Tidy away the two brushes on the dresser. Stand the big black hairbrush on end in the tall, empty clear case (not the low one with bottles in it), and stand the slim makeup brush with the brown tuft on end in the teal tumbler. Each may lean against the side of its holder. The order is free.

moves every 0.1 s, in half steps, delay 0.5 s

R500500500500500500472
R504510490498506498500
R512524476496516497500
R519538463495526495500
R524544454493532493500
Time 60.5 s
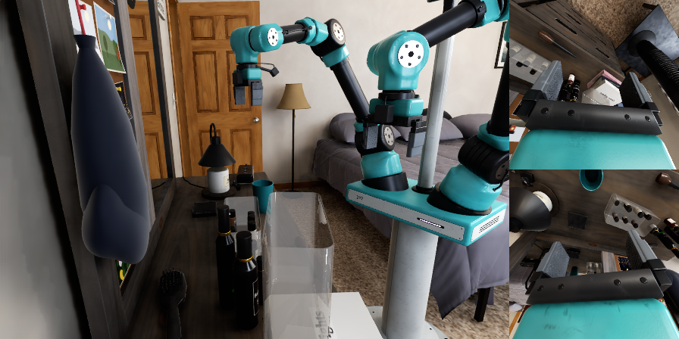C516 R492517500500600500555500416094 L573538406500600500555500416094

R525550450493536491500
R525552450493536491500
R521552449493536493500
R521552449493536493500
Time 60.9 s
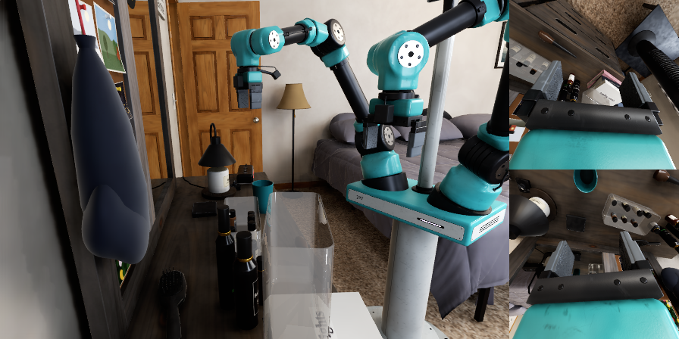C516 R495522495502600498545497411066 L573538406500600500555500416094

R521554449493538491500
R523550451493536491500
R525548450493536491500
R525546450493536491500
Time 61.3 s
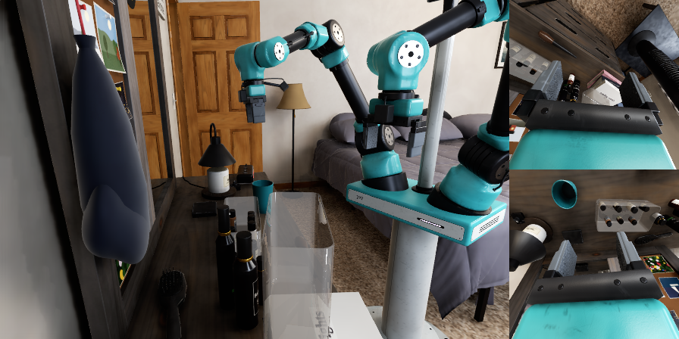C516 R500533484507599492519490402066 L573538406500600500555500416094

R523548447495536491500
R523548447495536491500
R525550450493536491500
R525550452493536491500
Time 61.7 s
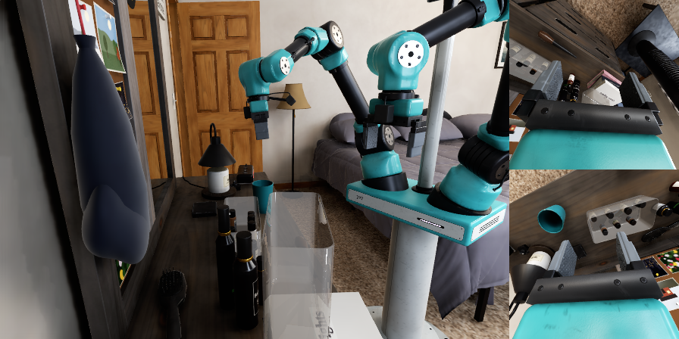C516 R505544473510598485490486402066 L573538406500600500555500416094

R525548452493536491500
R525550452493536491500
R523550451493536491500
R521550447493536491500
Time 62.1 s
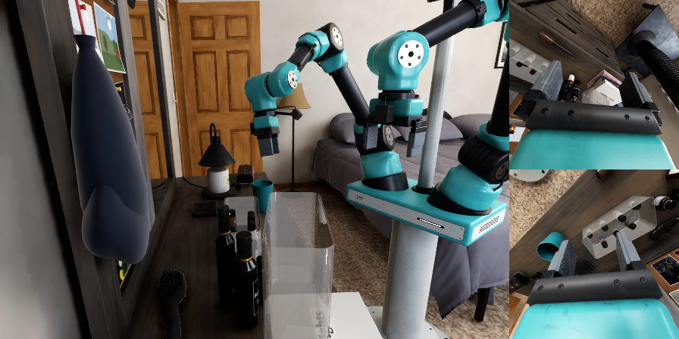C516 R511555462512597478462484409066 L573538406500600500555500416094

R521550447494536489500
R519552449494536489500
R518550452493536491500
R523550451494536489500
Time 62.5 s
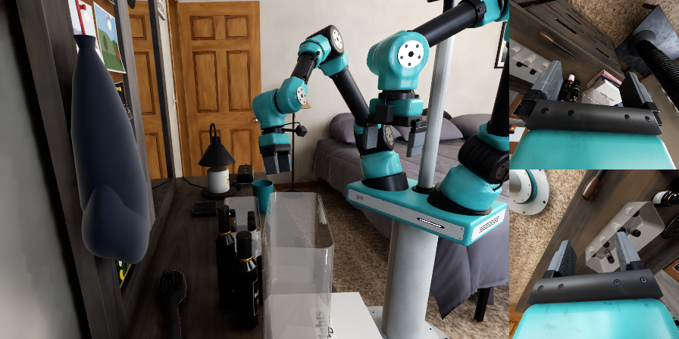C516 R516566451512595470438484424066 L573538406500600500555500416094

R522548453494536489500
R522550457492534488500
R521554461492534488500
R518558465492534488500
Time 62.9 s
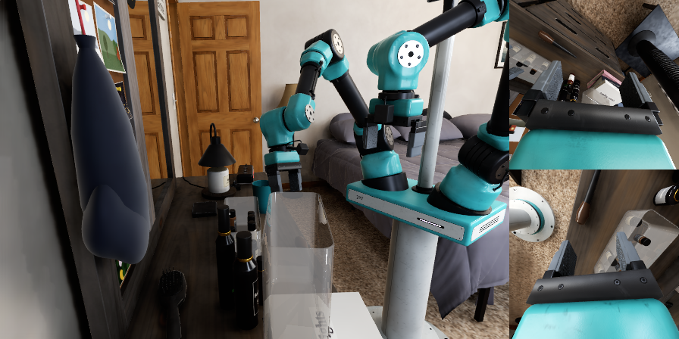C516 R521578440510592463418487444066 L573538406500600500555500416094

R518558469492532488500
R516558476493528491500
R512548488495520493500
R507528497497512495500
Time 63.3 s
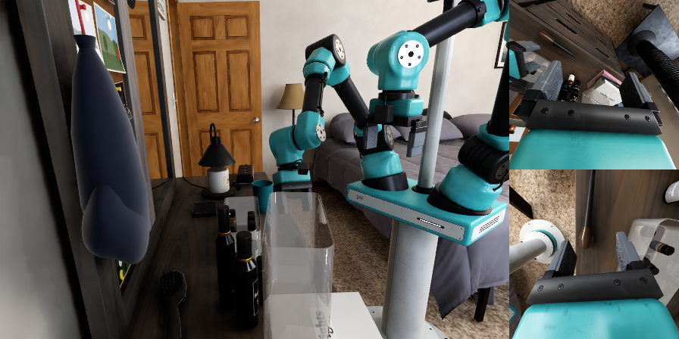C516 R525589430508590456405493469066 L573538406500600500555500416094

R502514500
hold
R500500500
hold
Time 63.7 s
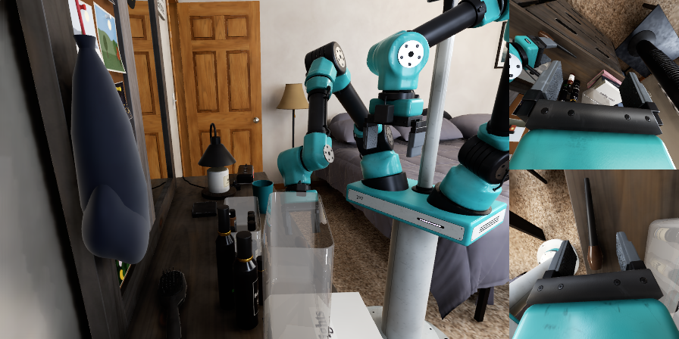C516 R529601425505587451401499489066 L573538406500600500555500416094

hold
R501508508
R502520521
R504528525
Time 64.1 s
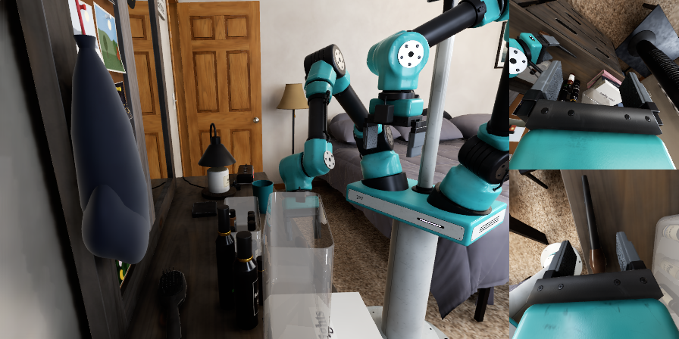C516 R529603425504587450400500492066 L573538406500600500555500416094

R502534523
R501536516
R501532508
R500524502
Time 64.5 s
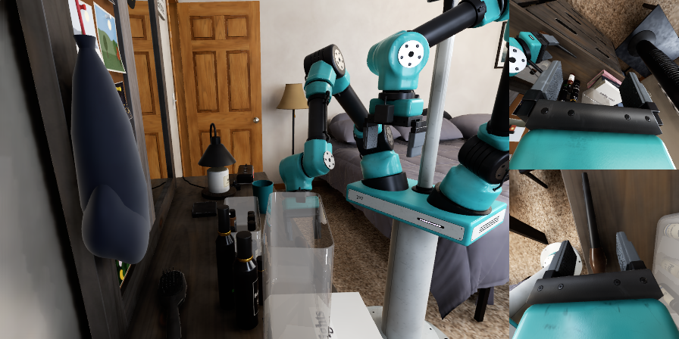C516 R529605427504587450400500492066 L573538406500600500555500416094

R498514500
R500508500
hold
hold
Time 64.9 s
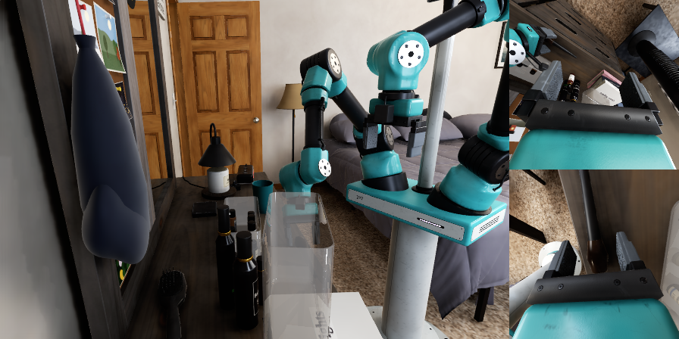C516 R530612430505587450400500492066 L573538406500600500555500416094

R500500500500500500460
R500500500500500500460
R500500500500500500460
R500500500500500500460
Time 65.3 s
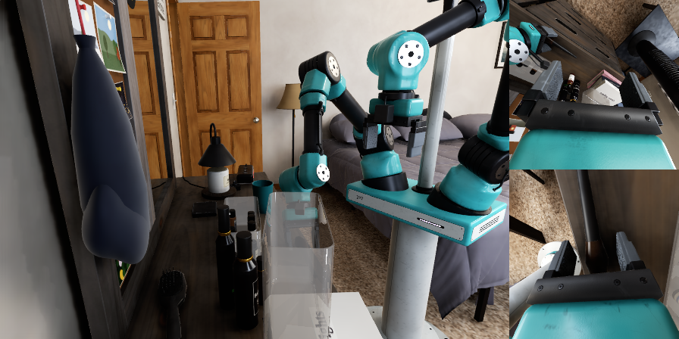C516 R530614430504587450400500492066 L573538406500600500555500416094

R500500500500500500460
R500500500500500500462
hold
hold
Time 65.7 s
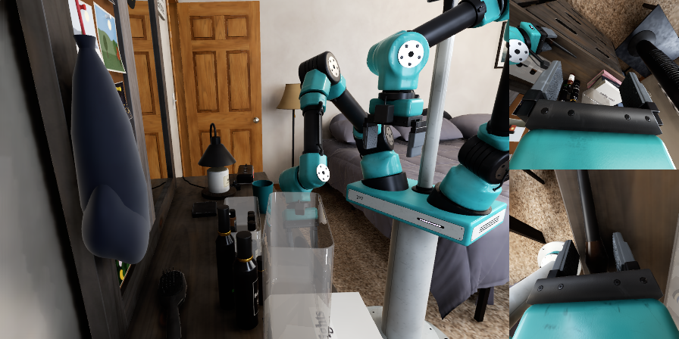C516 R530614430504587450400500492047 L573538406500600500555500416094

hold
R500486498
R498464498
R499442508502498500500
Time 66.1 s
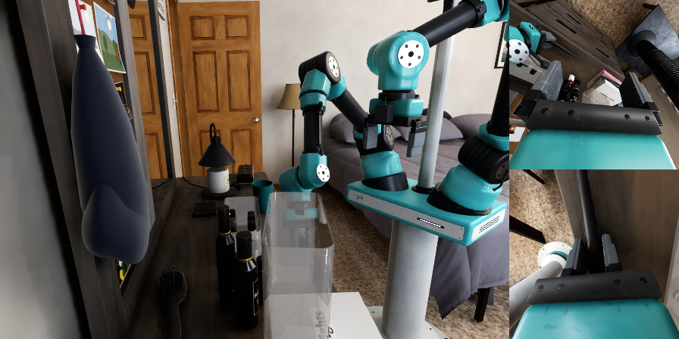C516 R530614430504587450400500492027 L573538406500600500555500416094

R498430522508494501500
R497432530512490500500
R494444532514490500500
R494464523512494502500
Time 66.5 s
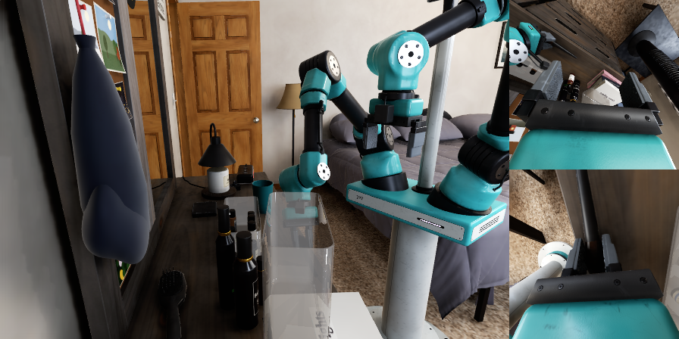C516 R530610430504587450400500492027 L573538406500600500555500416094

R498484510
hold
hold
R498500502502498500500
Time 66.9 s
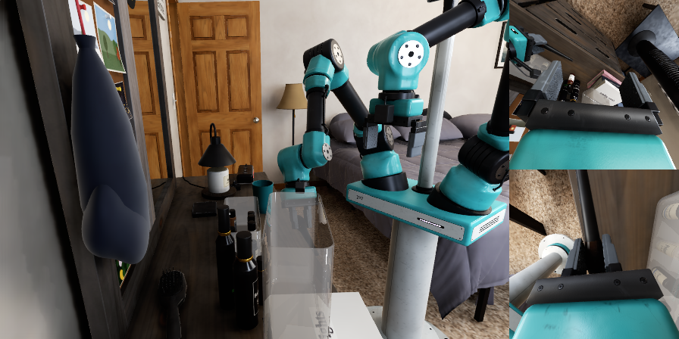C516 R529597436507590457401501486027 L573538406500600500555500416094

R493486519508494501500
R487472538516490503500
R484458556526486504500
R480452566531486507500
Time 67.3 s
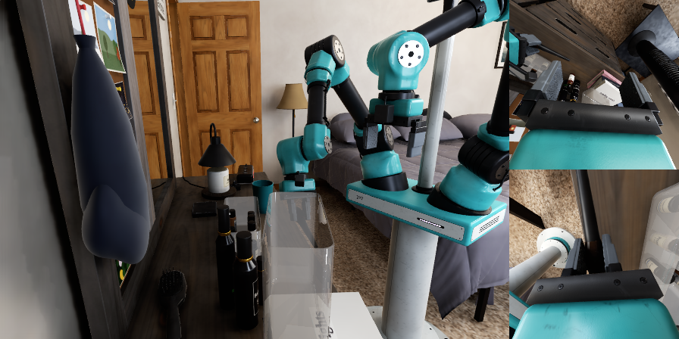C516 R529594437506591460401500485027 L573538406500600500555500416094

R477450571535486510500
R476452569534486512500
R478452565534488514500
R481452564534488514500
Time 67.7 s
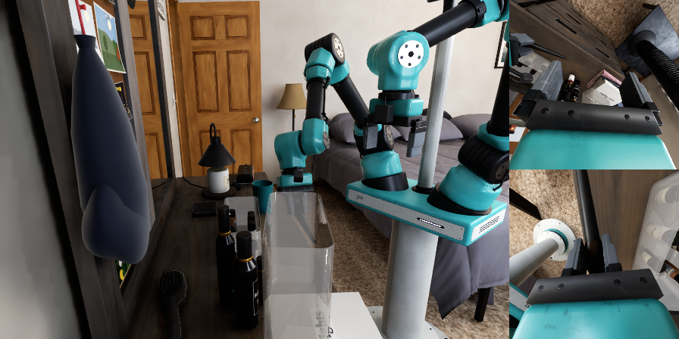C516 R526589445507595471403500478027 L573538406500600500555500416094

R481450564534490514500
R479450561534490516500
R479452559534490516500
R477452559536492516500
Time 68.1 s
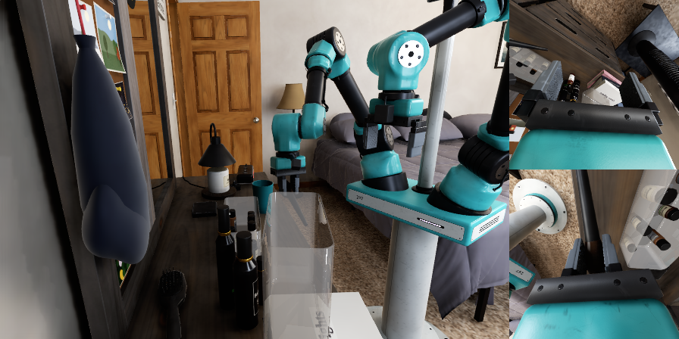C516 R521578460500600496405498468027 L573538406500600500555500416094

R477454561536492516500
R477456561534492516500
R479456561533492518500
R484458558533492518500
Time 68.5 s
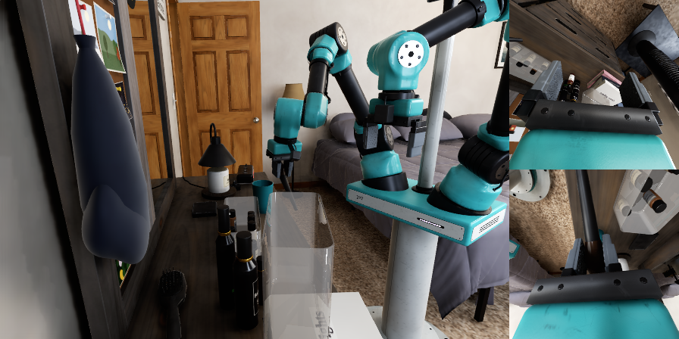C516 R516568473487597520408497460027 L573538406500600500555500416094

R484458558536492516500
R481460553536494516500
R479464551534494516500
R481472549532494516500
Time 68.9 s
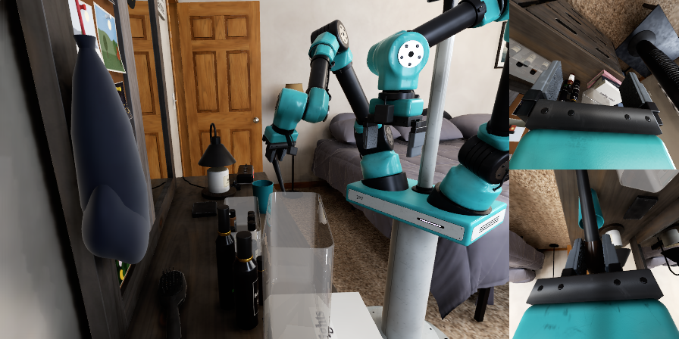C516 R511558486474587542411496454027 L573538406500600500555500416094

R484482546532494516500
R487492538526496513500
R490502525519496509500
R493510515511498506500
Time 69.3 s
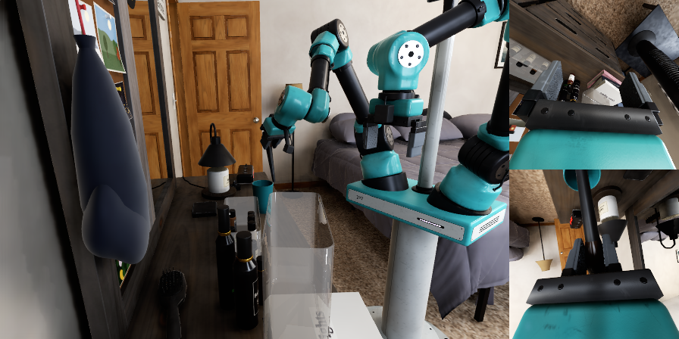C516 R507549498461569561415497448027 L573538406500600500555500416094

R497508508
R500502502502500500500
R500500500
hold
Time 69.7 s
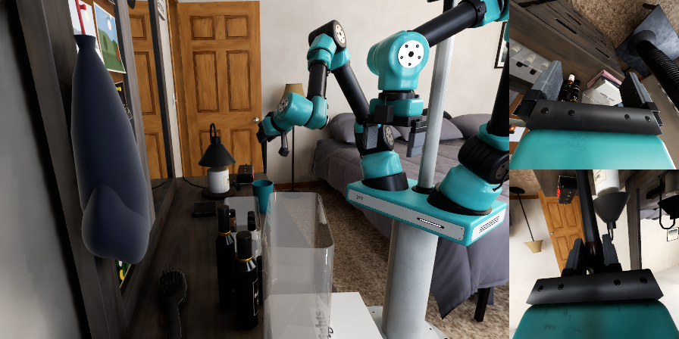C516 R504547507453552571417499445027 L573538406500600500555500416094

R500506500
R502532500
R502562500
R502586502
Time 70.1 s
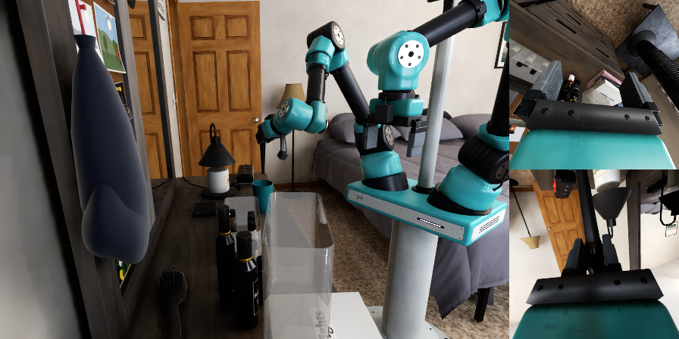C516 R504548508452550572417500445027 L573538406500600500555500416094

R502602502
R500600500
R500590498
R500568500
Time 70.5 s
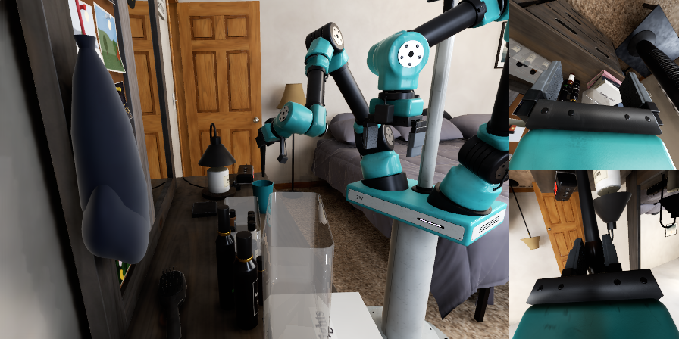C516 R504555508452550572417500445027 L573538406500600500555500416094

R500550500
R498530500
R498518500
R498508500
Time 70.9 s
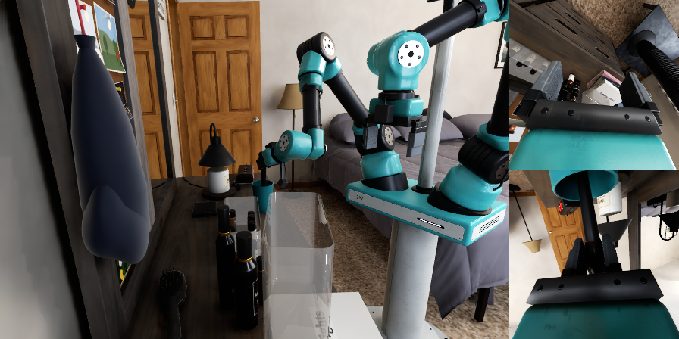C516 R504576508452550572417500445027 L573538406500600500555500416094

hold
hold
R500500500500500500528
hold
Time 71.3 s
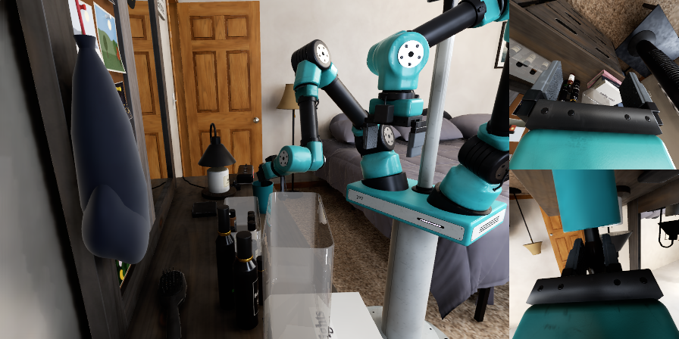C516 R504584508452550572417500445027 L573538406500600500555500416094

hold
hold
hold
hold
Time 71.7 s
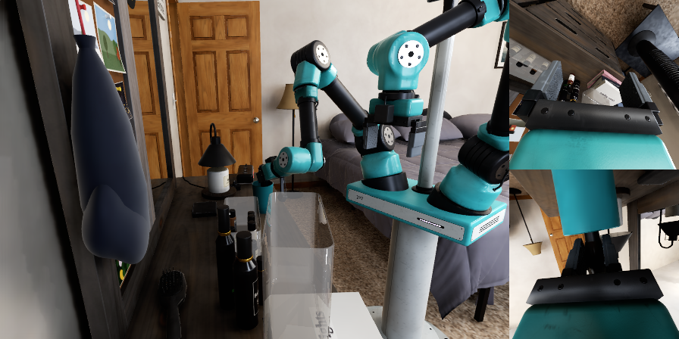C516 R504584508452550572417500445030 L573538406500600500555500416094

hold
hold
R514480478
R528458456500500500539
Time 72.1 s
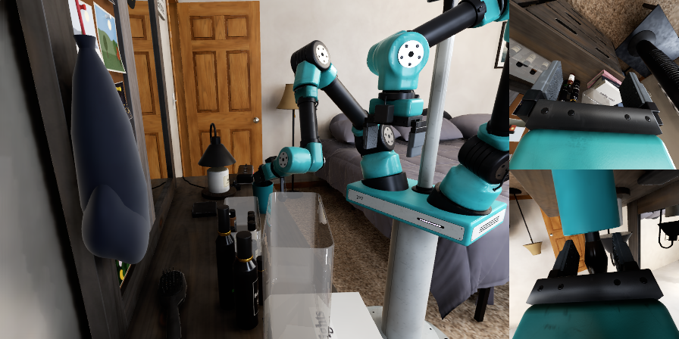C516 R504584508452550572417500445055 L573538406500600500555500416094

R536438447
R536424445
R531420440494502499500
R522428435486506498500
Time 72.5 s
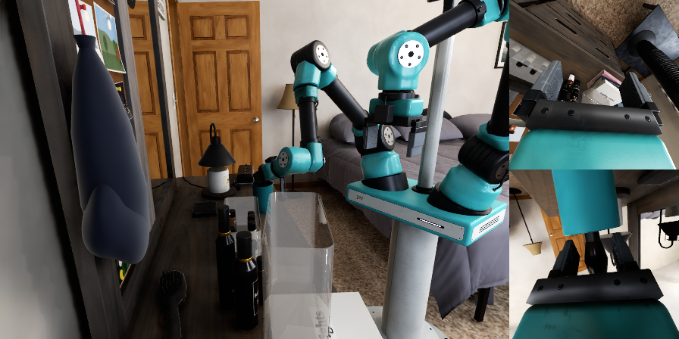C516 R505582506452550572417500445055 L573538406500600500555500416094

R506446430477508494500
R490472429469510493500
R477488437467512492500
R470498442467512492500
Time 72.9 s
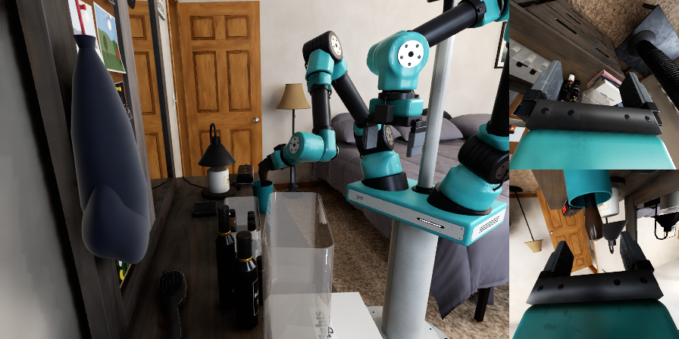C516 R512567494452552571417499445085 L573538406500600500555500416094

R465502445465512494500
R465506445465512494500
R465510447465510494500
R465512447467510494500
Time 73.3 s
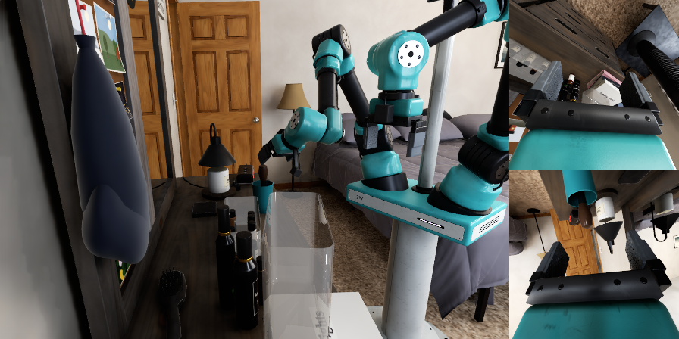C516 R511559479461568562412493452094 L573538406500600500555500416094

R464514449465512494500
R464514449465512494500
R462514451465510494500
R462518453465510494500
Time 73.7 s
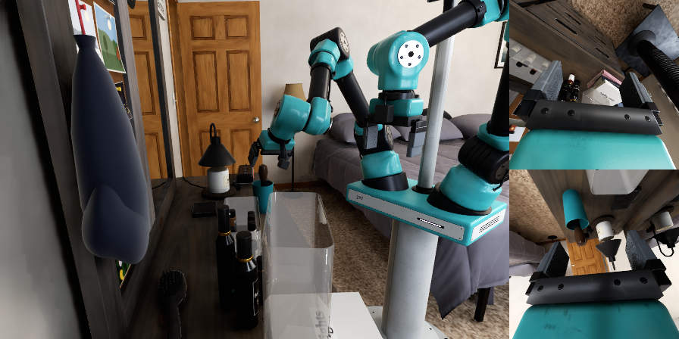C516 R504560467470584545408487463094 L573538406500600500555500416094

R459516454465512494500
R458514450465512494500
R458516448466512496500
R458518448466512496500
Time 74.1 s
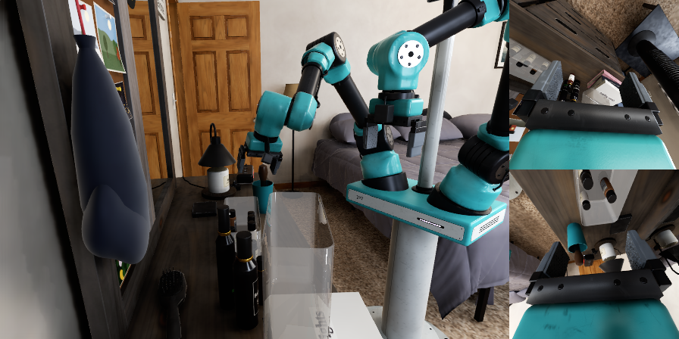C516 R496563455477594524405483475094 L573538406500600500555500416094

R458518450464512496500
R456518452464512498500
R456518450464512498500
R458520450466512498500
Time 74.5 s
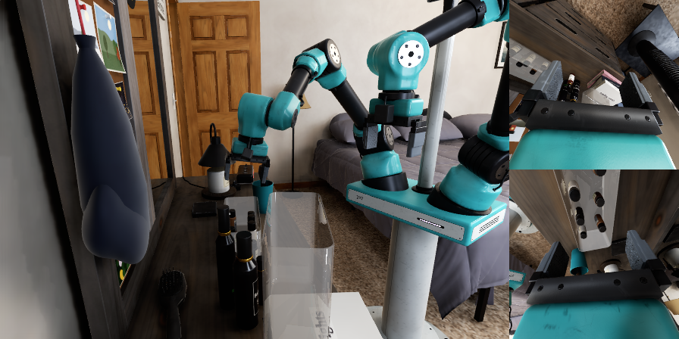C516 R487567444483599500402483489094 L573538406500600500555500416094

R456522450466514498500
R458524448466514498500
R456522450465514500500
R454522451465514502500
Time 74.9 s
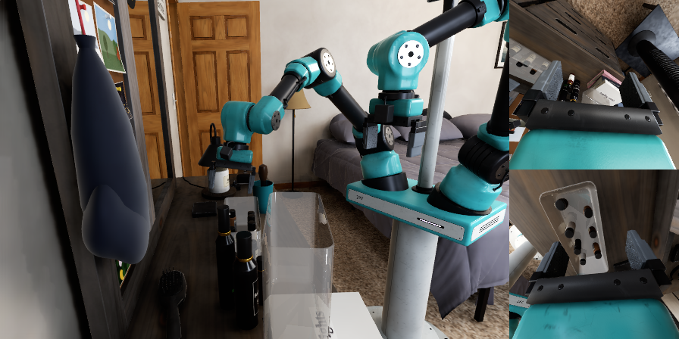C516 R478571433485596476401485502094 L573538406500600500555500416094

R452524451465516502500
R452530449465516504500
R448544446466514506500
R445558442468514509500
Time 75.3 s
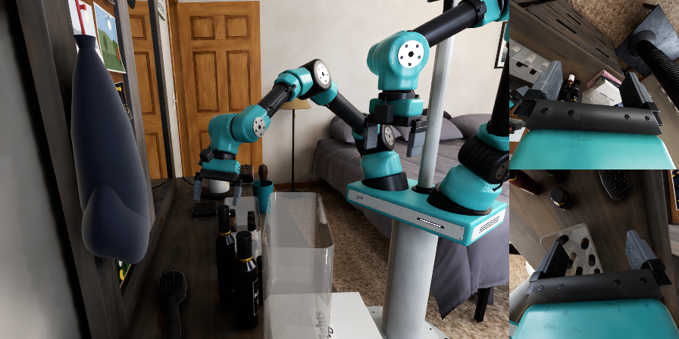C516 R468575422483587454402489516094 L573538406500600500555500416094

R453568443474514510500
R461574446480512511500
R471564458486506508500
R479548468
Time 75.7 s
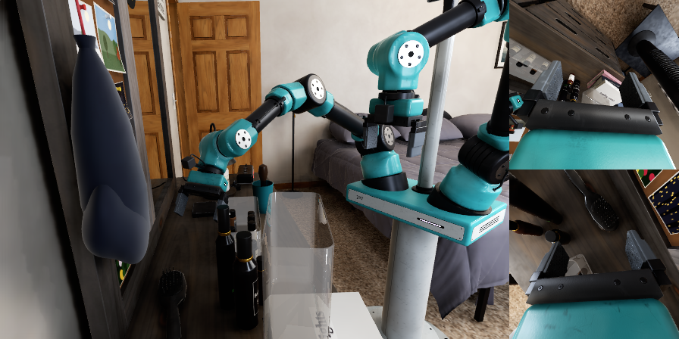C516 R457582410474572436405492530094 L573538406500600500555500416094

R489528480
R498516487
hold
R500502498
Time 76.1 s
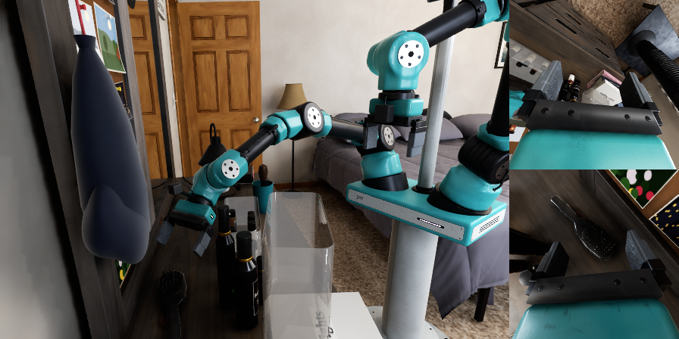C516 R449596399465560428408492538094 L573538406500600500555500416094

hold
hold
R495516495
R489532492498500498500
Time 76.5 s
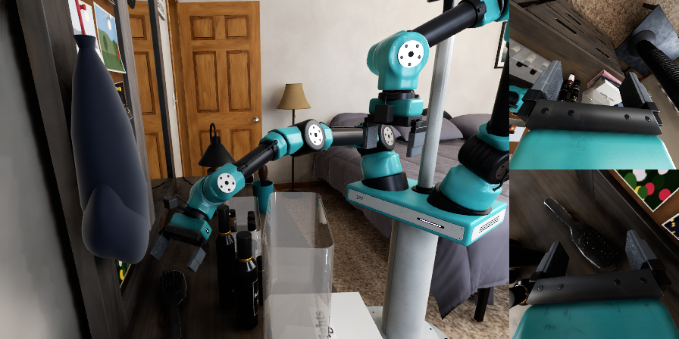C516 R447600396465559428408492538094 L573538406500600500555500416094

R493536493
R497524495
R498516498
R498512500498500498500
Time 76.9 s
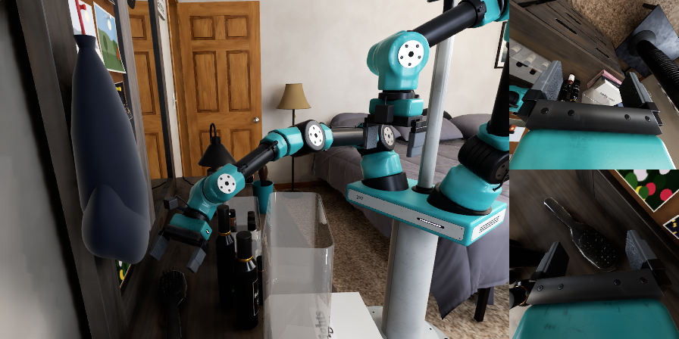C516 R447601396464559428408491538094 L573538406500600500555500416094

R506504501494500489500
R514498502493500483493
R519498507502496488500
R525504508511488496487
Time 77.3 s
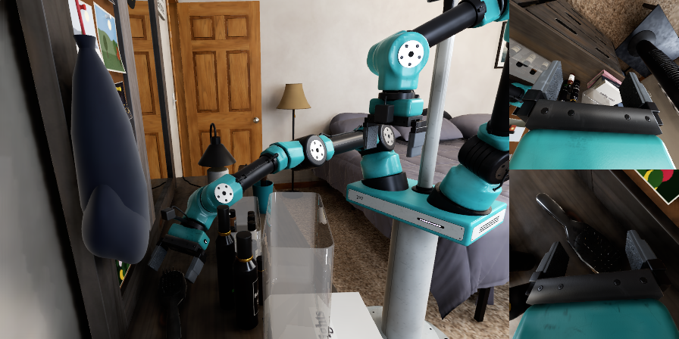C516 R446607394465559427408493538094 L573538406500600500555500416094

R524504512514488498500
R522502514517490495493
R522502514519492493500
R522502512521494494493
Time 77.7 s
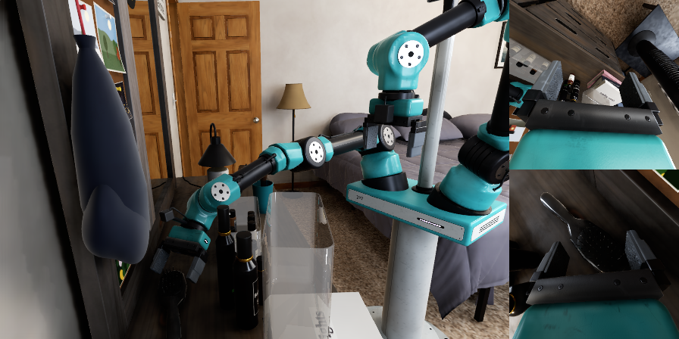C516 R448608395471560426407502537087 L573538406500600500555500416094

R520502512523496494500
R518502511521496494500
R511502506513498496500
R504500503
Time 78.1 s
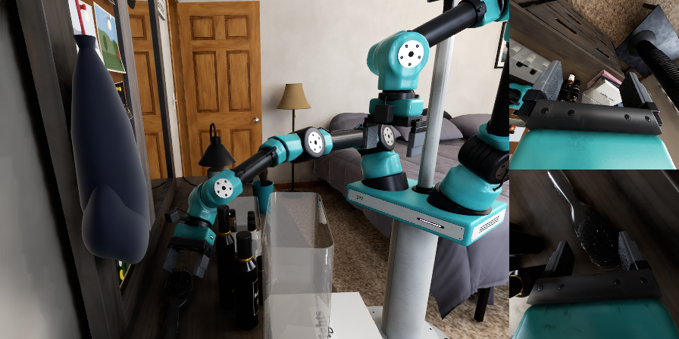C516 R453608398479570432405500530072 L573538406500600500555500416094

hold
hold
R490500496494500501522
R481500493487500504500
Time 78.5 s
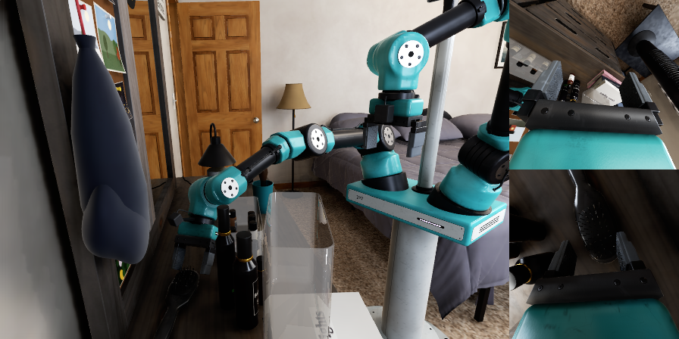C516 R457609400483580442404500527065 L573538406500600500555500416094

R477502490483502505500
R480502486481502505500
R486510489485502505500
R493518493489502504500
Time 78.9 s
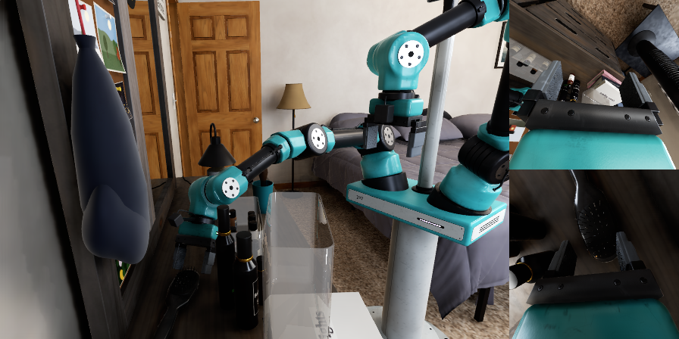C516 R456608400483579441404500527071 L573538406500600500555500416094

R497518495
R498520498
R500512500
hold
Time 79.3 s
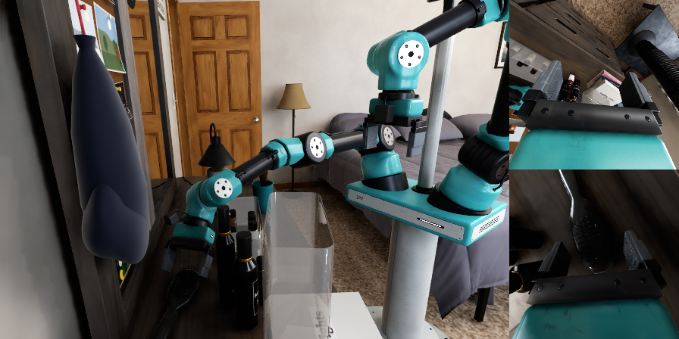C516 R452610398480570432404500529087 L573538406500600500555500416094

hold
R500502500
R500500500500500500460
R500500500500500500460
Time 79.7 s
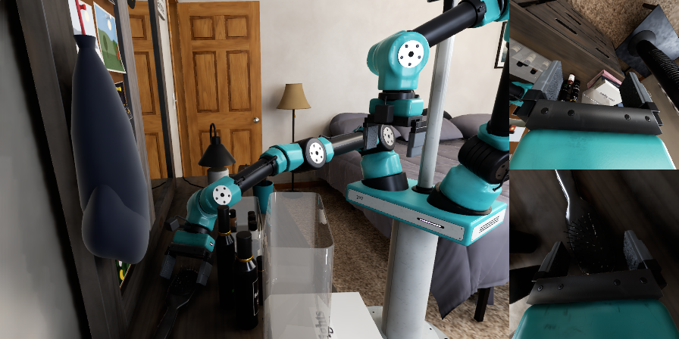C516 R452613397479568430404500529087 L573538406500600500555500416094

R500500500500500500460
R500500500500500500460
R500500500500500500460
R500500500500500500490
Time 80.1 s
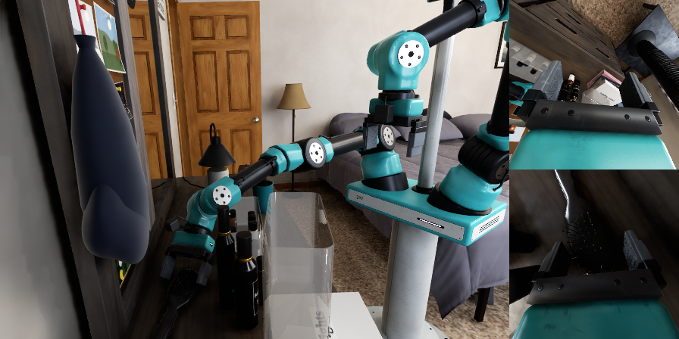C516 R452613397479568430404500529085 L573538406500600500555500416094

R500502500500500500460
R500500500500500500460
R500500500500500500460
R500500500500500500460
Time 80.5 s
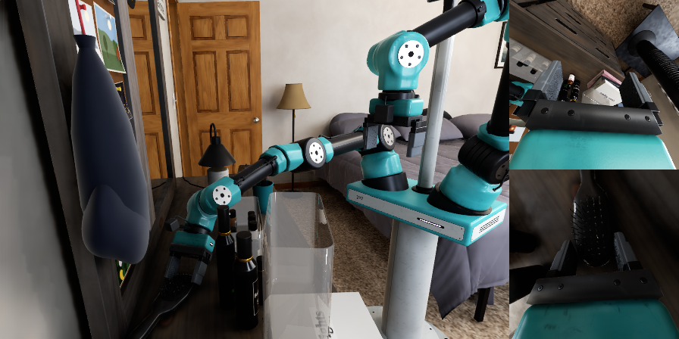C516 R452613397479568430404500529049 L573538406500600500555500416094

hold
hold
hold
hold
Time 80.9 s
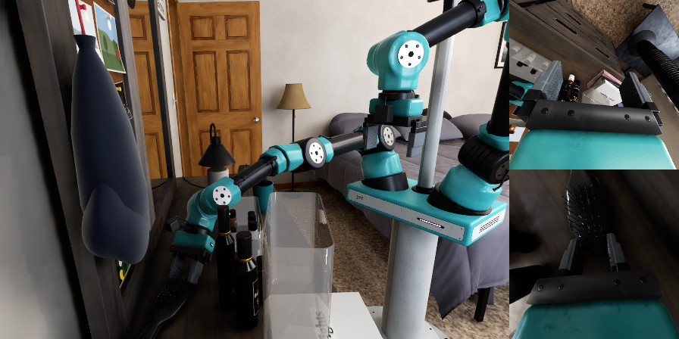C516 R452613397479568430404500529035 L573538406500600500555500416094

R500498500
R500488500
R502474500
R502460502
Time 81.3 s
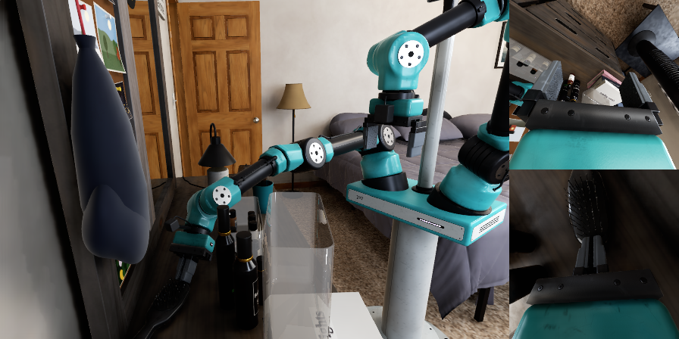C516 R452613397479568430404500529000 L573538406500600500555500416094

R503448507
R503440509
R504442511
R505456509
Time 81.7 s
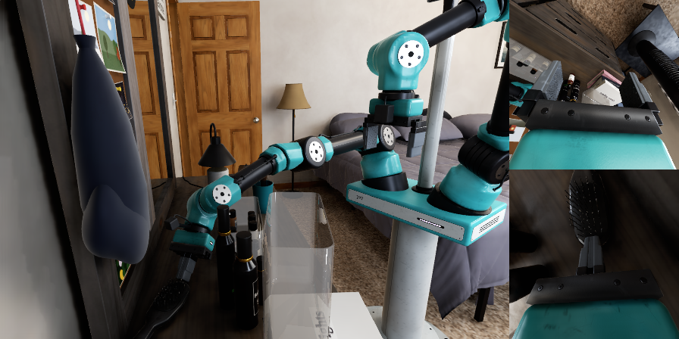C516 R452611397479568430404500529000 L573538406500600500555500416094

R503472507
R501488504
hold
hold
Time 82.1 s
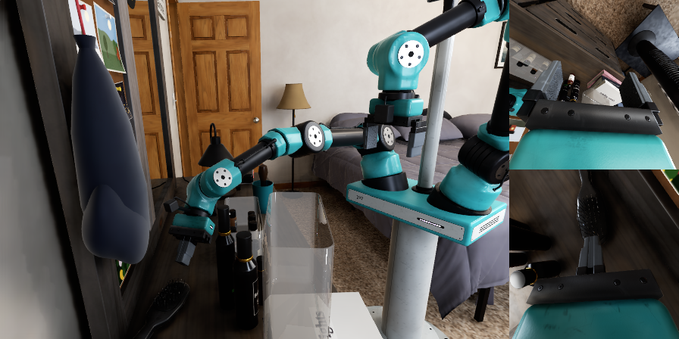C516 R452599399479568430404500529000 L573538406500600500555500416094

hold
R497504491496502501540
R495510481493506505540
R494516475491510507540
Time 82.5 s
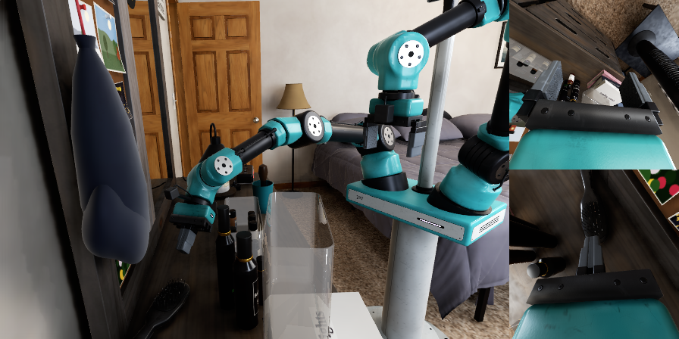C516 R453595400479568430404500529000 L573538406500600500555500416094

R495516471488510508540
R493520472488510508540
R494522475491510507535
R497520483493508505500
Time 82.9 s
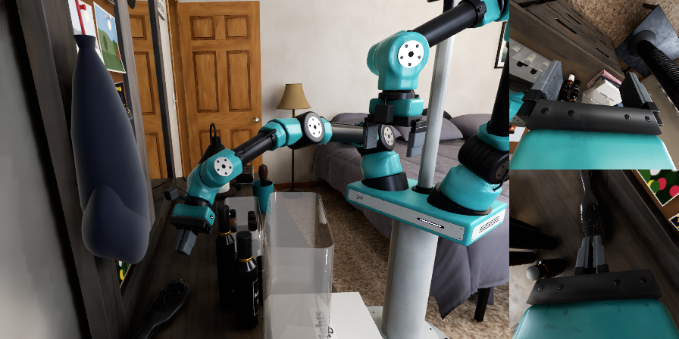C516 R452596398476566429405499531013 L573538406500600500555500416094

R498516489495504503500
R497508495498502502500
hold
hold
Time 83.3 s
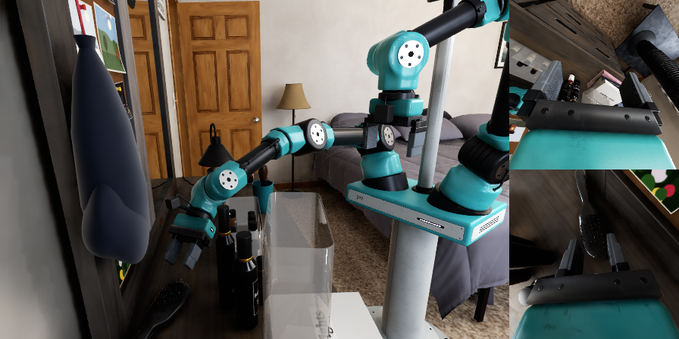C516 R451600392468559426408497538049 L573538406500600500555500416094

hold
R497516491
R495528485
R496530487
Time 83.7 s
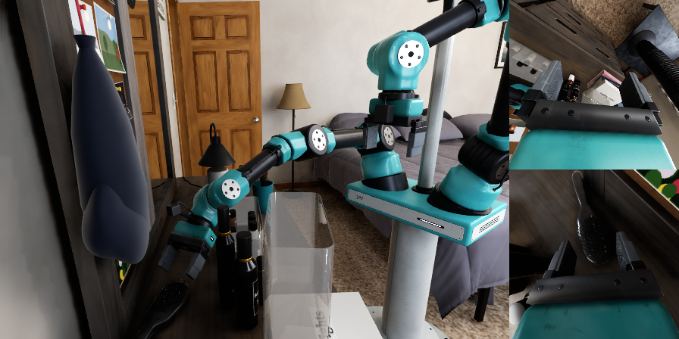C516 R451602391465557426409496540066 L573538406500600500555500416094

R497516495
R498510498
hold
hold
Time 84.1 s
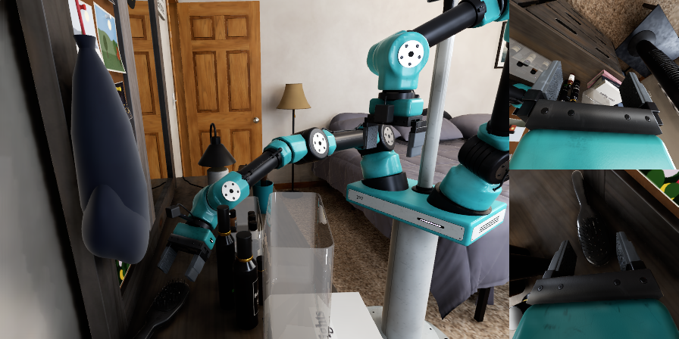C516 R450605389465557426408497540066 L573538406500600500555500416094

R500498500500500500497
hold
R500500500500500500497
hold
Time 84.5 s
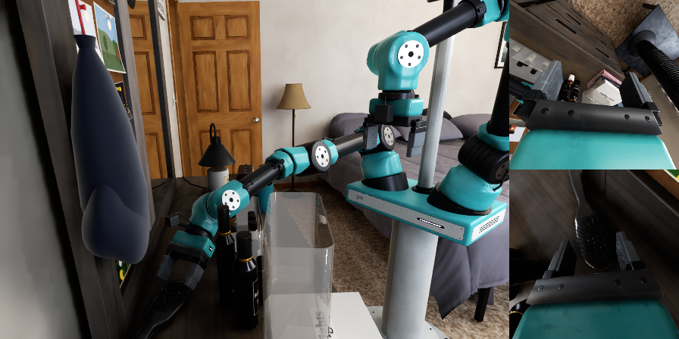C516 R450608388465557426408497540066 L573538406500600500555500416094

R500500500500500500497
hold
R500500500500500500497
hold
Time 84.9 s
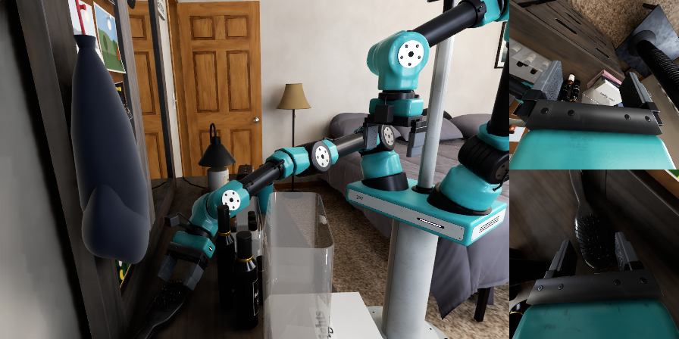C516 R450608388465557426408497540060 L573538406500600500555500416094

R500500500500500500497
hold
R498500500500500500497
hold
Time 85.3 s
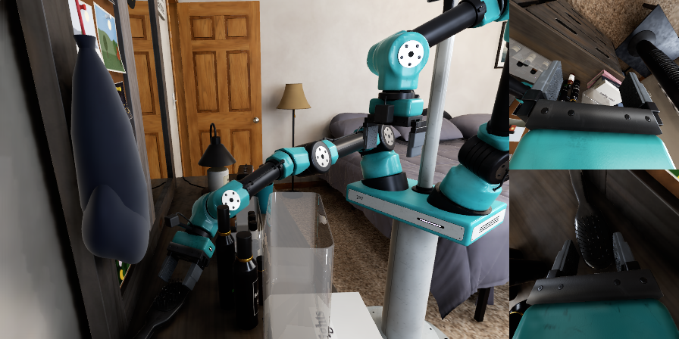C516 R450608388465557426408497540054 L573538406500600500555500416094

R500500500500500500497
hold
R502500500500500500497
hold
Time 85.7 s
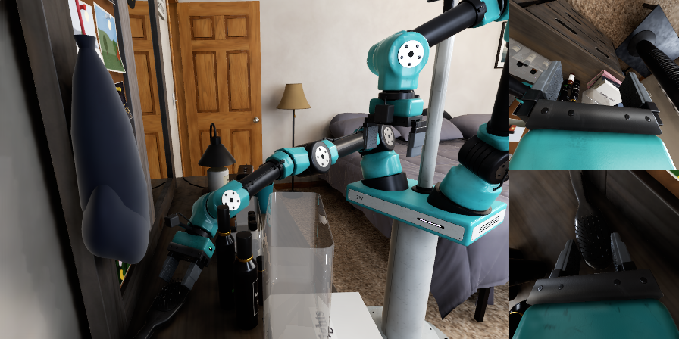C516 R450608388465557426408497540048 L573538406500600500555500416094

hold
R498500500500500500497
hold
hold
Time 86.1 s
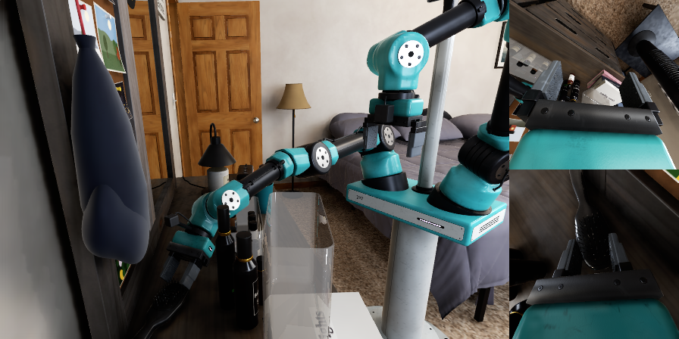C516 R450608388465557426408497540044 L573538406500600500555500416094

hold
R501502506500498500500
R502500514500496500500
R500500520500494500500
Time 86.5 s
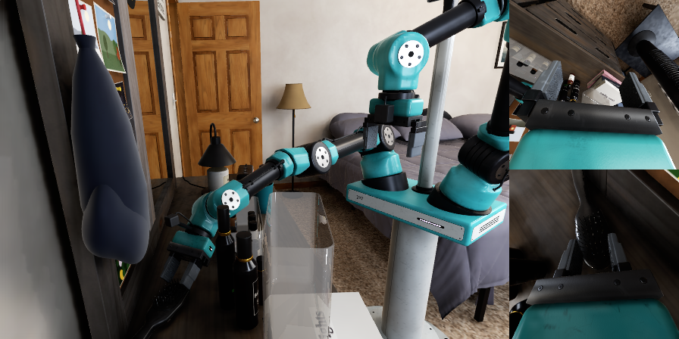C516 R450608388466557425408497540043 L573538406500600500555500416094

R504500525502490500500
R507500532502488500500
R506500536500488500500
R502500537500488498500
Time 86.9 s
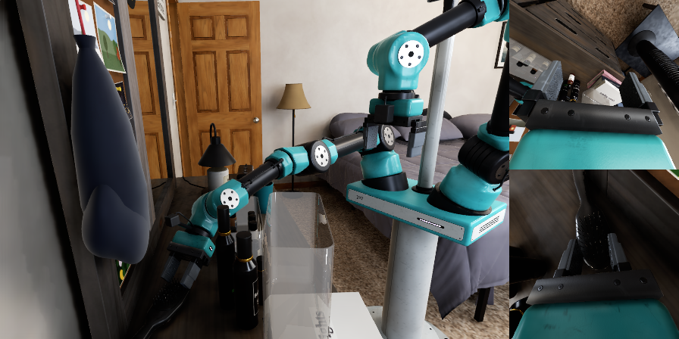C516 R450608390467557425407497538043 L573538406500600500555500416094

R500502535500490498500
R500502520500494500500
hold
hold
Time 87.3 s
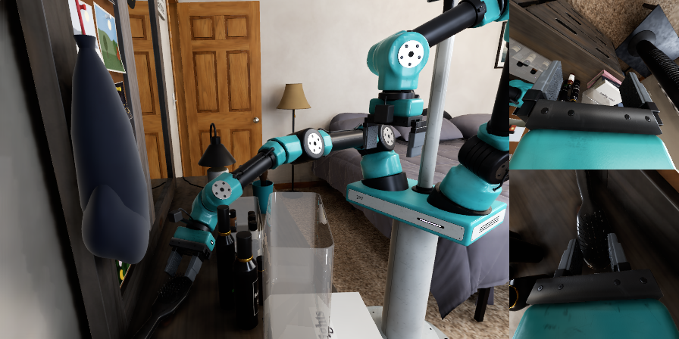C516 R451608396473557423405496530042 L573538406500600500555500416094

hold
R502502513500498500500
R501500527500496500500
R500500547502494500500
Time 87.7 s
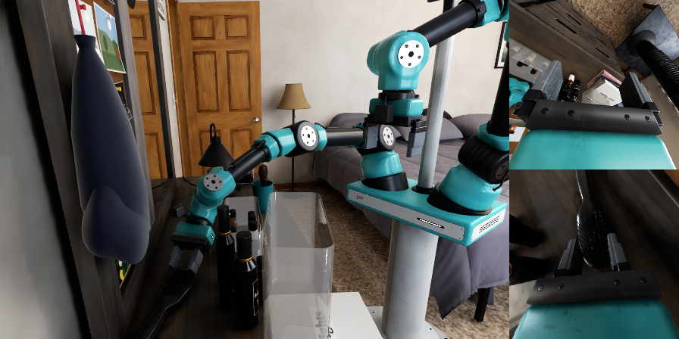C516 R451608401477557421403496526042 L573538406500600500555500416094

R503500562502492498500
R502500580500492498500
R505500588500490500500
R502500592500490500497
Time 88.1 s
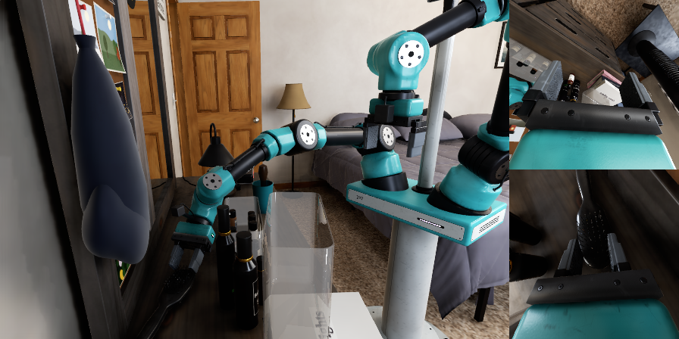C516 R451608404478557421403496524042 L573538406500600500555500416094

R502500584500490500500
R499500575
R499500565
R499498551500498498500
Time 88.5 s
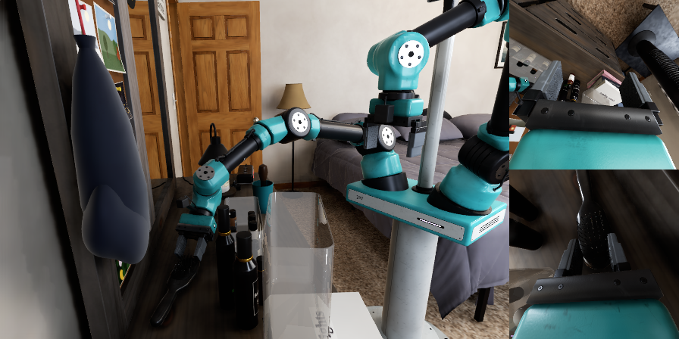C516 R452608420483558420402496518042 L573538406500600500555500416094

R498498536
R499500520
hold
hold
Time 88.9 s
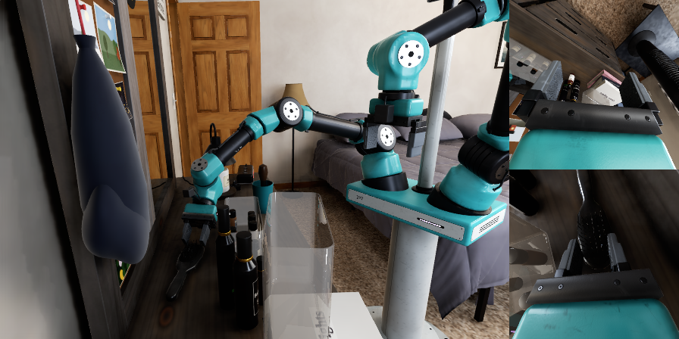C516 R452608436486557419401496514042 L573538406500600500555500416094

hold
R500500500500500500516
hold
hold
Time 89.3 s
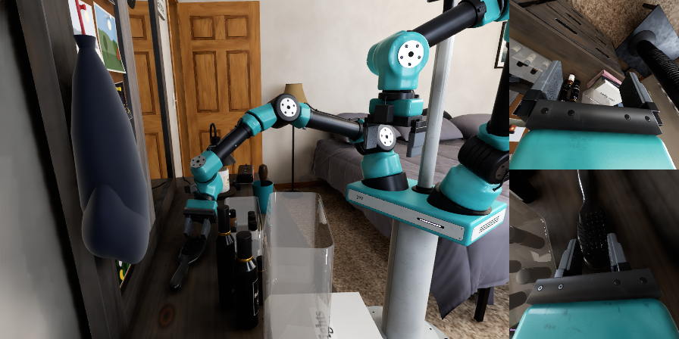C516 R451608441487558419401497513042 L573538406500600500555500416094

hold
R498500498502500500534
R497500491510498500500
R498500486521498498500
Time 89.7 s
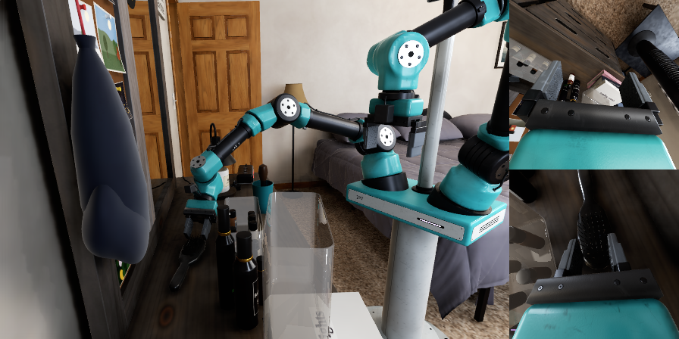C516 R451608441487558419401497513051 L573538406500600500555500416094

R498502479529498495500
R496508477536498494500
R496512475538496494500
R496516477538496494500
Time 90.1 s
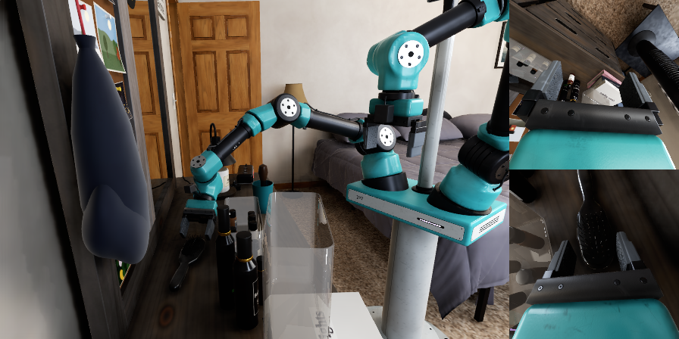C516 R451608440488560421401496512075 L573538406500600500555500416094

R496522479536498494500
R497526481531498495500
R498524487523498496500
R499518494514498498500
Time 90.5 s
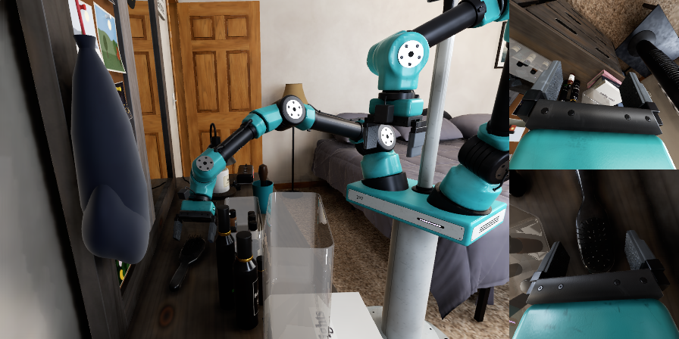C516 R451609436493578438400498509092 L573538406500600500555500416094

R498510498506500499500
hold
R500500500
hold
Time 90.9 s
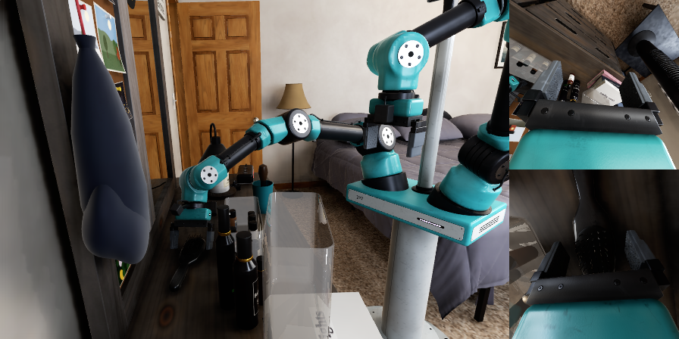C516 R450614432497590457400500507092 L573538406500600500555500416094

R500500500500500500460
hold
hold
hold
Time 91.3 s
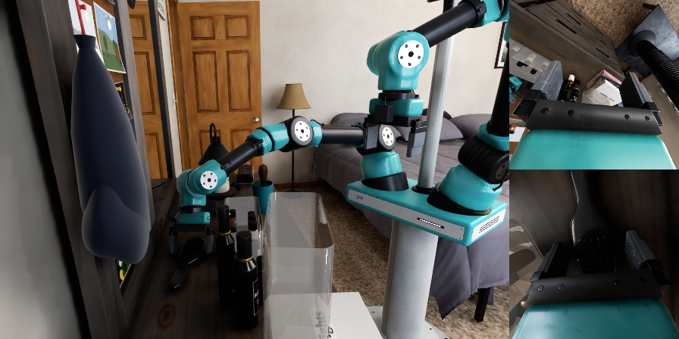C516 R450615432498591459400500507092 L573538406500600500555500416094

hold
hold
R500498500
R500488500
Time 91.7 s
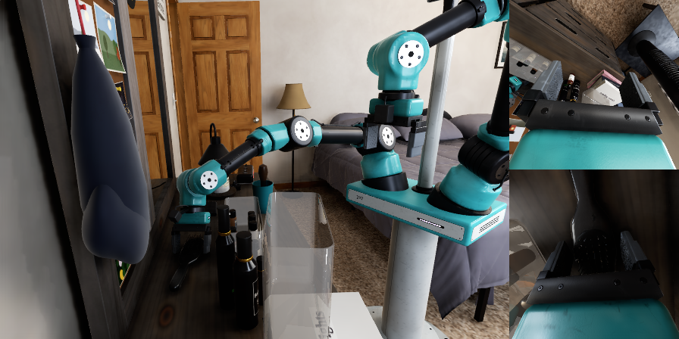C516 R450615432498591459400500507069 L573538406500600500555500416094

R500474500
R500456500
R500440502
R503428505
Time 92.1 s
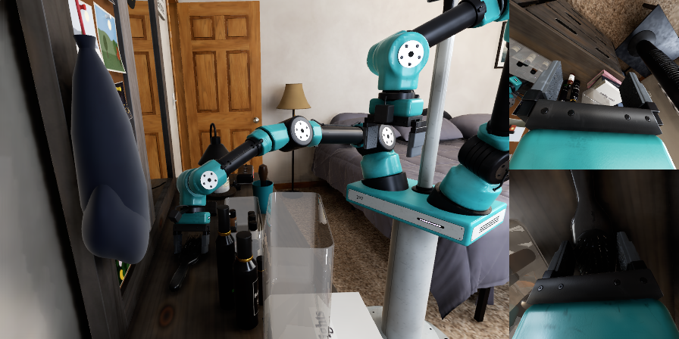C516 R450615432498591459400500507067 L573538406500600500555500416094

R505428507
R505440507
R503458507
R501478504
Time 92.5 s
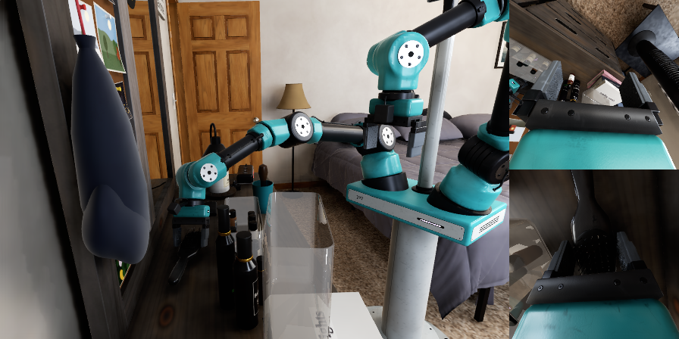C516 R450606432497591459400500507068 L573538406500600500555500416094

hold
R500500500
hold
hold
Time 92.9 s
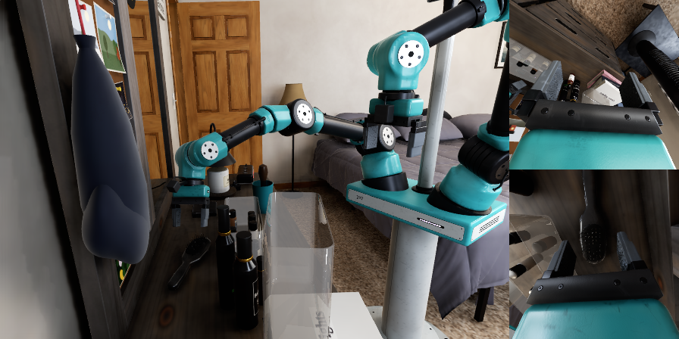C516 R451593433497591459400500507068 L573538406500600500555500416094

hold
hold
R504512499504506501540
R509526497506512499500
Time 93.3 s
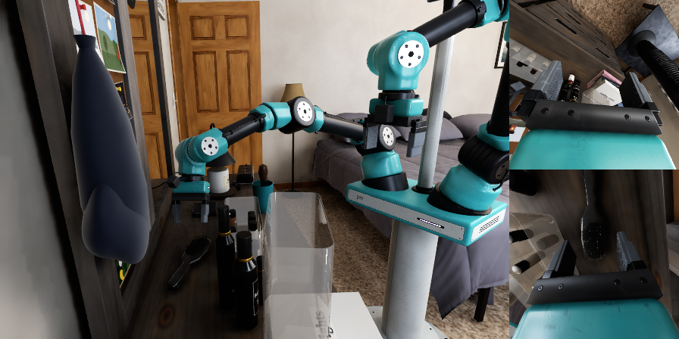C516 R451592433498591459400500507063 L573538406500600500555500416094

R511542498508514499500
R508554499508514499500
R504560499506510499500
R500562500504506499500
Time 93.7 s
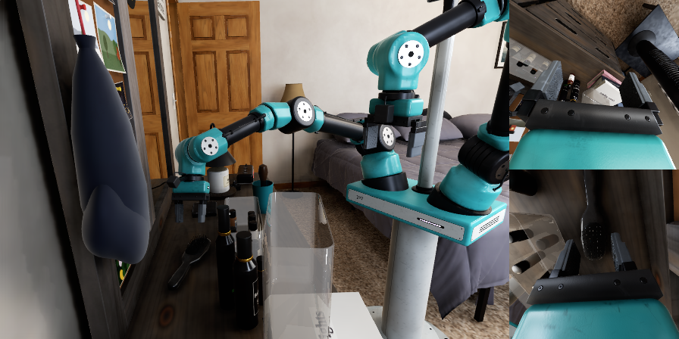C516 R451593433497592460400500508056 L573538406500600500555500416094

R500554502502504500500
R500544500
R500532500
R500522500
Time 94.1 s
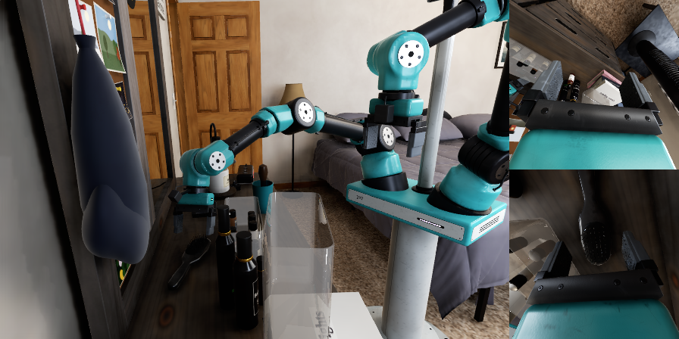C516 R453604433494594466402500518092 L573538406500600500555500416094

R500510502
hold
hold
hold
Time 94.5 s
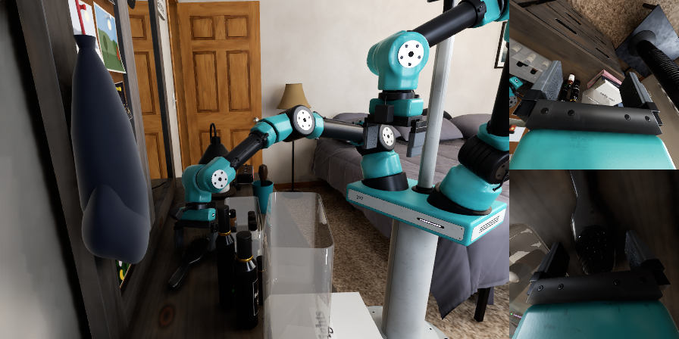C516 R453614433493594467402500519092 L573538406500600500555500416094

R500500500500500500460
hold
hold
hold
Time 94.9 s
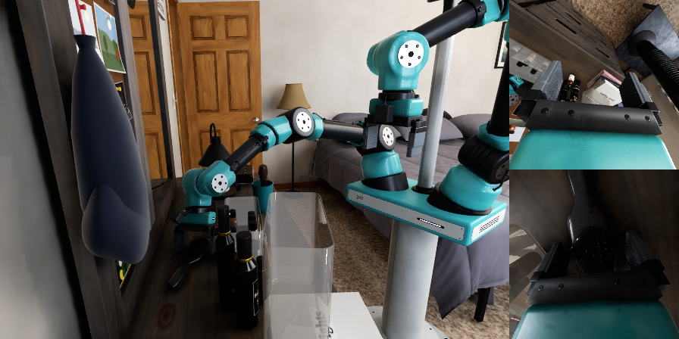C516 R453615433493594467402500519092 L573538406500600500555500416094

hold
hold
hold
hold
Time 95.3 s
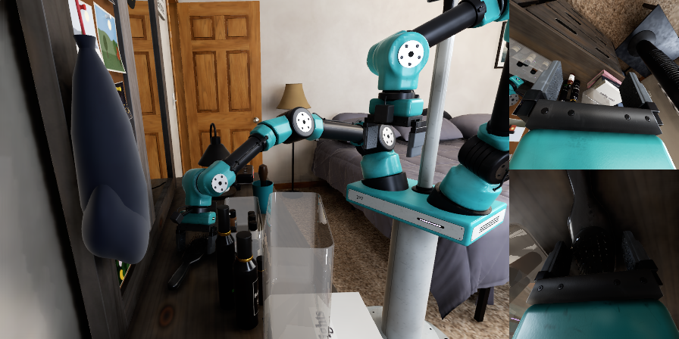C516 R453615433493594467402500519073 L573538406500600500555500416094

R500490500
R500476500
R500456498
R502442498
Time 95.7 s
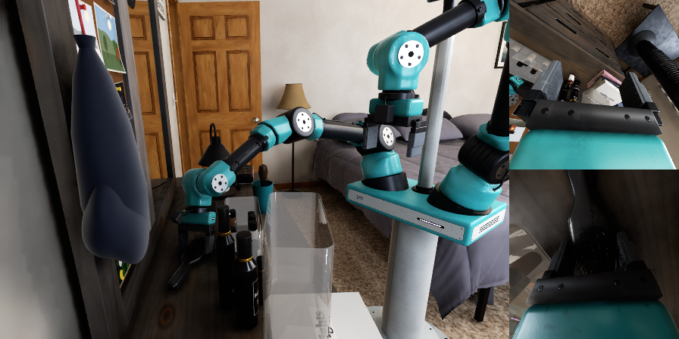C516 R453615433493594467402500519067 L573538406500600500555500416094

R504432501
R505430505
R505438505
R503452505
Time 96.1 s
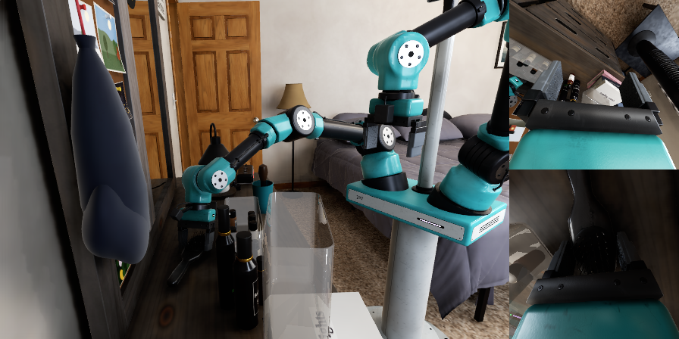C516 R453610433493594467402500519067 L573538406500600500555500416094

R501474504
hold
R500500500
hold
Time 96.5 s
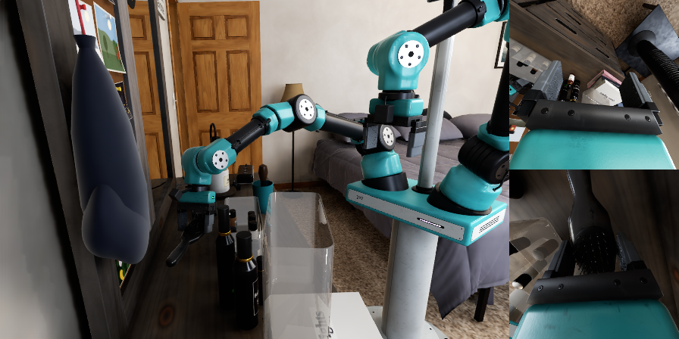C516 R454596434493594467402500520067 L573538406500600500555500416094

R500496500 L500500500500502500476
R500468500500498500500 L497504495500508502500
R504442501500496500500 L492508490502514502500
R520442503504484499500 L490512488501520504500
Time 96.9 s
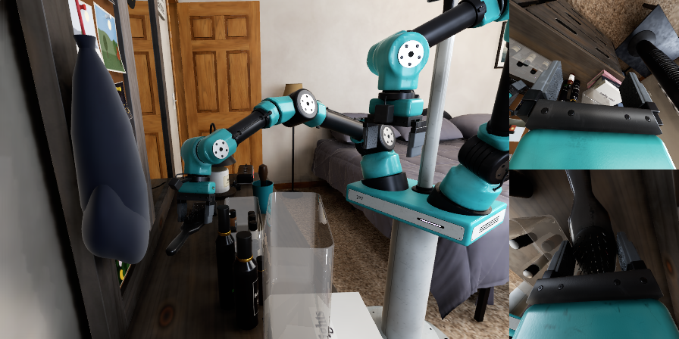C516 R454593434493594467402500519067 L573538406500600500555500416094

R535456506507472497500 L490514488501522504500
R546468504509468497500 L490514488501524504500
R548476502509468497500 L488514488501526506500
R552484495507466497500 L488514488501528506500
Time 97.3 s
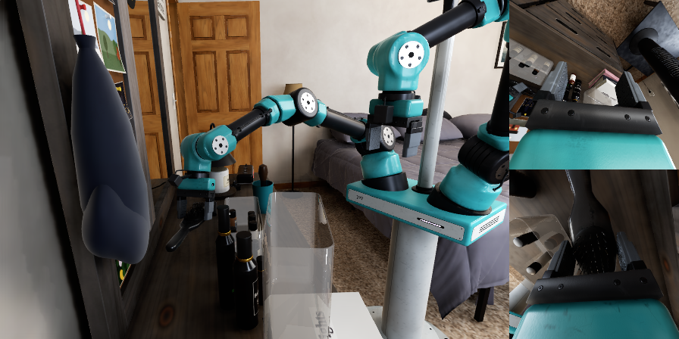C516 R454586434494594467402500518067 L572539405499600501550501413070

R550486491505466497500 L488514490501528506500
R551488489503466496500 L486516487501526506500
R551488487503466496500 L484516487499526506500
R556488483500466498500 L484516487499526506500
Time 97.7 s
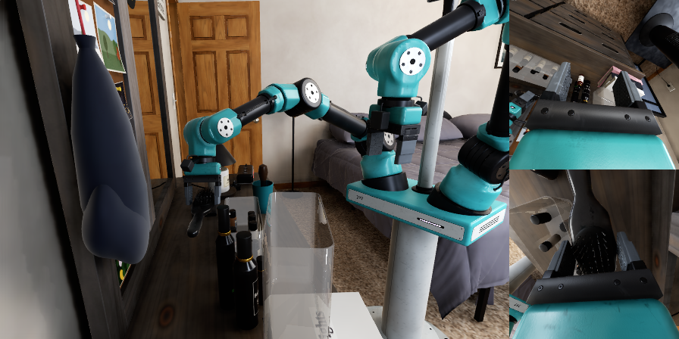C516 R463579435502596472400501495067 L570542402495600502533503406070

R558492480500468498500 L486516489501526506500
R559492474498468498500 L486518487501528506500
R560490470498466498500 L484520485499528506500
R558488470496466497500 L484520487499526506500
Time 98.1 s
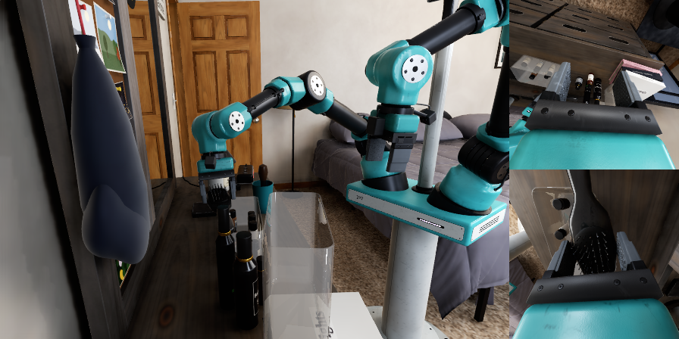C516 R475576433511597476405503470067 L566546400492600504513505401070

R559488466496466497500 L484522489499526508500
R556490467496466497500 L481520491499526508500
R558490468496466497500 L481518493499526506500
R558492468494468497500 L479520494499524506500
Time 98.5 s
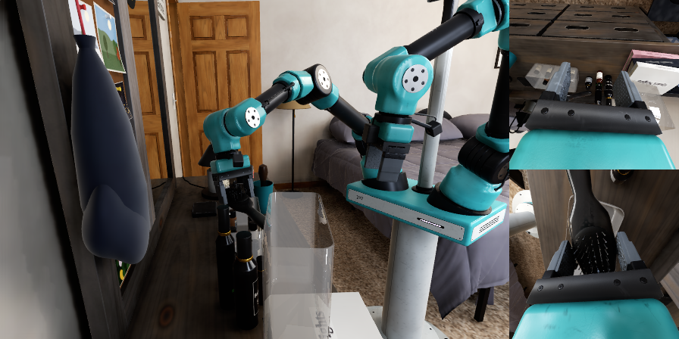C516 R488574428517596479415504447067 L563550397488599506491505400070

R561492466494468497500 L478522496499522506500
R554494471494470497500 L480520499499518506500
R545494475494474499500 L484516501497516506500
R531496483496482499500 L487512502498510502500
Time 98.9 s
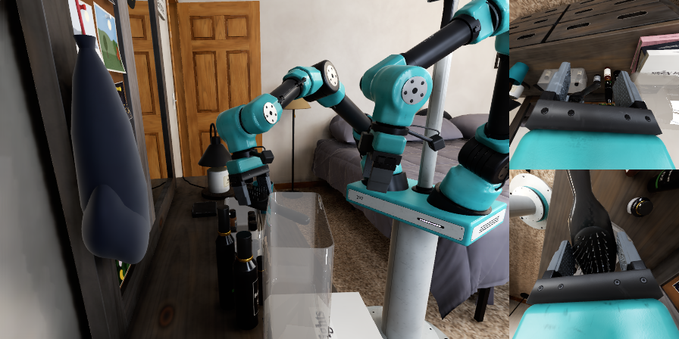C516 R501572421524595482432503426067 L559554395485598508471503404070

R522496490498490500500 L492508501500506502500
hold
R502498498500498500500 L500502500
R500500500
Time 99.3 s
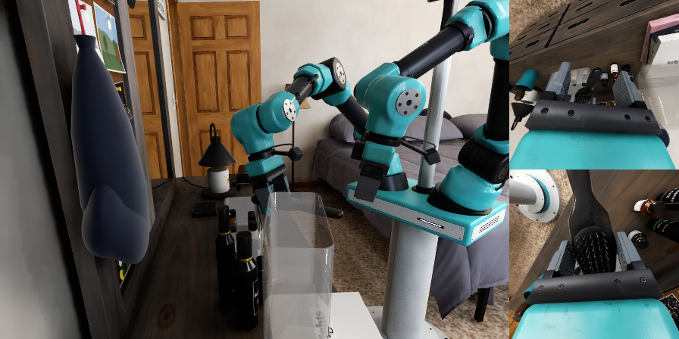C516 R512570414529594484450501413067 L555558394482598509458500409070

hold
L496502501
L480518509
L467534517
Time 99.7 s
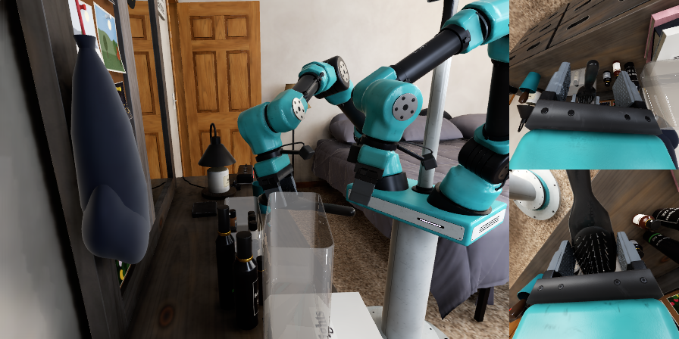C516 R515570413530594485455500411067 L554560394481598509455500411070

L464544518
L471544515
L483534507
L494522501
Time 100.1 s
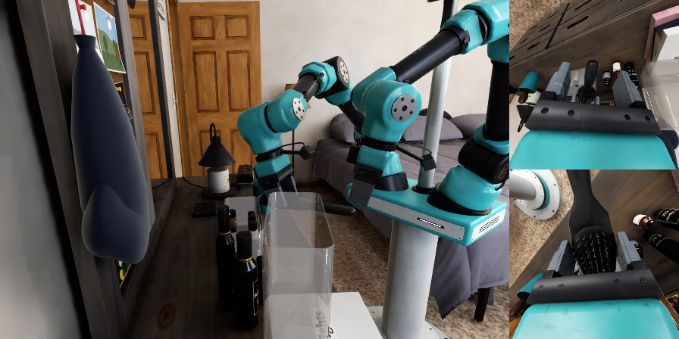C516 R515570413530594485455500411067 L552561395481598509455500411070

hold
L500504500
hold
L500500500500500500460
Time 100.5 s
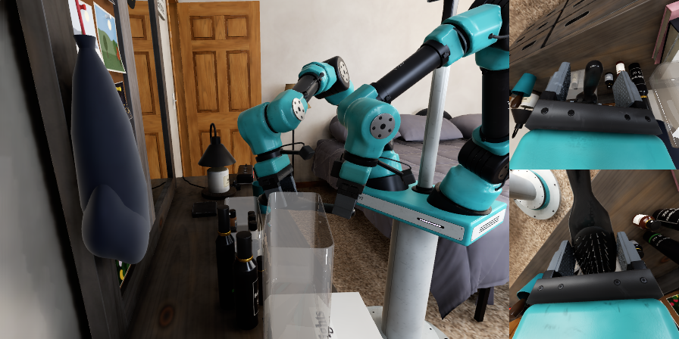C516 R515570413530594485455500411067 L546570398481598509455500411070

L500500500500500500460
L500500500500500500460
L500500500500500500460
L500500500500500500460
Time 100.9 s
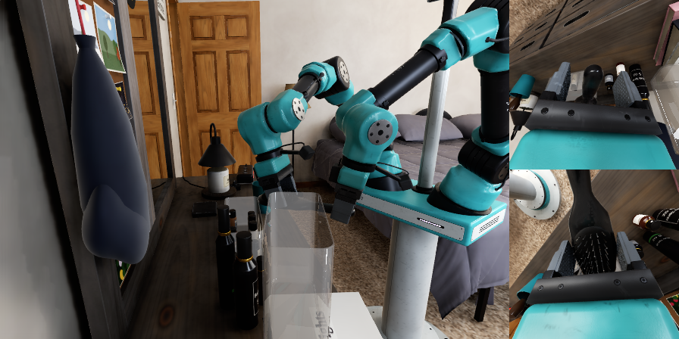C516 R515570413530594485455500411067 L546571398481598509455500411070

L500500500500500500462
hold
hold
hold
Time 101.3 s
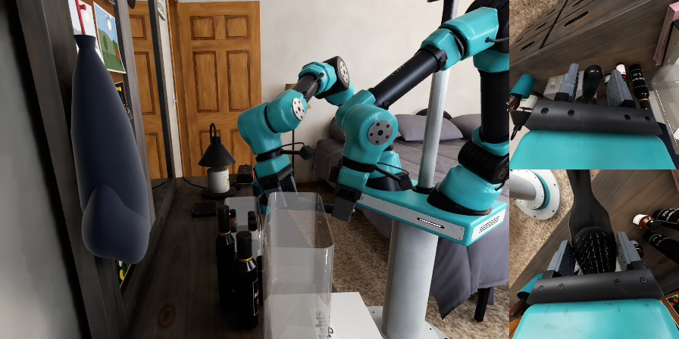C516 R515570413530594485455500411067 L546571398481598509455500411038

hold
R500500500500498500523
hold
hold
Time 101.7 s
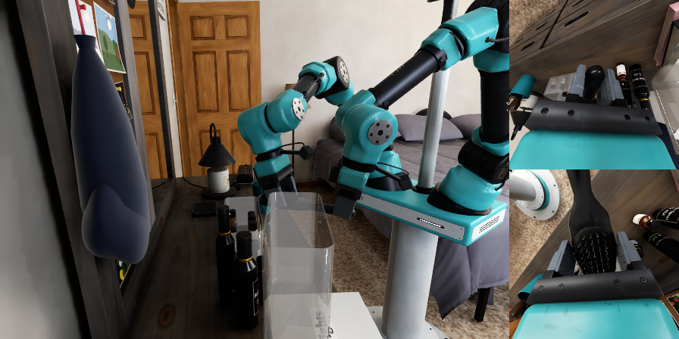C516 R515570413530594484454500411067 L546571398481598509455500411028

hold
hold
hold
hold
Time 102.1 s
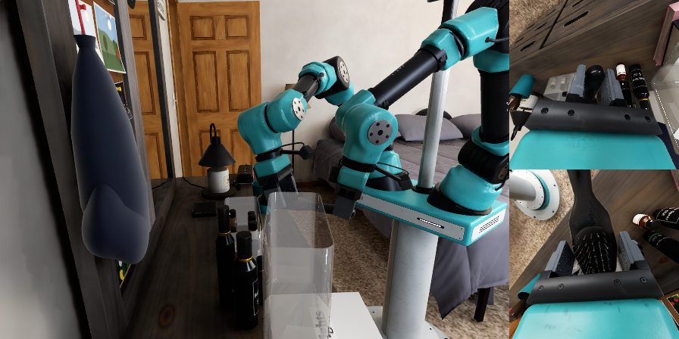C516 R515570413530594485455500411082 L546571398481598509455500411028

hold
R484486509500500500504
R466472520
R443462535 L498496500502498500500
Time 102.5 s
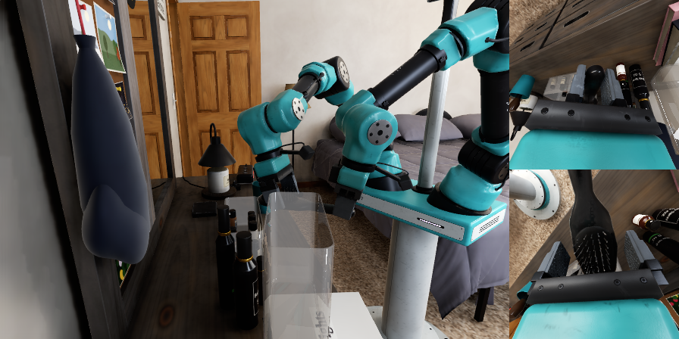C516 R515570413530594485455500411090 L546571398481598509455500411028

R429462548 L496490497504494501500
R424464566 L495480491508486503500
R428470575 L496472487511480506500
R443478573 L494466487513478506500
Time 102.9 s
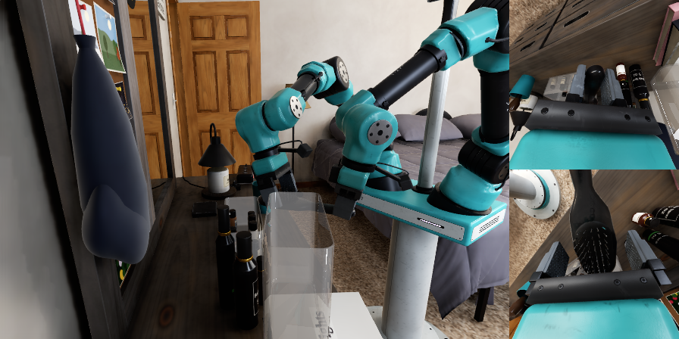C516 R512567415530594485455500411094 L546571398481598509455500411028

R458484566 L492462488515476505500
R471488552 L490458486517472505500
R480494535 L487458483519470507500
R491498517 L487458480519470507500
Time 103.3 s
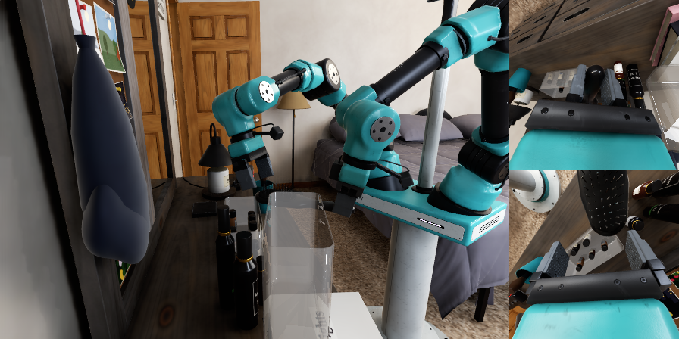C516 R496559428530594484455500411094 L545567396478597512464504407028

L490456478521470508500
L490454478521470508500
L490452476521470508500
L490454476523472506500
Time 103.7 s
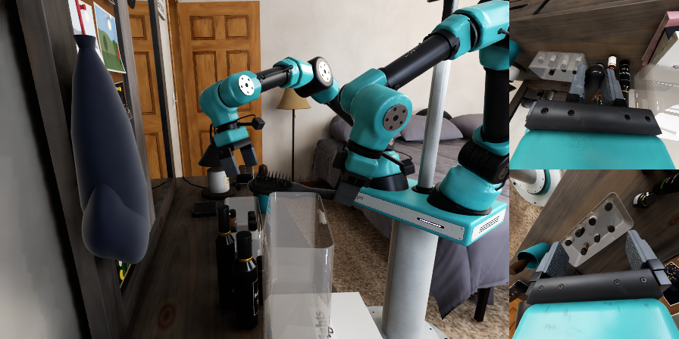C516 R488556440530594484455500411094 L543559393471594519484515402028

L490456476523472506500
L488456478523472506500
L489456480523472506500
L487460480526472504500
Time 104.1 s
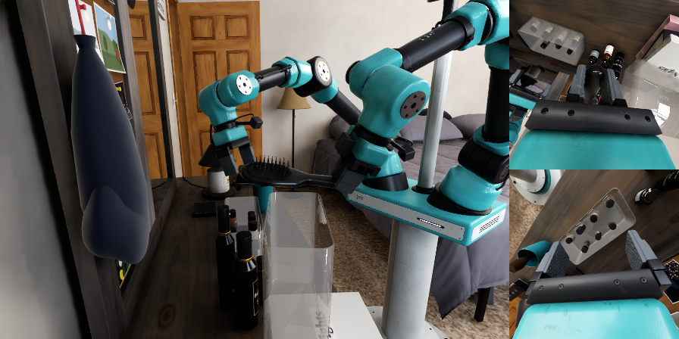C516 R488556440530594485455500411094 L541549388461588525505530405028

L486460477526472504500
L488462476526474503500
L490460476526474503500
L490462476526474503500
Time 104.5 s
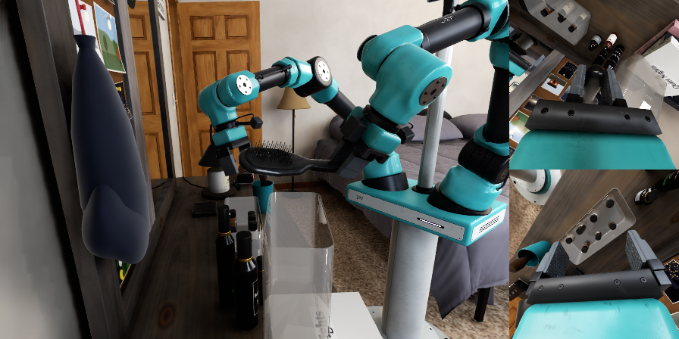C516 R488556440530594485455500411094 L538539383451581531523547415028

L490462476528474503500
L490464474528474503500
L491464472528476503500
L490464474528476501500
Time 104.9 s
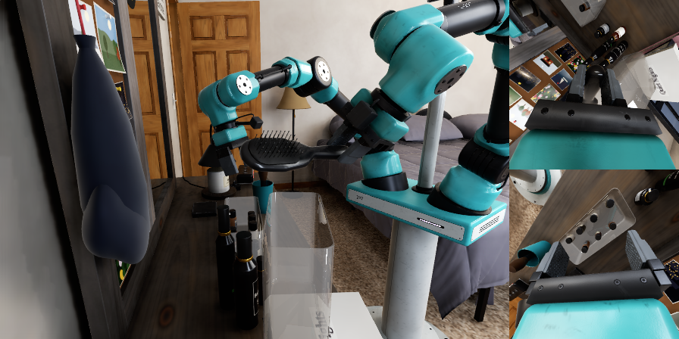C516 R488556440530594485455500411094 L536531378443574536538563432028

L490464474528476501500
L488464474528476501500
L487464471530478501500
L488468474530478503500
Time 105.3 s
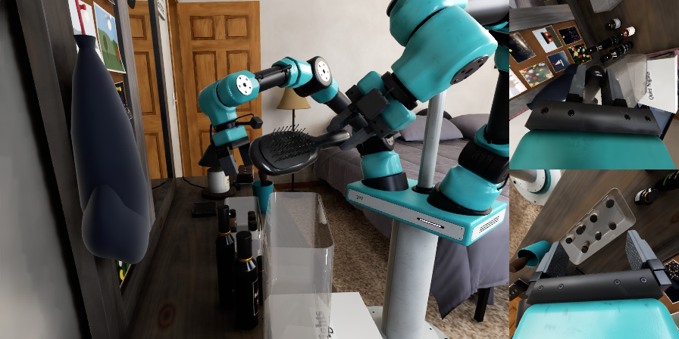C516 R488556440530594485455500411094 L534522372434565538548575455028

L490472476530478503500
L488472476530478501500
L486470473530480501500
L489468472530480501500
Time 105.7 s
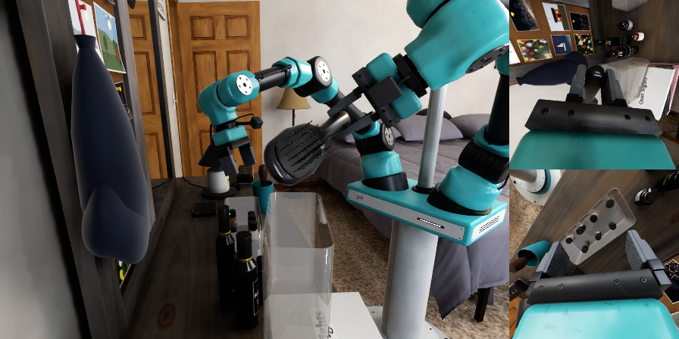C516 R488556440530594485455500411094 L531514366427556540554582483028

L491468472532480502500
L493468472532480504500
L493470472532482504500
L493470472532482502500
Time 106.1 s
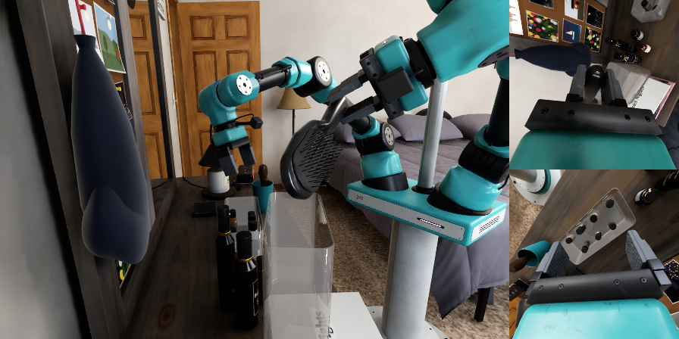C516 R488556440530594485455500411094 L529508361420546539554583511028

L491470472532482502500
L490468474532482504500
L488470474534482504500
L491472472534484504500
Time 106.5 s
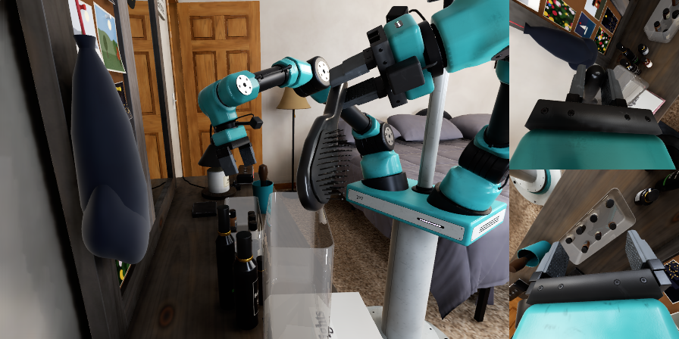C516 R488556440530594485455500411094 L527501355414536537549578539028

L491474472532484504500
L491472470532484504500
L491472470534486504500
L491476470536486504500
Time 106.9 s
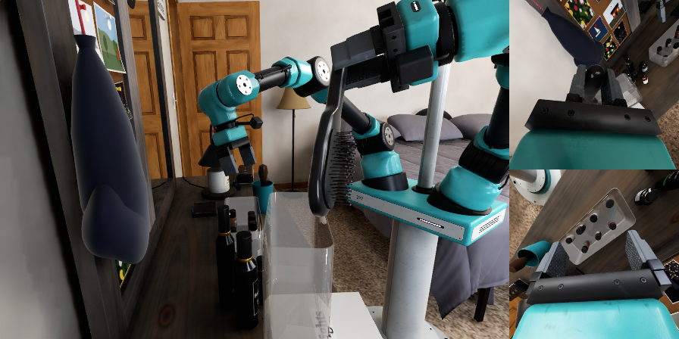C516 R488556440530594485455500411094 L525494349409525533541565564028

L488478474533486506500
L488482474533486506500
L488486474534486504500
L489488472536486504500
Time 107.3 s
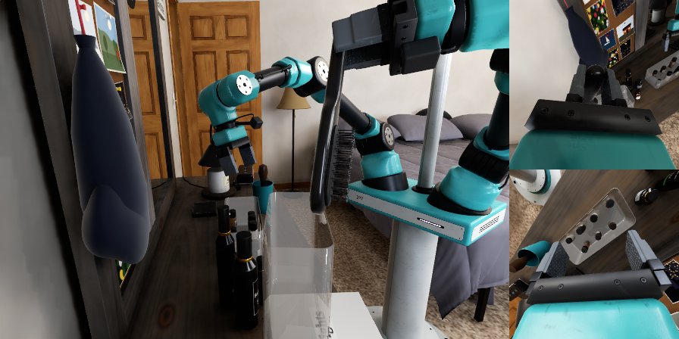C516 R488556440530594485455500411094 L523489342405515527531547582028

L488496474533488506500
L488504476530490505500
L490510478528492503500
L493512484520494501500
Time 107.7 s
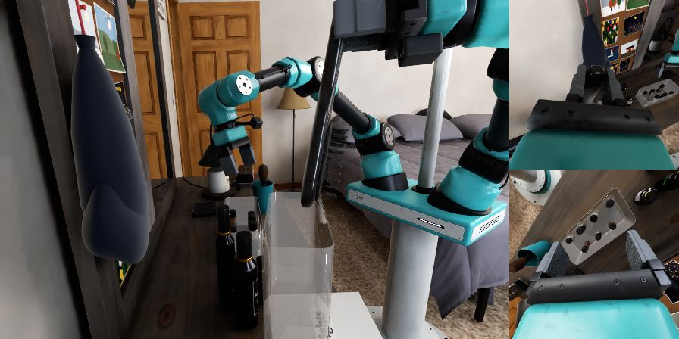C516 R488556440530594485455500411094 L521485336402505520521524595028

L495508491512496500500
L496504497
L498502500
hold
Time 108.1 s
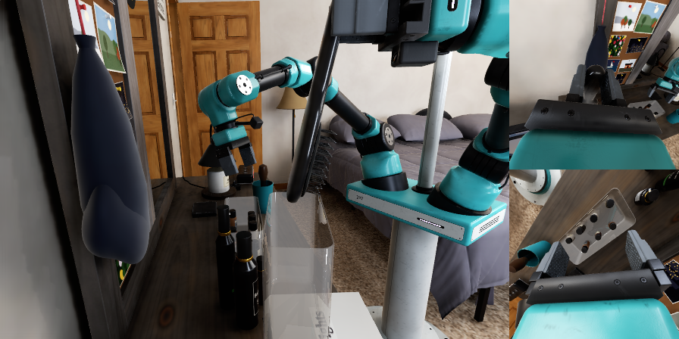C516 R488556440530594485455500411094 L518485331401498513513501599028

L500500500500498500500
hold
hold
L496526497500500498500
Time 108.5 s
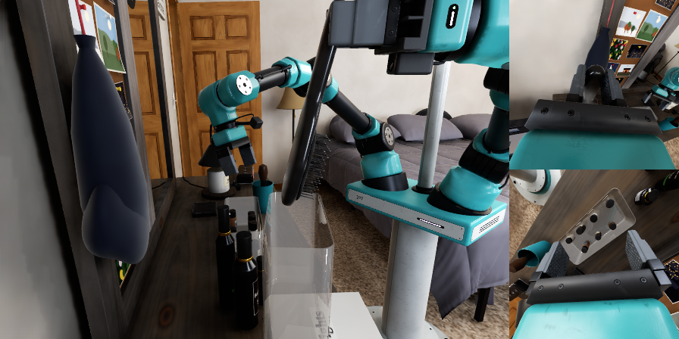C516 R488556440530594485455500411094 L517486330401498511511496599028

L492554497501500494500
L485580493503502492500
L483592493503502492500
L483602493503500492500
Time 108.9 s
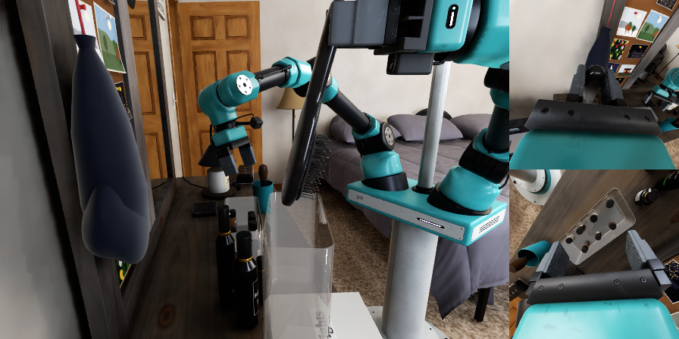C516 R488556440530594485455500411094 L517486330401498510510496599028

L487598494504500490500
L485600491504502490500
L485596491504502490500
L487586494503500492500
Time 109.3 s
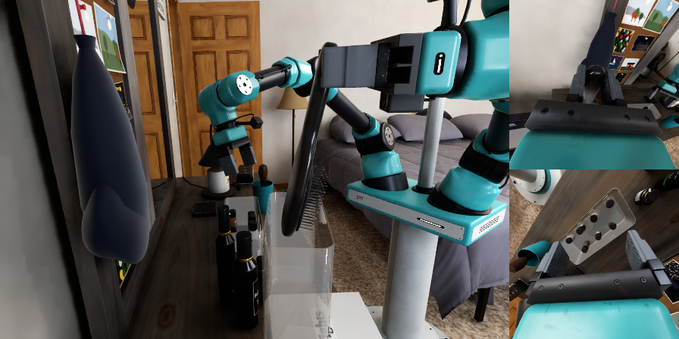C516 R488556440530594485455500411094 L514502328401502511511494599028

L490570496503500494500
L494554499503500494500
L498540500
L500522500500500498500
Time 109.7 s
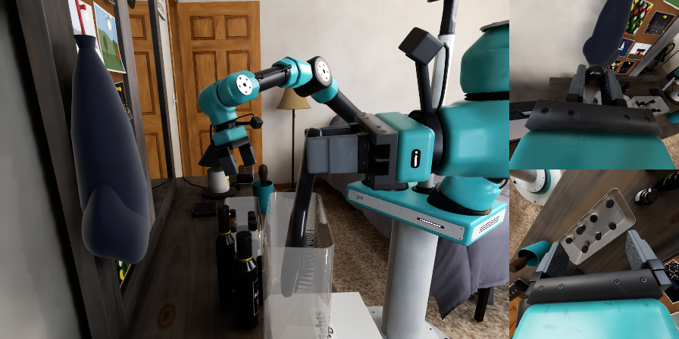C516 R488556440530594485455500411094 L511524327401509512511490599028

L498514500
L498506500500500498500
hold
hold
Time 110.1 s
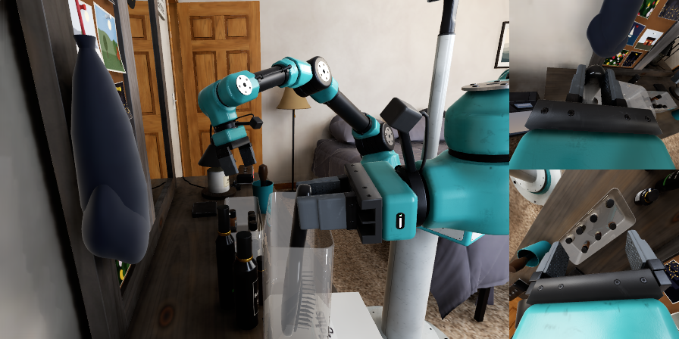C516 R488556440530594485455500411094 L510536326401512512510488599028

L500506502500500500524
hold
hold
hold
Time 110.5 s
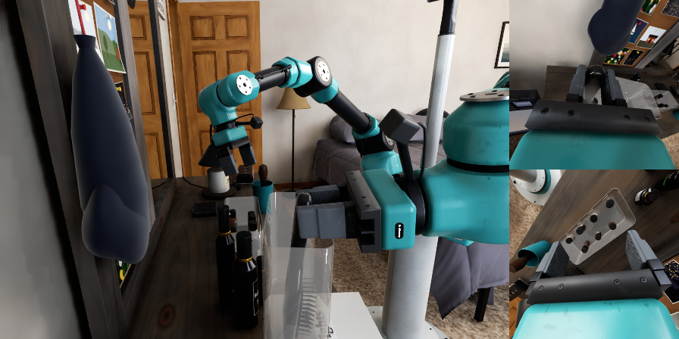C516 R488556440530594485455500411094 L510537326402513512510488599028

hold
hold
L502500498
L521498498
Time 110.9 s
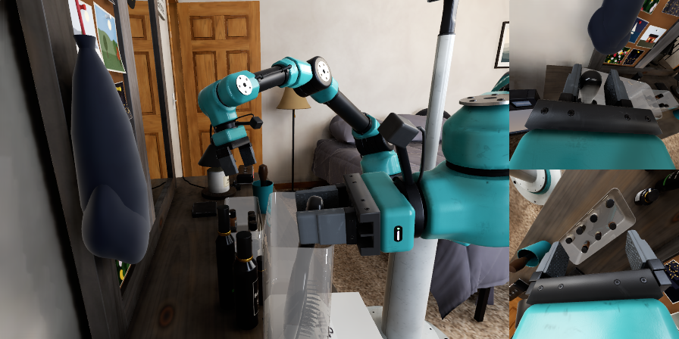C516 R488556440530594485455500411094 L510538326402513512510488599048

L541494495500500500540
L562484493500500500540
L573476490500500498540
L577466491
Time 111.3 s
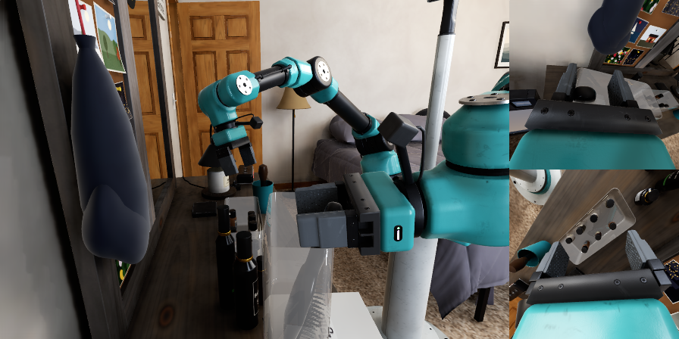C516 R488556440530594485455500411094 L510538326402513512510488599052

L572464492
L562466495500502500500
L546474494
L523488494
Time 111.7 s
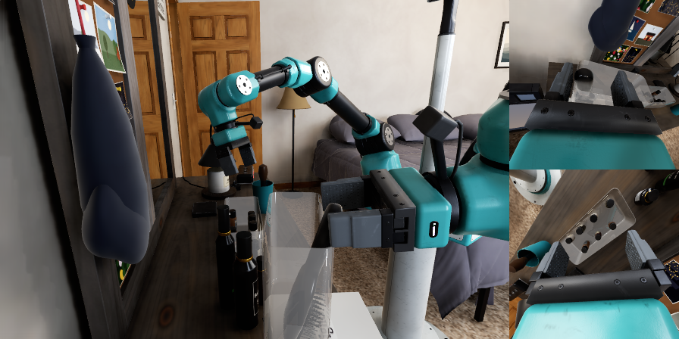C516 R488556440530594485455500411094 L522535325401513512510487599072

hold
L500500500
hold
hold
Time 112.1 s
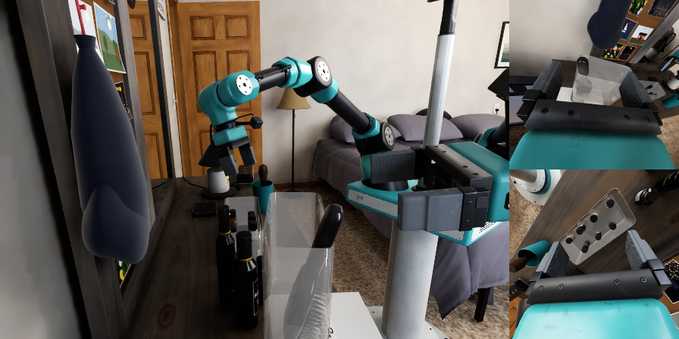C516 R488556440530594485455500411094 L536528323402513512510487599094

hold
hold
hold
hold
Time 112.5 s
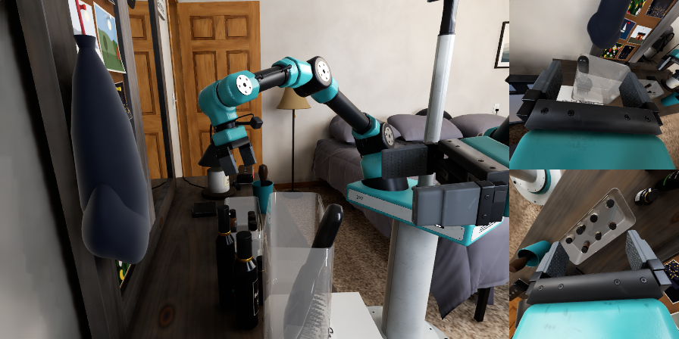C516 R488556440530594485455500411094 L537527323402513512511487599094

hold
hold
hold
hold
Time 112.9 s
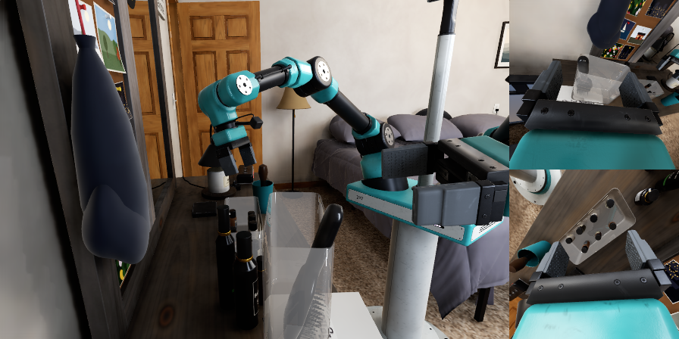C516 R488556440530594485455500411094 L537527323402513512511487599094

hold
hold
hold
hold
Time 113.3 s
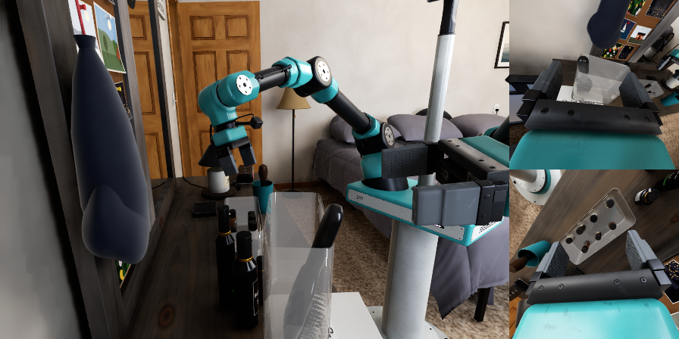C516 R488556440530594485455500411094 L537527323402513512511487599094

hold
hold
hold
hold
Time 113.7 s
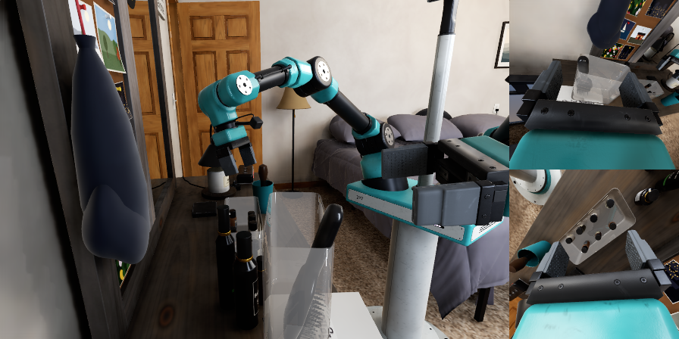C516 R488556440530594485455500411094 L537527323402513512511487599094

done
